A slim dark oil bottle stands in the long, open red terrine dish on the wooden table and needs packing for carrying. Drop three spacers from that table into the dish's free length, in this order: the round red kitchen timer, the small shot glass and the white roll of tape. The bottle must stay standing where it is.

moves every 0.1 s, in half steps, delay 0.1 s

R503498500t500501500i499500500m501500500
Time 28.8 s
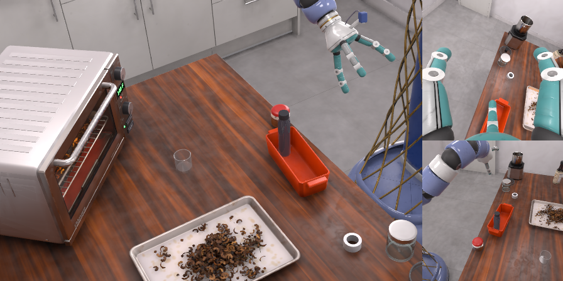C541 R580747583550558436414520452142t500418647i571541647m429541647e555737686

R494508511500502503500t500512500i490494500m510494500
R485522530503504506500
R469542554504508510500t500510499i491495499m509495499
R456558574506512514500t500507499i491495499m509495499
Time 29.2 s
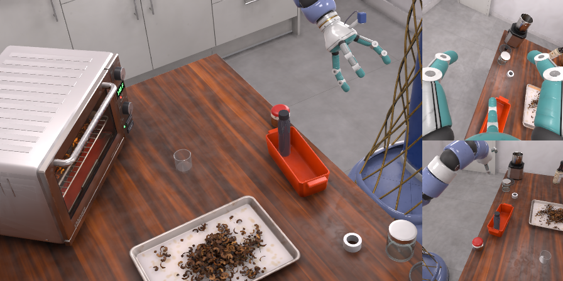C541 R578750586547560435413518454123t500430647i560535647m440535647e554738691

R446570590509516517500t500506500i490495500m510495500
R445572597510516521500t500505500i491495500m509495500
R442578600512518523500t500506500i495497500m505497500
R440580601510520524500t500507500i497498500m503498500
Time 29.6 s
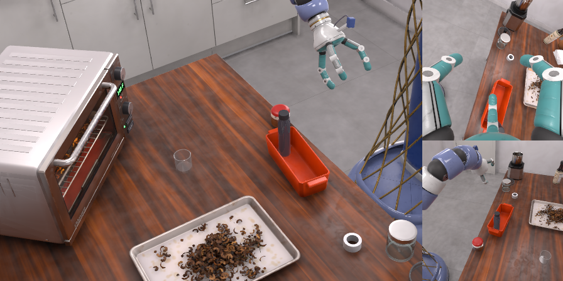C541 R568762601533568434407510464102t500438646i550529647m450529647e550742708

R440580601509522525500t500501501i494496500m506496500
R442582602509522525500t500511500i480488498m520488498e500534609
R440580601507522527500t500501500i499499500m501500500e505540603
R440580601507524527500t500501499i506504500m494504500e515554599
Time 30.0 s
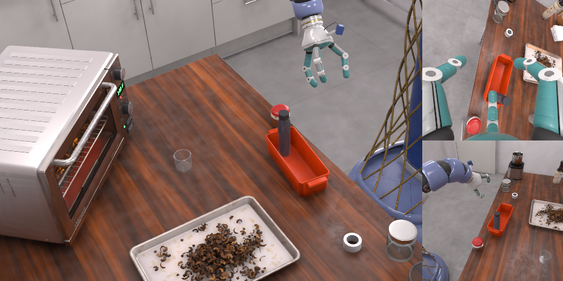C541 R558775618514574434403498476078t500447647i538522646m462522646e549746726

R439578600505524527500e520550600
R442580600505524527500m495503500e529558596
R440580601503524525500i502501500e532556599
R440578598503522525500
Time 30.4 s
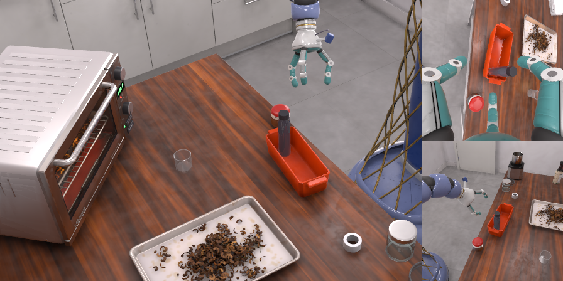C541 R547788634494576435402483490095t500444646i548528646m452528647e553755743

R443580598502520524500e539552597
R442578597502520521500e542552594
R449574590500518520500
R453562577499514516500e536540577
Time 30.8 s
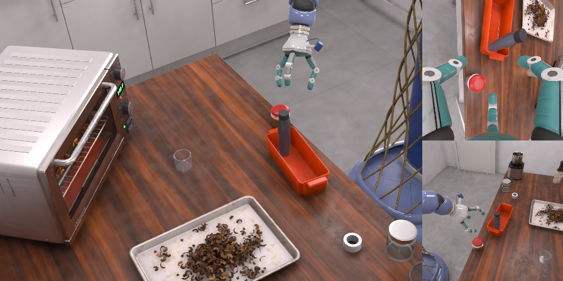C541 R536801650477575438404471501095t500444646i548528647m452528647e559763758

R467548557500510511500e530534555
R482526533
hold
hold
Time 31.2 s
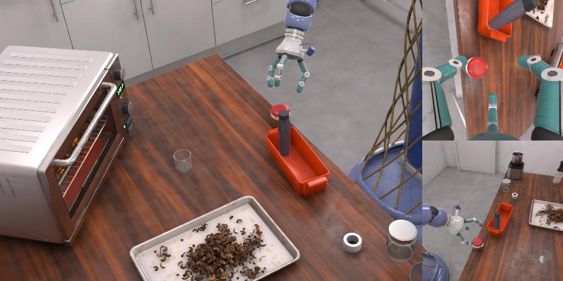C541 R532807657471573439406466505095t500444646i548528647m452528647e563767765

R503500500
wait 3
R504498499
R506496497
hold
R504498499
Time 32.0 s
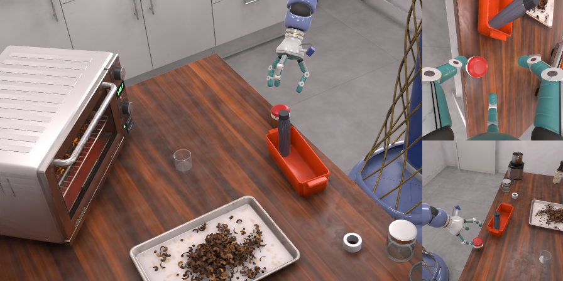C541 R532807657471573439406466505095t500444646i548528647m452528647e563767765

hold
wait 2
R497520489508500497500
R490542476518500493500
R484562465530500487500
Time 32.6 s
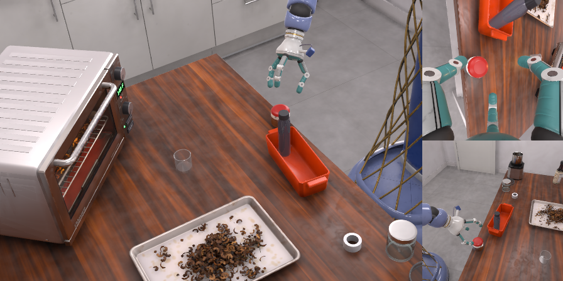C541 R531810656472576441406467503095t500444646i548528647m452528647e562768762

R484572462534500485500
R487574468528502488500
R493570473518502493500e494514438
R496560482510502496500
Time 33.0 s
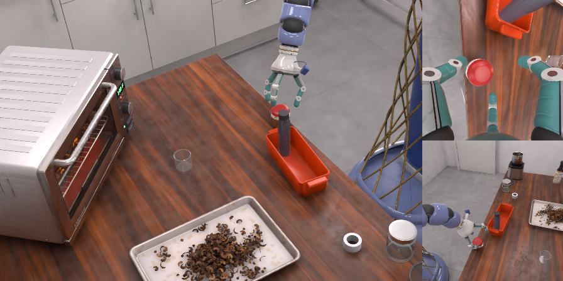C541 R528822651478585453403474499095t500444646i548528647m452528647e559770748

R497548486
R497530492
hold
R503504497
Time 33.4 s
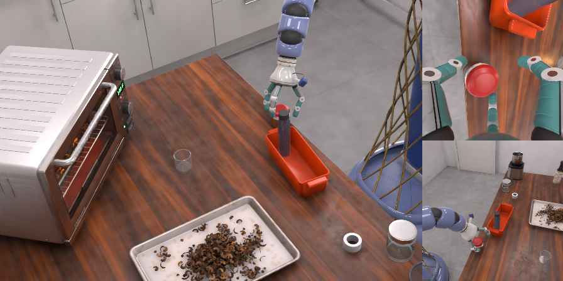C541 R528828649478587455403475499095t500444646i548528647m452528647e560772745

hold
hold
hold
Rt500513500i490494500m510494500
hold
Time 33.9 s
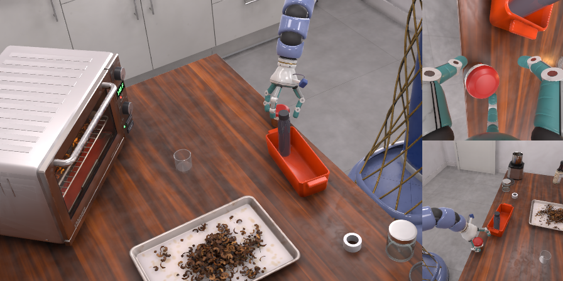C541 R528828649478587455403475499094t500445646i548528647m452528647e560772745

Rt500512500i490494500m510494500
Rt500501500i499499500m501499500
Rt500503500i495497499m505497499
Rt500507499i490494498m511494498
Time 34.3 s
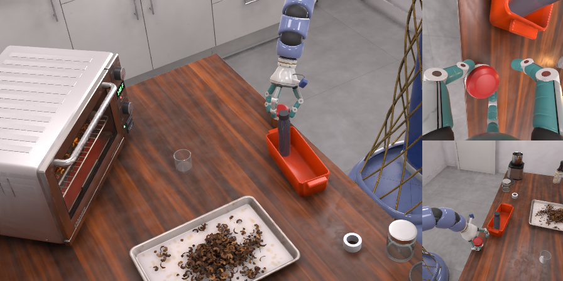C541 R528828649478587455403475499073t500456646i538522647m461523647e560772745

Rt500511498i486492497m515491497
Rm512491497
R503486500t500514497i491495498m513488496
R503468500t500515497m512487496
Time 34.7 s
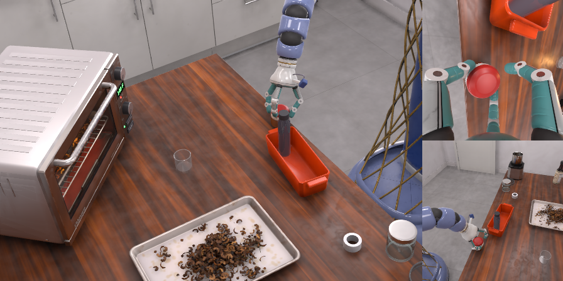C541 R528829649478587455403475499058t500459646i525514644m466523646e560772745

R508444494500502500500m512486496
R520424486501504501500t500512498i499500500m511485497
R538410473503512500500t500510498i502501501m509486497e498462462
R558402458503518497500t500509499i504502502m507487498e506460439
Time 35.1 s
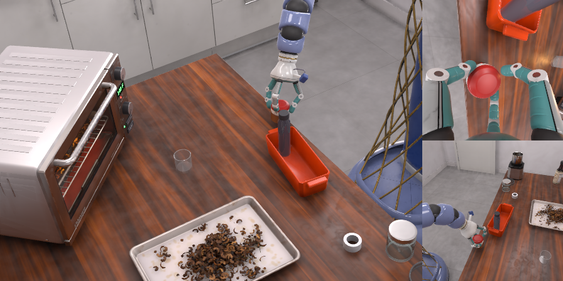C541 R529820648477586455403475500055t500460646i521512643m466524646e559768743

R573404445504526496500t500508499i505503502m505488499e519464415
R583410433504530496500t500507498i505503501m505489498e530466395
R580426424504532499500t500507498e527454387
R571440416504532499500t500508498e528452379
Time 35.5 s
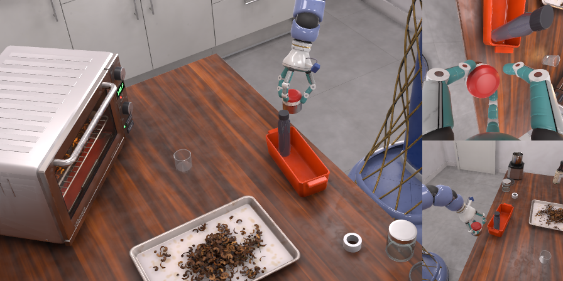C541 R540806640473588460404476513060t500459647i526515645m463522647e563762728

R560452410503530500500t500512498i496498499m512488497e534458377
R550468400501530499500t500514497i493496498m515487496e547472372
R540476393500532500500e561482364
R528486385500534500500e579496353
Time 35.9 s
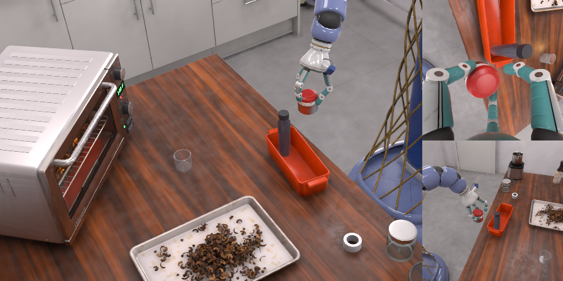C541 R549799625467588466407477529057t500460647i523513644m464523647e569757708

R521494378500534503500t500511497i501500500m511486496e592500352
R511506380500534503500t500508498i505503501m508488497e593498353
R497512383499532504500t500507499i506504502m506489498e592498360
R483520391499530504500i505503502m505490498
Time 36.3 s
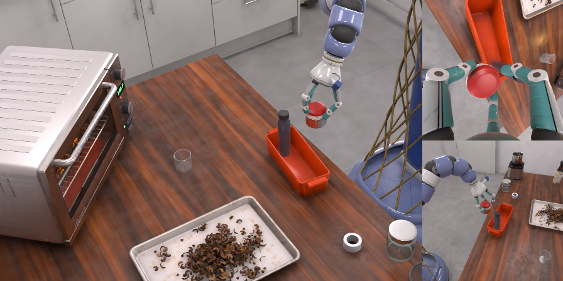C541 R551799606462589473414477546058t500459646i524514644m464522647e583756684

R472522400497528506500t500511498i499500500m510488497e576496373
R462528410497524506500t500514497i495497498m514486496
R459526416497520506500i494496498m515486496
R455526426497518506500
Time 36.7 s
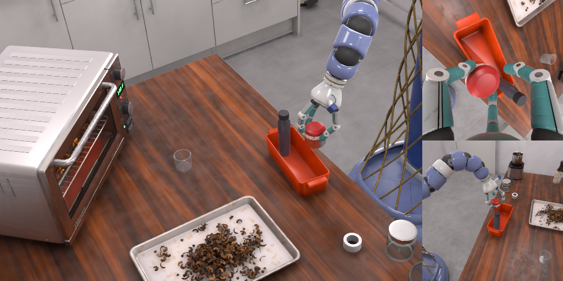C541 R545803590457588479423476559057t500459647i523514644m463522647e593753665

R467520445t500512497i500499500m512487496
R480510469t500510498i503502501m510488497
Rt500508499i505503502m507489498
Ri505503501m506490498
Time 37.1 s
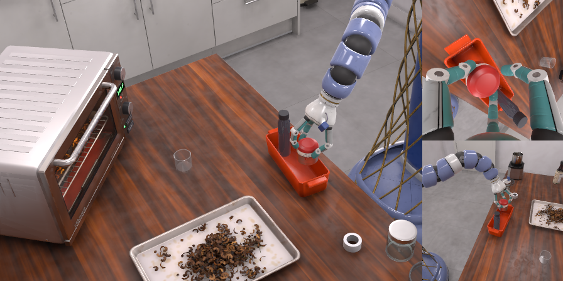C541 R540807581454587482428475564057t500459647i523513644m464522647e596748656

R499494501499500501500t500507498i504503501
R499496501t500508498i502501500
R499502501t500511497i497498499m512488497
R501524501t500513497i494496498m515487496e499522499
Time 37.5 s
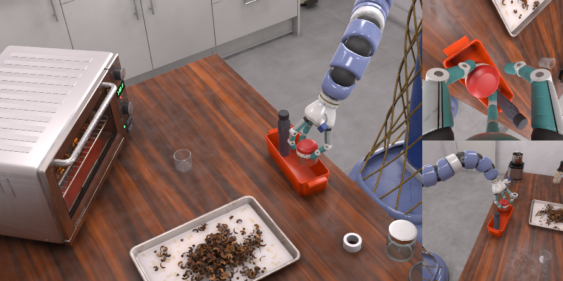C541 R540806581454587482428475564061t500459647i527516645m463521647e596749656

R501546501t500514497i494497498e500532500
R501568501m515486496
R503576500t500512497i499500500m512486496
R504574501t500510498i503501501m510487497
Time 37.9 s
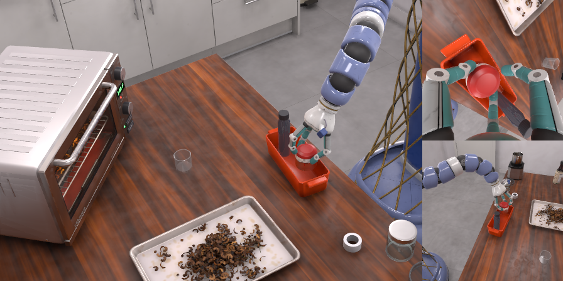C541 R540814580453587482428475564055t500460647i521512643m464523647e597753655

R504564504t500509499i505502502m508488498
R504550504t500508499i505503502m507489498
R504534504t500507498i504503501m506490498
R503520503
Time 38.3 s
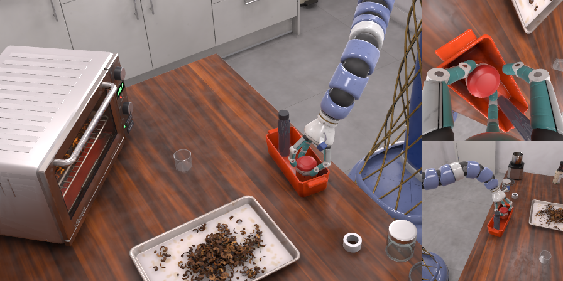C541 R540825581453587482428475565059t500459647i526515645m463522647e597756655

Rt500508498m508490498
Rt500512498i496497499m513488497
Rt500513497i493496498m515487495
Rt500513497m515486495
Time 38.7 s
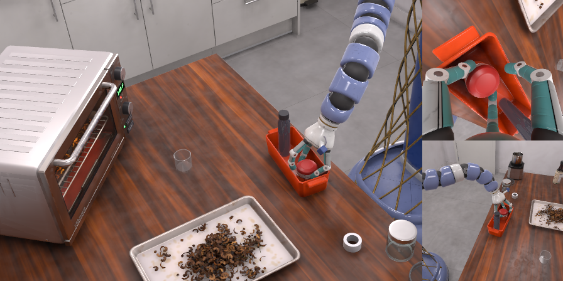C541 R540827581453587482428475564058t500460647i524514644m464522647e598757655

Ri497498499m514486496
Rt500511498i501501501m511486497
Rt500509498i504502501m509488497
R500496503t500508499i505503502m507489498
Rt500507499i505503501m506490498
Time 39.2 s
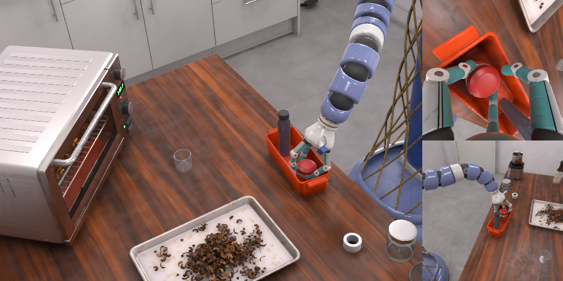C541 R540827581454587482428475564057t500460647i524514644m464522647e597757655

hold
Rt500509498i500500499m509489498
Rt500512497i496498498m513488496
Rt500513497i494497498m515487496
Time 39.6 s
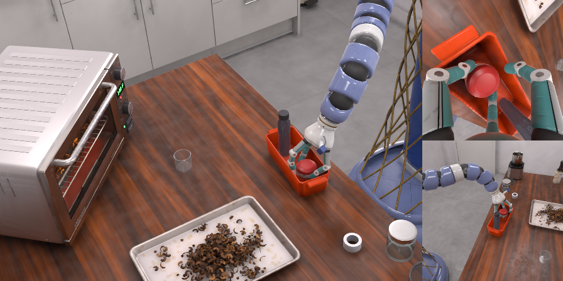C541 R540827581454587482428475564060t500459647i526515644m463521647e597757655

Ri495497499m515488496
R501498501t500506499i500499500m506493499
Rt500499500i504502501m498499500
Rt500497500i506504501m496500500
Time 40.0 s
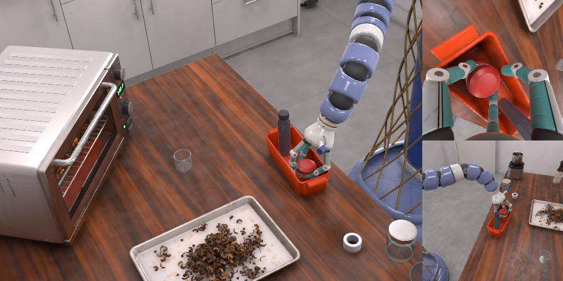C541 R540827581454587482428475564057t500459647i522513643m464523647e597757655

Rt500495500i507504501m496501500
Rt500492500i514508502m493504500
Rt500494500i514508502
Rt500497500m499501500
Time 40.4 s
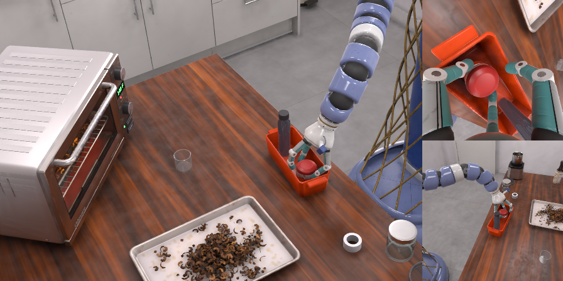C541 R540827581454587482428475564075t500452647i534519645m457525647e597757655

Ri506503501
R503482500
R503458497
R500426497i501501500
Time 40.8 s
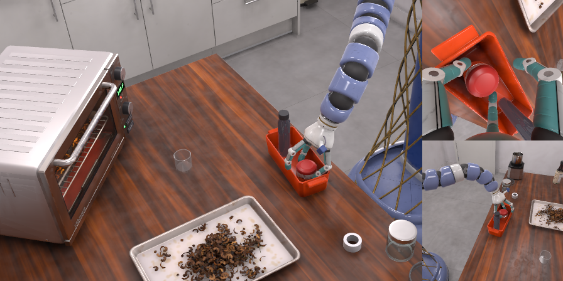C541 R540826581454587482428475564082t500451647i542524647m457525647e597756655

R496400496
R480384500499498501500
R460378509499496501500
R439382519497492503500
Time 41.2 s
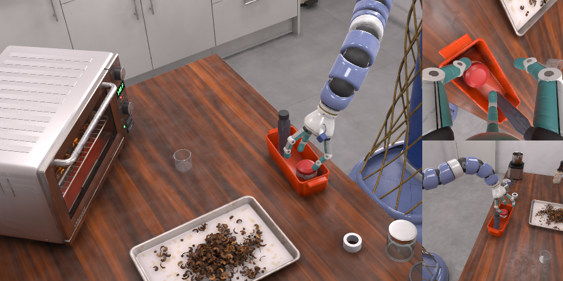C541 R538810580453586481427475564082t500451647i542524647m457525647e594751656

R420390528499490504500
R410400532497490506500
R401406538497488506500
R399408538494488506500
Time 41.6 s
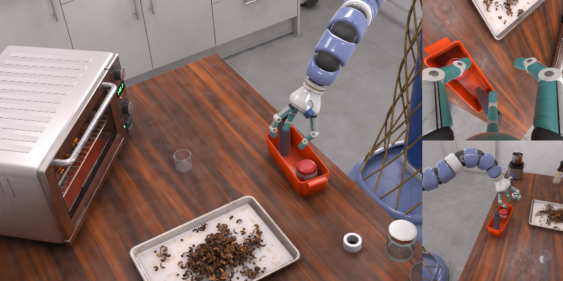C541 R526793584453585477425474561082t500451647i542524647m458525647e584746661

R397408539494488506500
R397412539496488507500
R399412538496486507500
R399410538496486507500
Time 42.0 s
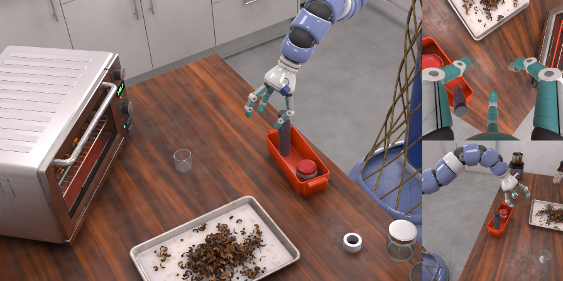C541 R509778590452583471421473556082t500451647i542524647m458525647e571741666

R399408538496486507500
R399408538494486509500
R400408539494486509500
R400410539494486509500
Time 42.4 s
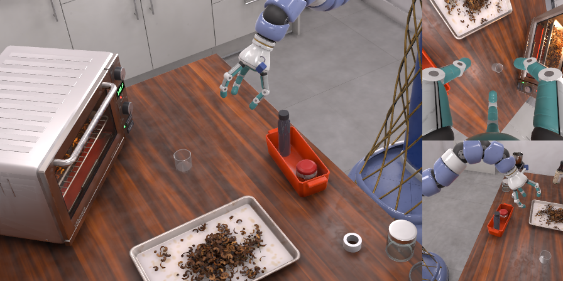C541 R492764596451580465418472550082t500451647i542524647m458525647e558733672

R399412541496488507500e427438538
R400412539496488507500e428432533
R400408536494488509500
R403406536494488509500
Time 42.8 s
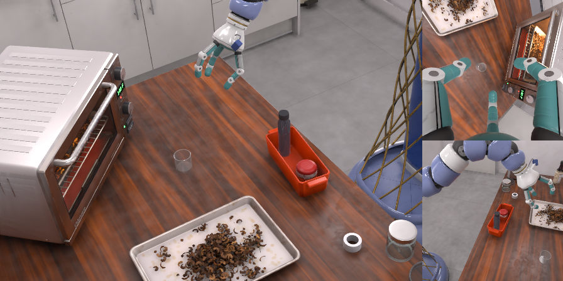C541 R476750602451577460416469545082t500451647i542524647m458525647e546723677

R401412538494490509500
R411420534496492507500
R424426529497494506500
R448448522499494504500
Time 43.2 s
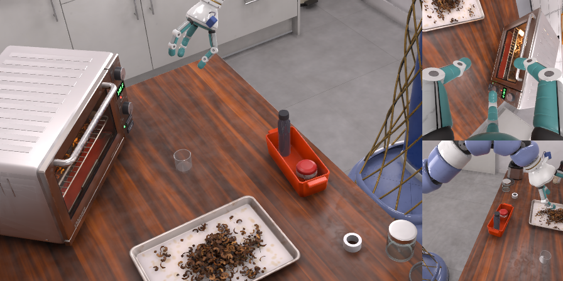C541 R460736607450574455415467541082t500451647i542524647m458525647e537712680

R470470513
hold
hold
hold
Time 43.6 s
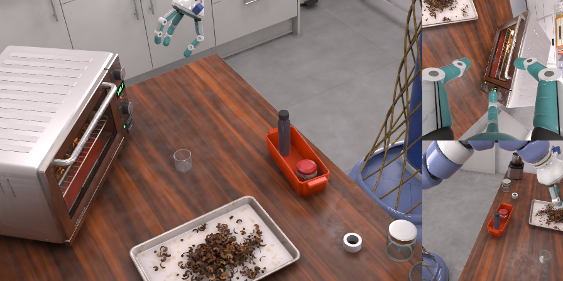C541 R454731609450573454414466539082t500451647i542524647m458525647e534709681

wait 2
R503502500
R503510500e500512497
R503522500e499524499
R504532499e501534496
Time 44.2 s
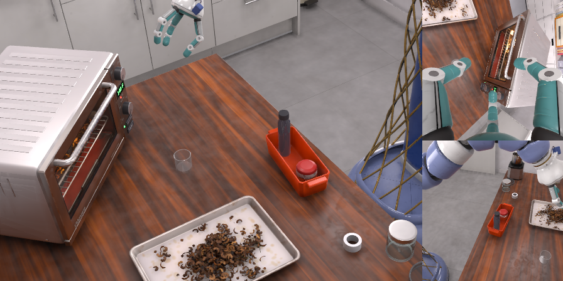C541 R454732610450573454415466539082t500451647i542524647m458525647e534711681

R503540500e500542497
R503552500e501554499
R503560500e501562499
R504570499e501570499
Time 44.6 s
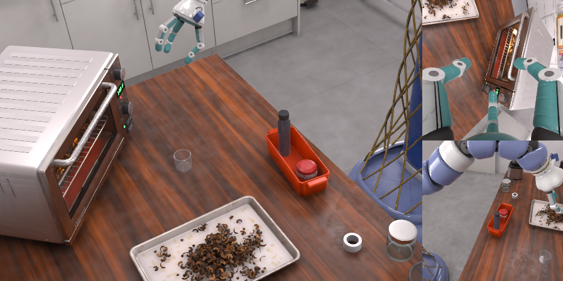C541 R454740610450573454415466539082t500451647i542524647m458525647e534719681

R504574499e500574500
R503572500e500572500
R503564500e500566500
R503562500e501562499
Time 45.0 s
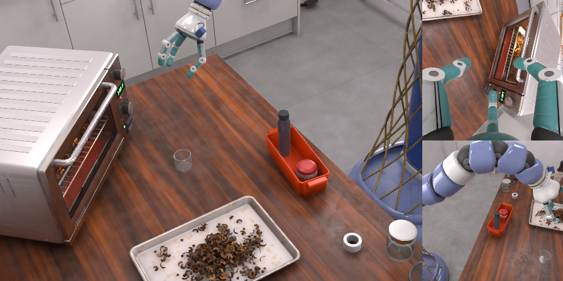C541 R454752609450573454415466539082t500451647i542524647m458525647e535730682

R503558500e501562499
R503560500e501562499
R503558500e500562497
R503560500e500562497
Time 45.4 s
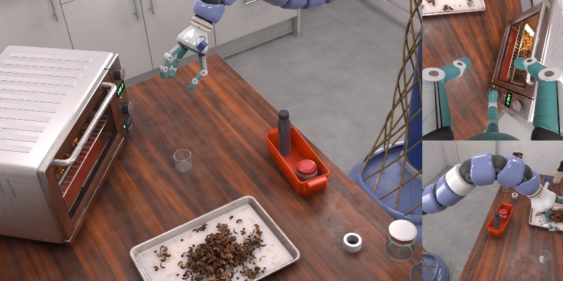C541 R454762609450573454415466539082t500451647i542524647m458525647e535740682

R503560500e500562497
R503560500e500562497
R503558500e500562497
R503558500e500560497
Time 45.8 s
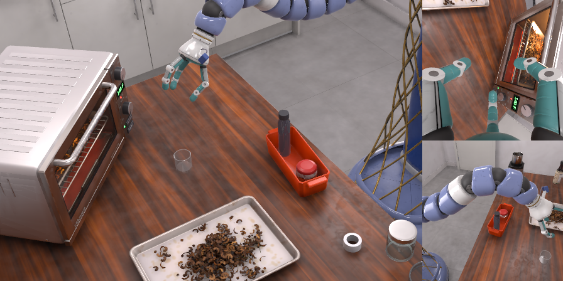C541 R454773609450573454415466539082t500451647i542524647m458525647e535750682

R503558500e500560497
R503558500e500560497
R503560500e500562497
R503560500e500562497
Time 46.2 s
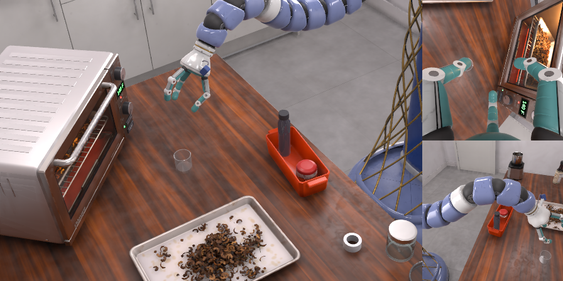C541 R454781609450573454415466539082t500451647i542524647m458525647e535760682

R503560500e500562497
R503558500e500562497
R503558500e500560497
R503558500e500562497
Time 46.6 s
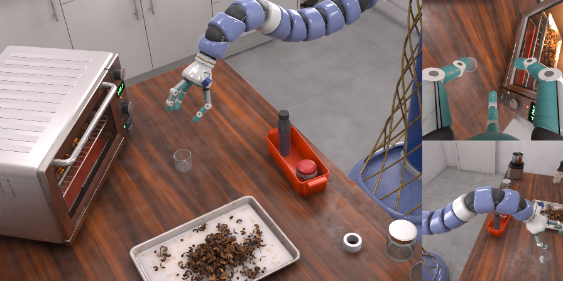C541 R454791609450573454415466539082t500451647i542524647m458525647e535770682

R503560500e500562497
R503556500e500560497
R503550500e500554497
R503540500e500544497
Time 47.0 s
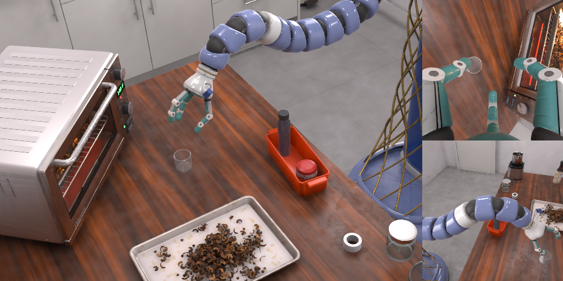C541 R454802609450573454415466539082t500451647i542524647m458525647e535780681

R503528500e501530499
R503518500e501518499
Re501508499
hold
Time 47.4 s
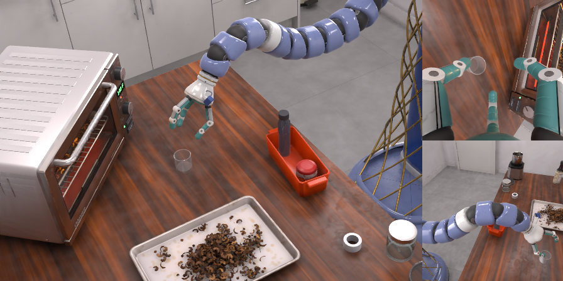C541 R454806609450573454415466539082t500451647i542524647m458525647e535784681

hold
hold
R493520493504502496500t500497500i503502500m497501500
R484542485508502491500
R476566476514502486500t500498500i502501500e482468452
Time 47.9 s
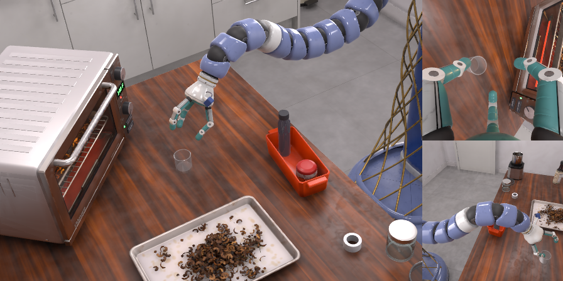C541 R453808609450574455414467539085t500449647i544525647m456526647e535782679

R474580472515500484500e474464452
R477576475513500487500e473470462
R484570479e480484472
R487556485
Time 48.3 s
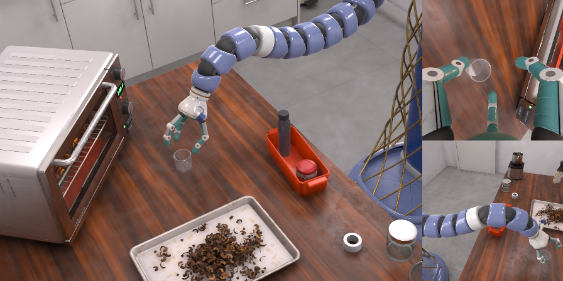C541 R449822604457581461412471537088t500448647i545526647m455526647e531778672

R491542489
R494530494
hold
hold
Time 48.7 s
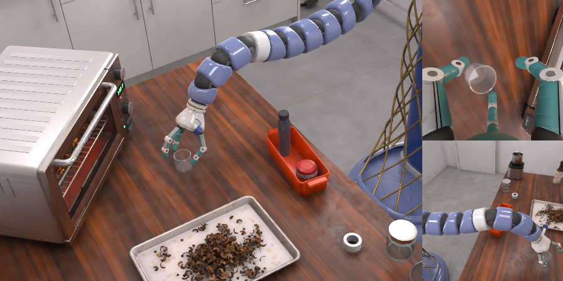C541 R447827603457582461412471537088t500448647i545526647m455526647e530778671

hold
R503500500
hold
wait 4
Rt500512500i490494500m510494500
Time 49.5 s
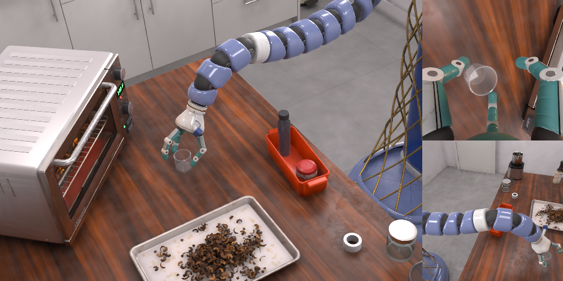C541 R447828603457582461412471537088t500448647i545526647m455526647e530778671

hold
Rt500512500i490494500m510494500
Rt500504500i494496500m507496500
Rt500505499i495497499m506497498
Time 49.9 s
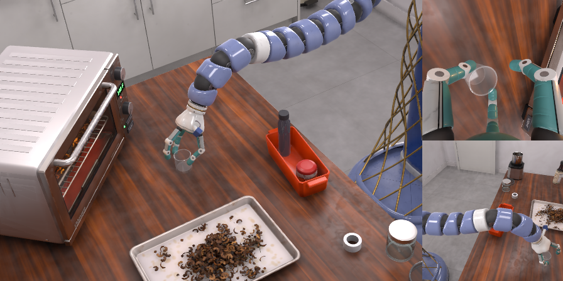C541 R447828603457582461412471537062t500461647i534519647m466520647e530778671

R503498500t500509498i490494498m511494497
Rt500514496i485492495m514492495
Ri488493496
R503488500t500512497i492495497m512489496
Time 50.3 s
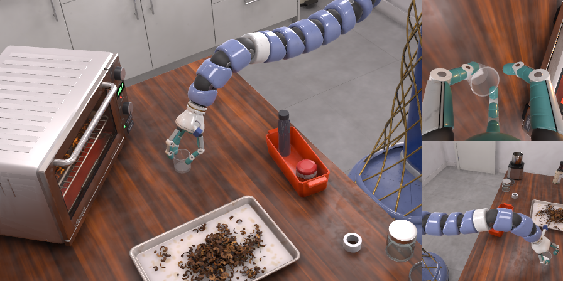C541 R447828603457582461412471537045t500466646i520512643m473520645e530778671

R503468500i496498499m511487496
R510444493501502499500i498499500m510486496
R520422483501504499500t500510498i500500501m508487497
R536408463503512497500t500508498i503502501m506488497
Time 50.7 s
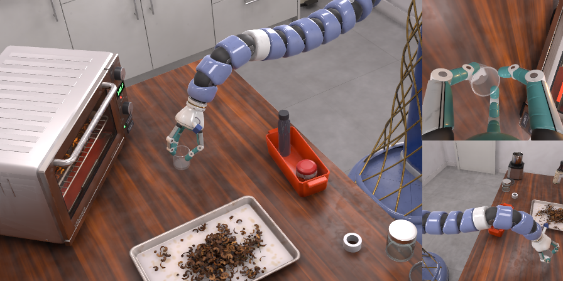C541 R448821602457582462412471538042t500466646i517510642m473520646e531773670

R553402446503520497500t500507498i505503502m504489498
R569406433501526496500t500505499i506504503m502491499
R577420433503528494500t500505499i506503502m502492499
R583428435504530496500i503502501e559396431
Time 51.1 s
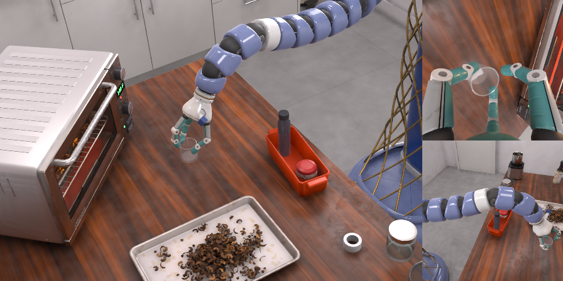C541 R457807593455583468417473548049t500465647i523513645m470518647e539758660

R595438440504532496500m505493498e571414433
R607446448503534497500t500507498i499499499m507492497
R615458456503536497500t500508498i497498499m509491497
R618474468503536497500t500509498i496498499
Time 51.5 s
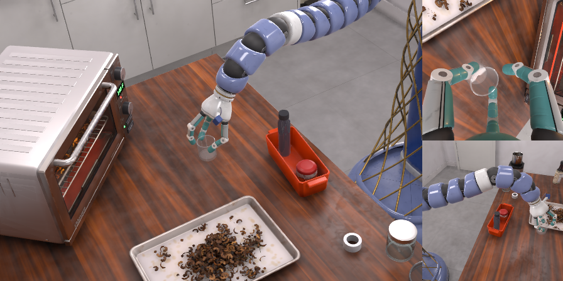C541 R473798584451585478426474562048t500465647i523513644m470518646e552749649

R621486476503536500500m509490497
R629496486503538500500t500508498i499500500m508491497
R636502493501540501500t500507498i502501500m506492498
R640508500501540501500t500506498i504502501m505493498
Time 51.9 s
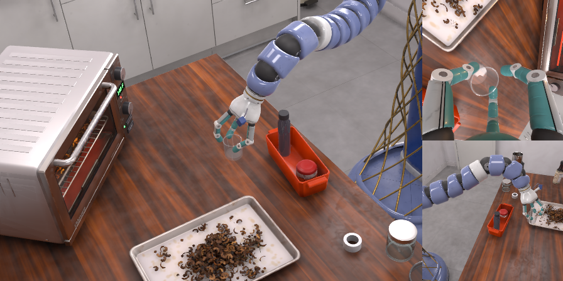C541 R493796581448585488440474575047t500466647i521513644m470518646e568754641

R637516517503540503500t500505499m504494499
R633522530503538503500
R611524536501532504500t500507498i498499499m507491497
R582524533503524503500t500508498m508491497
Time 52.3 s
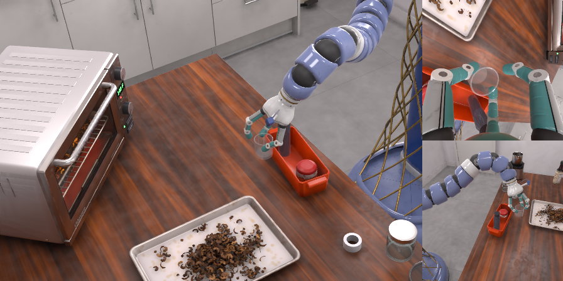C541 R514799584445584499457473586049t500465647i524514645m469518647e585765637

R557518530503518503500
R544518526503512503500
R540516525501512501500t500507498e540524500
R541514526501510501500e547516501
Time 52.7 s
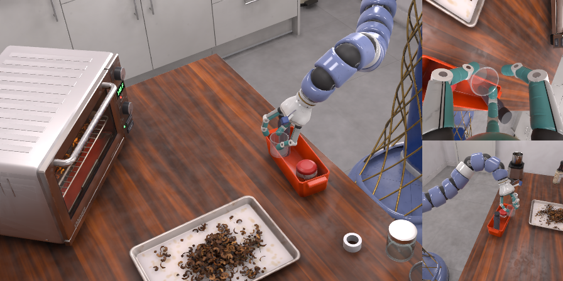C541 R523803589444583504465472589048t500466647i522513644m470518647e593772637

R543514528501512501500i501500500m507492497e548510505
R544514532501512501500e551508514
R543514531500510503500e548510514
R531510522
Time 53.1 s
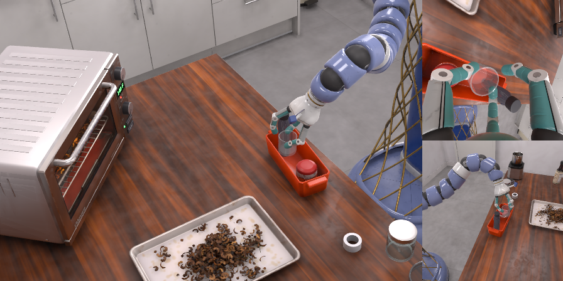C541 R529805593444582507470472591048t500466647i523513644m470518646e600774639

R519504513501504501500t500508498i498499500m509491497
hold
R500498503t500509498i498499500m509490497
Rt500508498m508491497
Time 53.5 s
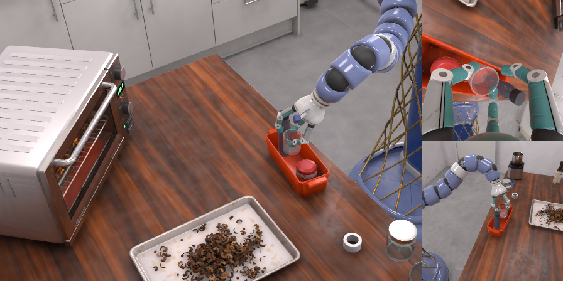C541 R531806595444582509472471592046t500466647i521512644m470518646e603774639

Rt500507498i501501500m507492498
R501498501t500506498i502502501m505493498
Ri503502501
R500498503t500505499i503502501m504493499
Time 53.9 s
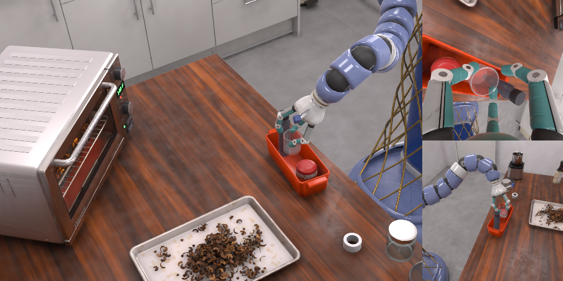C541 R531805595444582509472471592048t500466646i523513645m470519646e603774639

Rt500506498i501500500m505493498
Rt500507498i498499499m508491497
R501498504t500508498i497498499m509491497
Rt500509498i496498499m510490496
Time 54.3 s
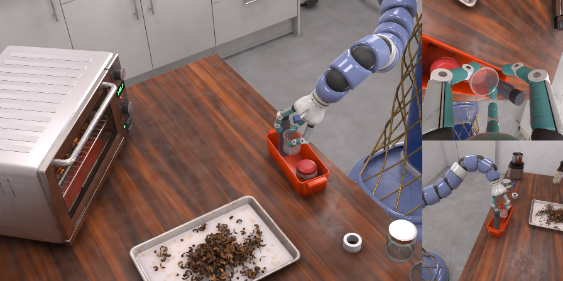C541 R531805595444582509472471592048t500466646i522513644m470518646e603774639

hold
Rt500508498i499500500m508491497
R503512500t500507498i502501501m507492498e503504503
R504532499t500506498i503502501m505492498e509510508
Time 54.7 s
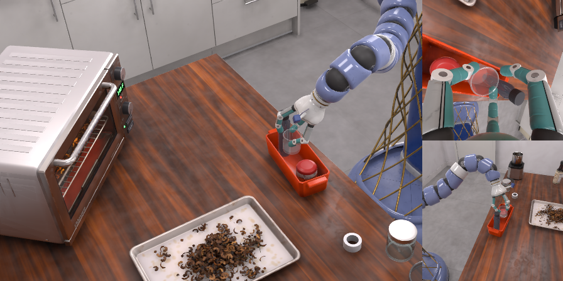C541 R531806595443582509472471592046t500466647i520512644m470519646e603774639

R507552499t500506499i504502501m505493499e513518510
R506564500t500505499m504493499e514522514
R504562501t500506498i501500500m505493498e517516514
R501556501m506493498e520506514
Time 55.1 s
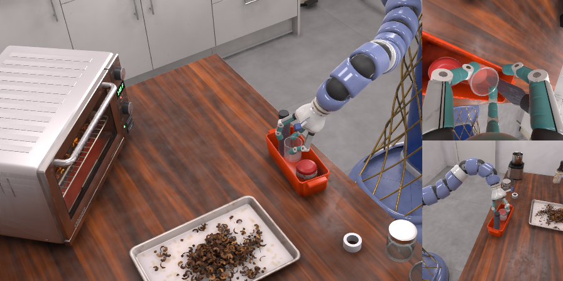C541 R531815595444582509472471591049t500466647i524514645m469518647e605777641

R503544503m507493498e521496510
R504534499t500507498i498499499m509491496e520492505
R506526497t500509498i496498499m511490496e518486498
R508516489t500510498i495497499m512489496e518480493
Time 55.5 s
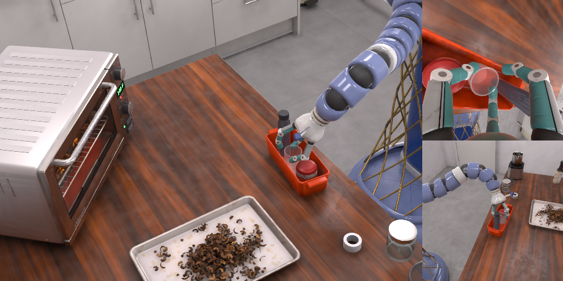C541 R531822594444582509472471592047t500466646i522513644m470519646e608776642

R511508483i496498499m511489496e514480486
R514502477t500509498i499499500m509490497e511480483
R512498476t500507498i503502501m506491498e507482484
R510498476t500505499i505503502m503492499
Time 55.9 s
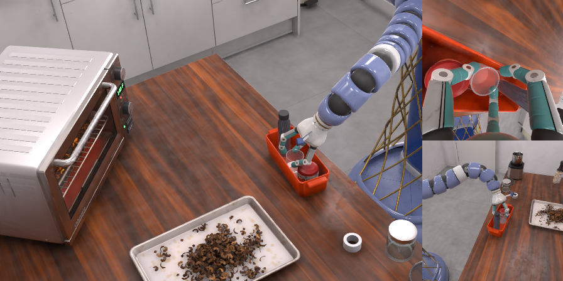C541 R533824591443582509472471592046t500466647i521512644m471519647e610773639

R508498483t500504499i506504502m502493499
Rt500503499i505503501m502495499
R504496496t500503499i504502501m502496499
Ri502501500m503496499
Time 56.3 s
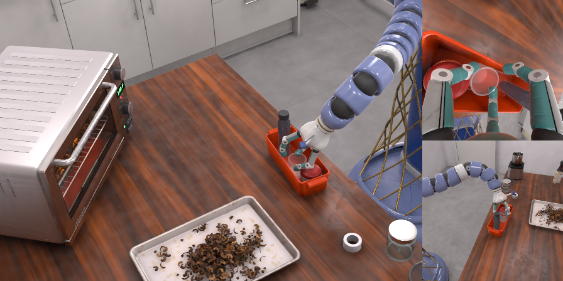C541 R534824589443582509472471591051t500465647i526515646m469519647e611772637

Rt500506498i497498499m508492497
Rt500508498i494496498m511490496
Rt500506499i496497499m508493498
Rt500502500i501501501m501498500
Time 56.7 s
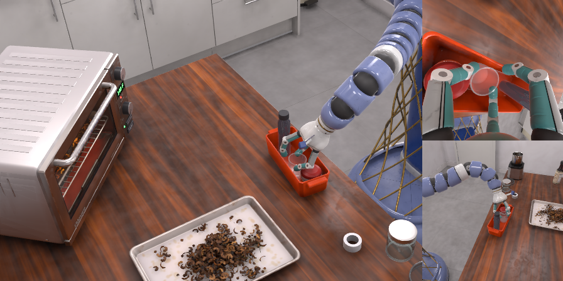C541 R534824588443582509472471591047t500465647i522512644m471519646e610772637

Rt500499500i506504501m497501500
Rt500496500i507505501m495502500
Rt500494500i508505501m495502500
Rt500492500i510506501m493503500
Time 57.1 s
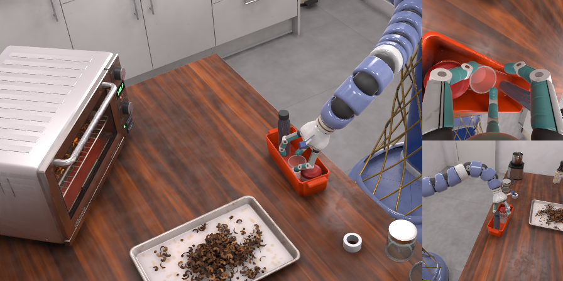C541 R534824588443582509472471592059t500461647i529517646m466521647e610772637

R500498503i509505501m496501500
hold
Rt500499500
hold
R501492501
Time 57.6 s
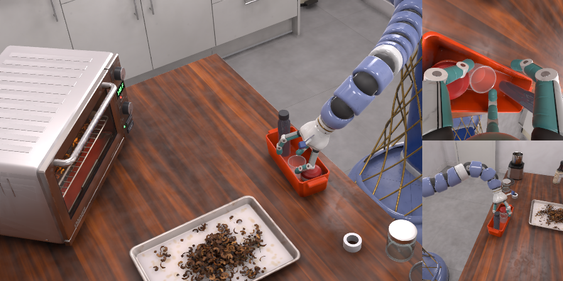C541 R534824589444582509472471592071t500456647i538522647m462522647e610772637

R503468500
R506438494
R513408481499496499500e508428483
R521398464497490497500e511412480
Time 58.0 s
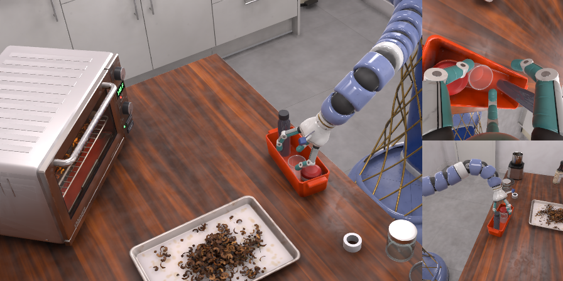C541 R535814587444582508471472591072t500456647i538522647m462522647e611767636

R533416446494478492500
R540446433489468489500
R544476426484458485500
R546500427483454486500
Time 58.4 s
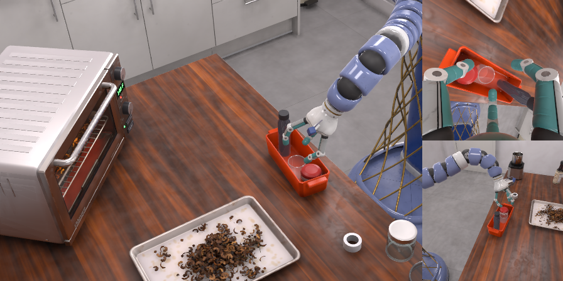C541 R540806577448585496457477587072t500456647i538522647m462522647e613755635

R544512432481452487500
R544516432479452490500
R543518436479452493500
R543516436477452495500
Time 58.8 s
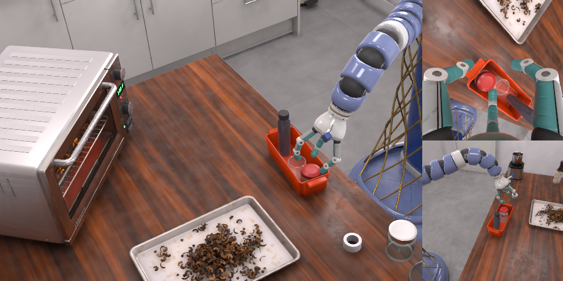C541 R547808565457587475434489575072t500456647i538522647m462522647e614752638

R542518437476452499500
R540520439475452500500
R543518436473452502500
R543522436473454505500
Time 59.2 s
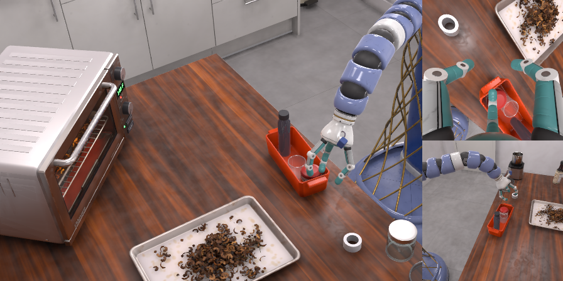C541 R555811552468582452415498553072t500456647i538522647m462522647e613749642

R540520436472458506500
R543520436473460507500
R543520436475464509500
R543518433475466509500
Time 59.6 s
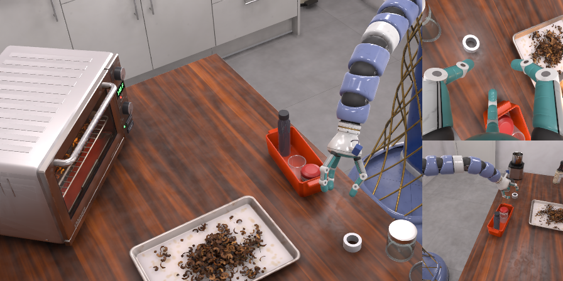C541 R561813542476574437407500536072t500456647i538522647m462522647e610747643

R535516447479474507500
R519510469
hold
R503502500
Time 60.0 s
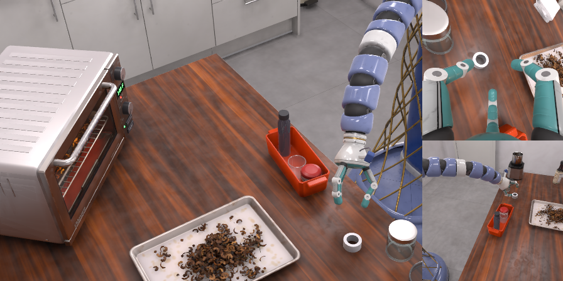C541 R565815535481567428403500525072t500456647i538522647m462522647e607748642

hold
hold
Re537634505
Re533672510
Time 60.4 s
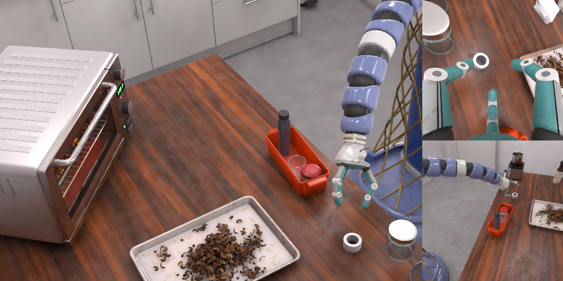C541 R565816535481567428403500526072t500456647i538522647m462522647e607749642

hold
hold
R535486495497492503500
R544488495
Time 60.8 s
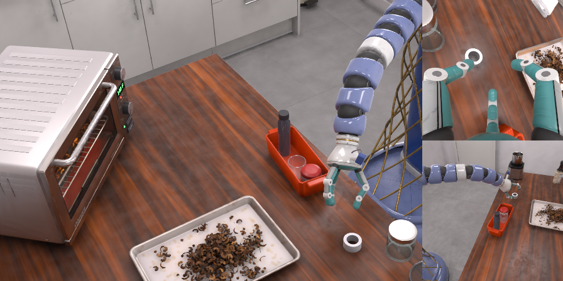C541 R560817536480568429404501528072t500456647i538522647m462522647e609762642

hold
hold
hold
hold
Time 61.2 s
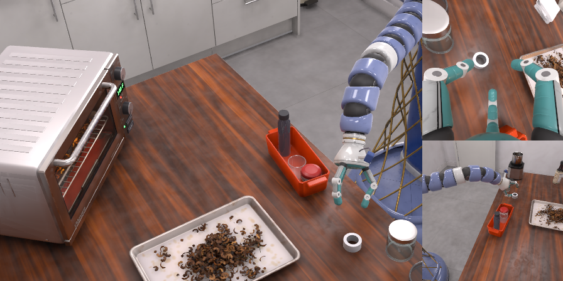C541 R565816535481567428403500525072t500456647i538522647m462522647e611770644

R498508490t500509500i493496500m507496500
R496518479t500512500i490494500m511494500
R494526472t500513500i489494500m511494500
R494528469t500513500i489494500m511493500
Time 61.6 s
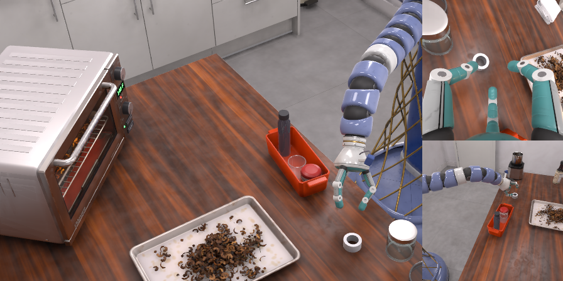C541 R564818532481567428403500525051t500467647i529517647m471517647e610770641

R494528469t500513500i489494500m511493500
R495530468t500503499i497498499m503498499
R494534472t500506498i492495497m508495497
R497536475t500502499i498499499m502499499
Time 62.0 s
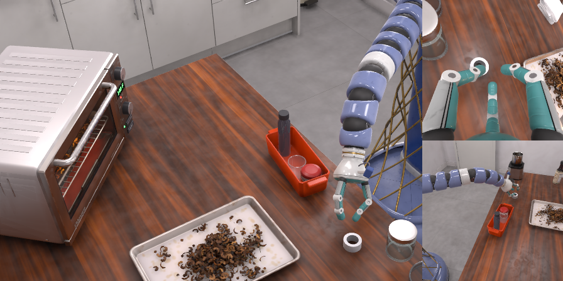C541 R563824527481567428403500525030t500477646i520512646m480512646e607770637

R497534477t500506498i494496498m507496498
R496534482t500508497i491495496m510495496
R496536487t500509497i489493495m511494495
R500536492t500496502i503502502m497502502
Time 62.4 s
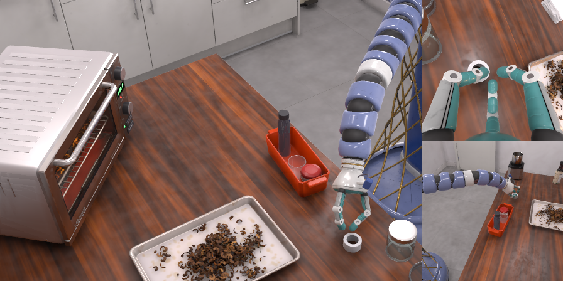C541 R563830523481567428403500525009t500487643i511506642m490506642e604772634

R499532496t500498502i501501502m499500502
R501528496t500494503i507504504m493504504
R499522499
R501518499m496502502
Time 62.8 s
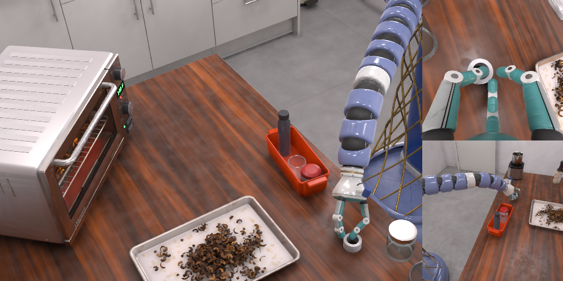C541 R562835522481567428403500525020t500481646i516509646m485509646e602775633

R503510500
hold
hold
hold
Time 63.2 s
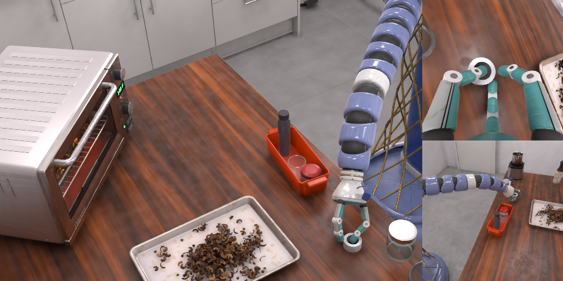C541 R562837522481567428403500525023t500480647i517510646m483510647e602776632

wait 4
R504496518506500497500
R509496537513500496500
R515496556524500493500
R519496572532500493500e516460510
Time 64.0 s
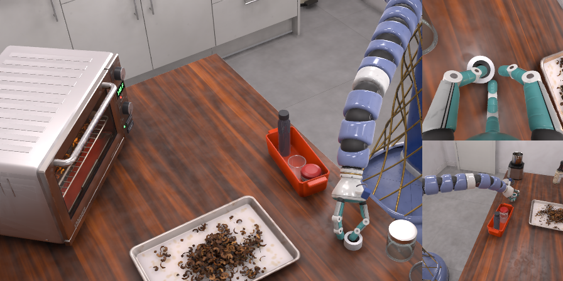C541 R563837526483571431403500525023t500480647i517510646m483510647e603773634

R522500583542500491500
R522502589547500490500
R522500589548500488500
R519502586545500488500
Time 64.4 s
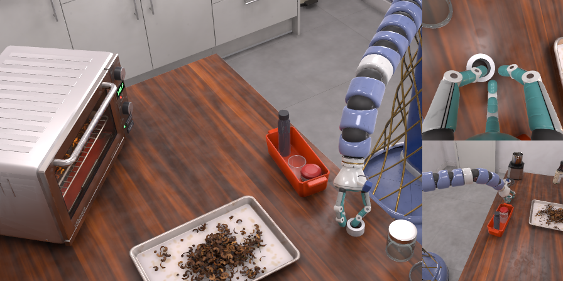C541 R567837539487585449403500524023t500480647i517510646m483510647e605767635

R516502578538500490500
R515500565530500493500
R510498544520502494500
hold
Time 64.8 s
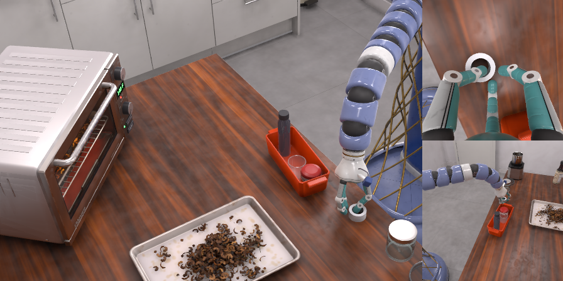C541 R569838550491593464403500524023t500480647i517510646m483510647e605763635

hold
R501498504503500500500
hold
hold
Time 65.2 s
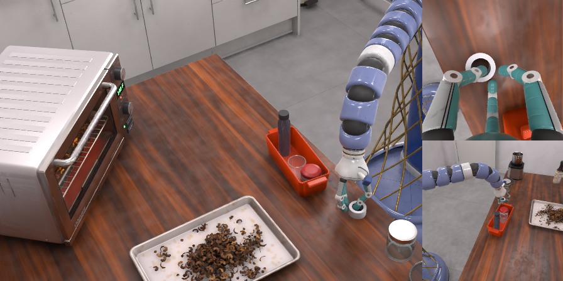C541 R569838551492594467403500525023t500480647i517510646m483510647e605763634

R503498497t500505500i496498500m505497500
R503498494
R506498494t500505500i496498500m505497500
Rt500505500i496498500m505497500
Rt500505500i496498500m505497500
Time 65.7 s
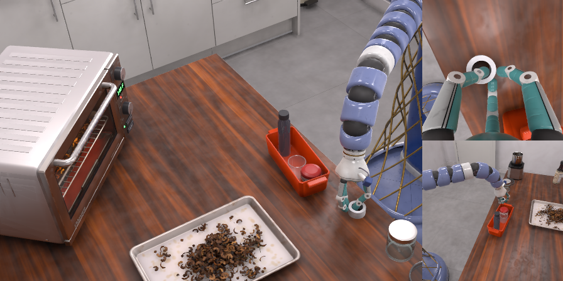C541 R570838551492594467403500525013t500486647i514508646m488507647e605763633

Rt500501500i496498500m501500499
Rt500503499i498498499m504497498
Rt500507496i493495495m509494494
Rt500511494i489493493m513491492
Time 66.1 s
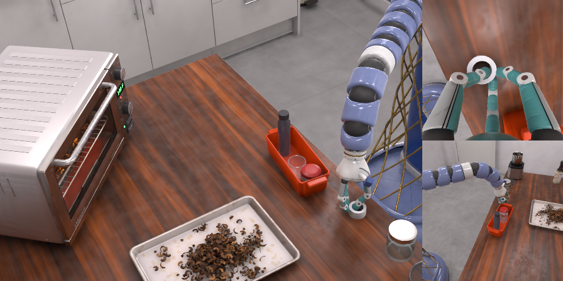C541 R570838550492594467403500525009t500487647i511507646m491506647e605763633

R500494503t500509495i492495495m509493494
R500476503m505494497
R499452504i494494496m504493497
R494422511504504501500
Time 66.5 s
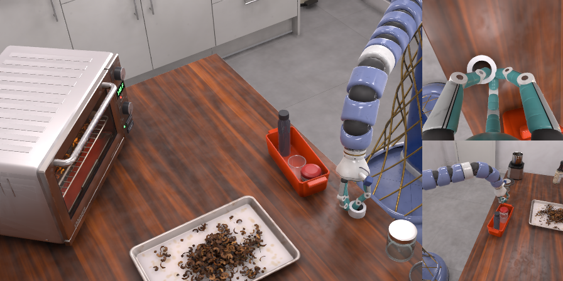C541 R570835551492594467403500525006t500488647i509507645m494506645e605761634

R486402523511510503500
R474392544520520505500
R462390561527528507500t500511494i493492495m505492496
R450402580533534510500t500512494i492491494m506491495
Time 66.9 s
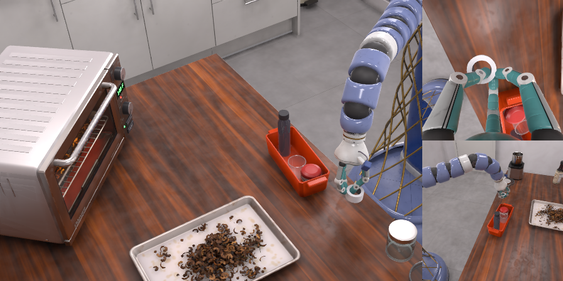C541 R566819556487596475406496533005t500487647i509506645m494505645e605753633

R444422591534536511500t500513494m506490495
R435448601534538514500t500512494
R432468604534538517500
R429488610534540517500
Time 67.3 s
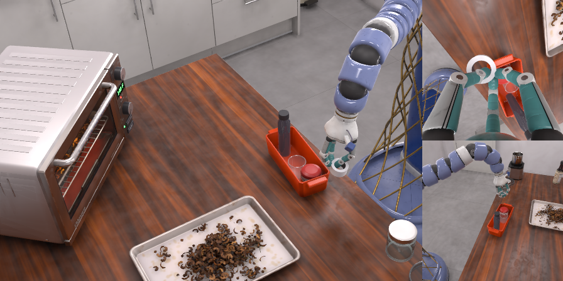C541 R555808573476597498416480550005t500487647i509506645m494505645e603748632

R429498613534540519500e486500495
R425504614531538519500
R428508614530534521500t500513493i493491495m505490495
R432510604524530521500
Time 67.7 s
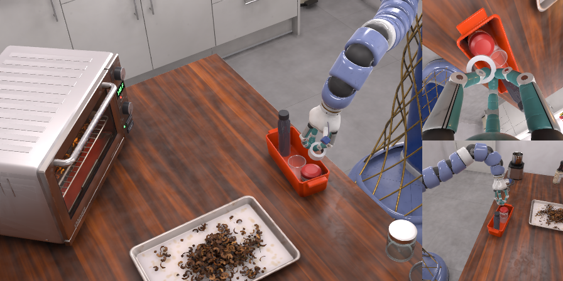C541 R544808589468593516429465561005t500487647i509506645m494505645e601752632

R444514591520524517500
R464512563m504490496
R482508536509508506500
Re513436501
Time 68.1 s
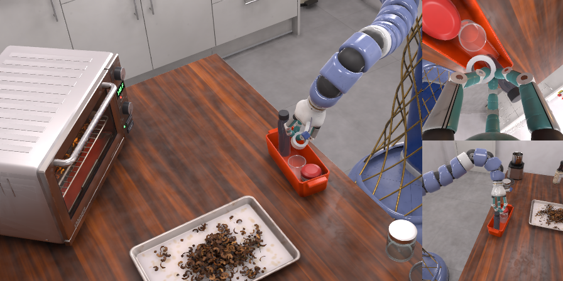C541 R536810601464589527438456564005t500487647i509505645m494505645e600757634

Rt500510495i498494498m500494498
R500500503501500501500
hold
R497508509t500512494e504492504
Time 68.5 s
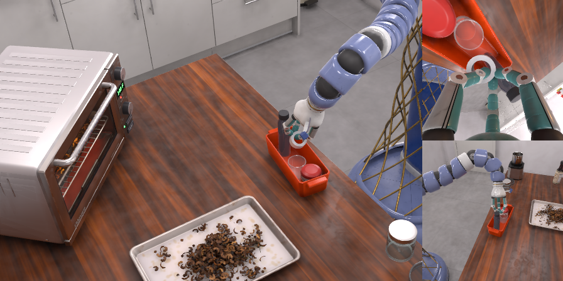C541 R536810601464589529438454564006t500487647i509506645m493505645e600757634

R492522523
R492544531e514484522
R492570528
R499584518i497493497m501493498
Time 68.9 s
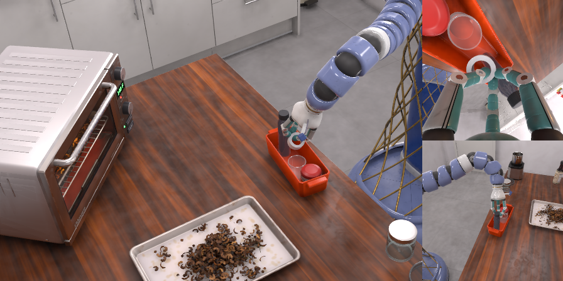C541 R534818605464589529439454564006t500487647i509506645m493505645e601757636

R503586508t500513493i496492496m502492497e506508508
R503570503t500514492i495491495m504491496e501510504
R503554503i494491495e500504503
R503536500
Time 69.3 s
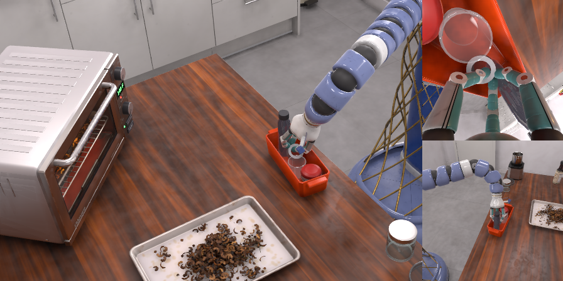C541 R535829606464588529439454564005t500487646i509505645m493505645e601759636

R503520500
Rt500511495i498493498m501493499
Ri498494498
hold
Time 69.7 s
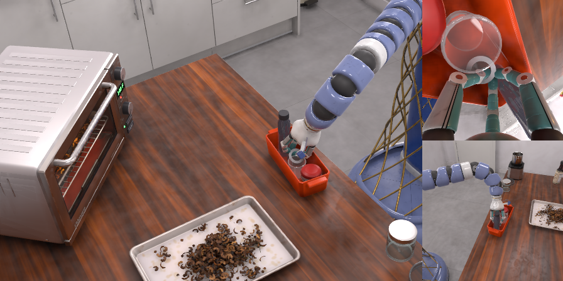C541 R535832605464589529438454564006t500487647i509506645m493505646e601760637

Rt500512494
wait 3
R500500503
hold
hold
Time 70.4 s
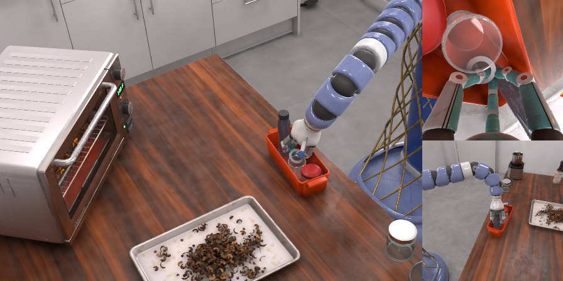C541 R535832605464589529438454564006t500487647i509506645m493505646e601760637

hold
Rt500510495i498495498m502495498
Rt500504498i499498499m500498499
Rt500499500i501500500m499500500
Rt500497500i503501500m497501500
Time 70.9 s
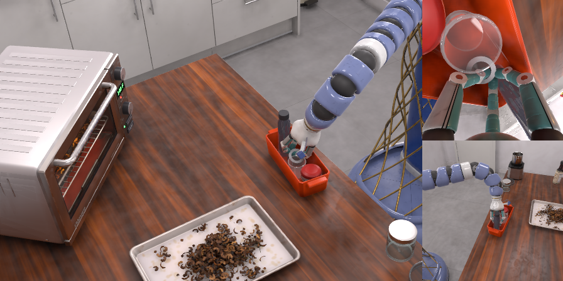C541 R535832605464589529438454564007t500486647i510506645m493505646e601760637

Rt500496500i504502500m496502500
hold
Rt500499500i501500500
Ri501500501m496502501
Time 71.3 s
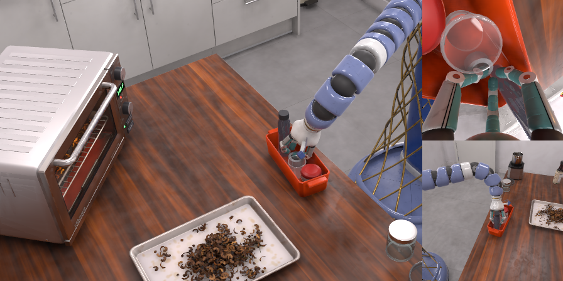C541 R535832605464589529438454564015t500482647i513508645m489507646e601760637

Rm496501500
R503480500i501501501
R504456499i501501500
R507426499501500501500
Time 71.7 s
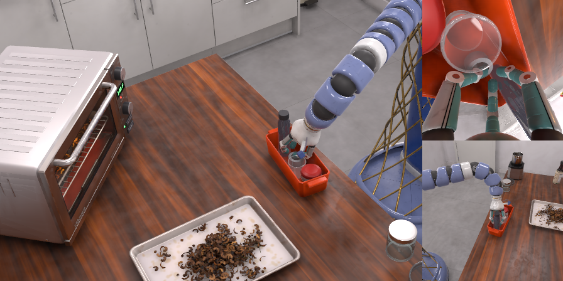C541 R535830605464589529438454564018t500482647i514508646m486508646e601759637

R510406501503500506500e517458494
R516394513510500513500
R524388524516500521500
R533396541520500525500
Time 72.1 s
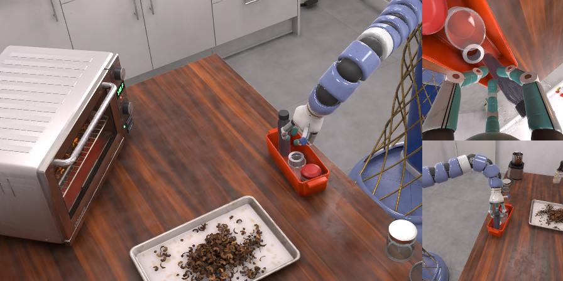C541 R536814607459586532441449562018t500483647i515509646m485508646e606755636

R539406549523500528500
R539416558522502527500
R537426556521502524500
R533440549516502518500
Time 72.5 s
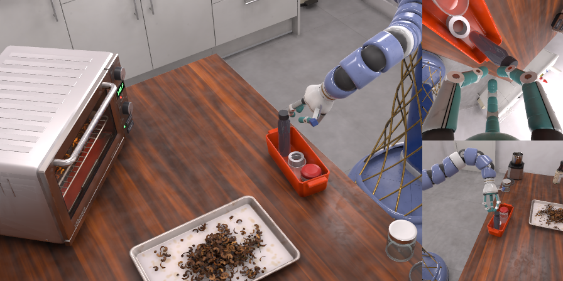C541 R542799615448575540449435556018t500483647i515509646m485508646e619759637

R520462534511502511500
Re533444507
Re517444505
hold
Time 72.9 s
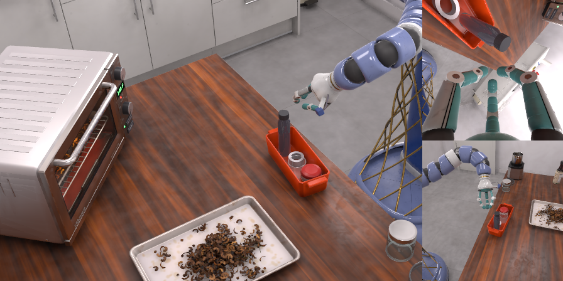C541 R544794619445571544453430554018t500483647i515509646m485508646e623757638

hold
hold
hold
hold
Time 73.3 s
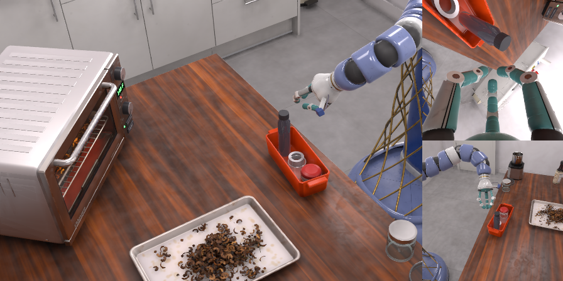C541 R544794619445571544453430553018t500483647i515509646m485508646e625751638

hold
hold
hold
hold
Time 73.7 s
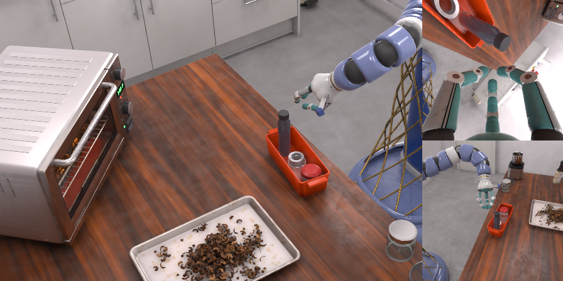C541 R544794619445571544453430553018t500483647i515509646m485508646e625751638

hold
hold
hold
hold
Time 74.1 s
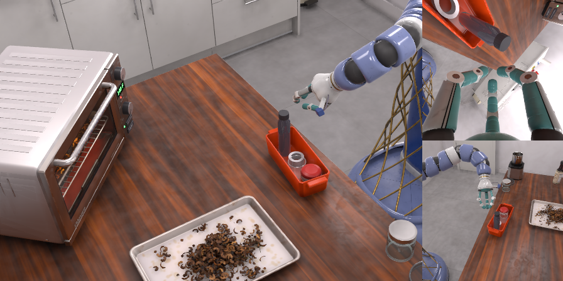C541 R544794619445571544453430553018t500483647i515509646m485508646e625751638

done
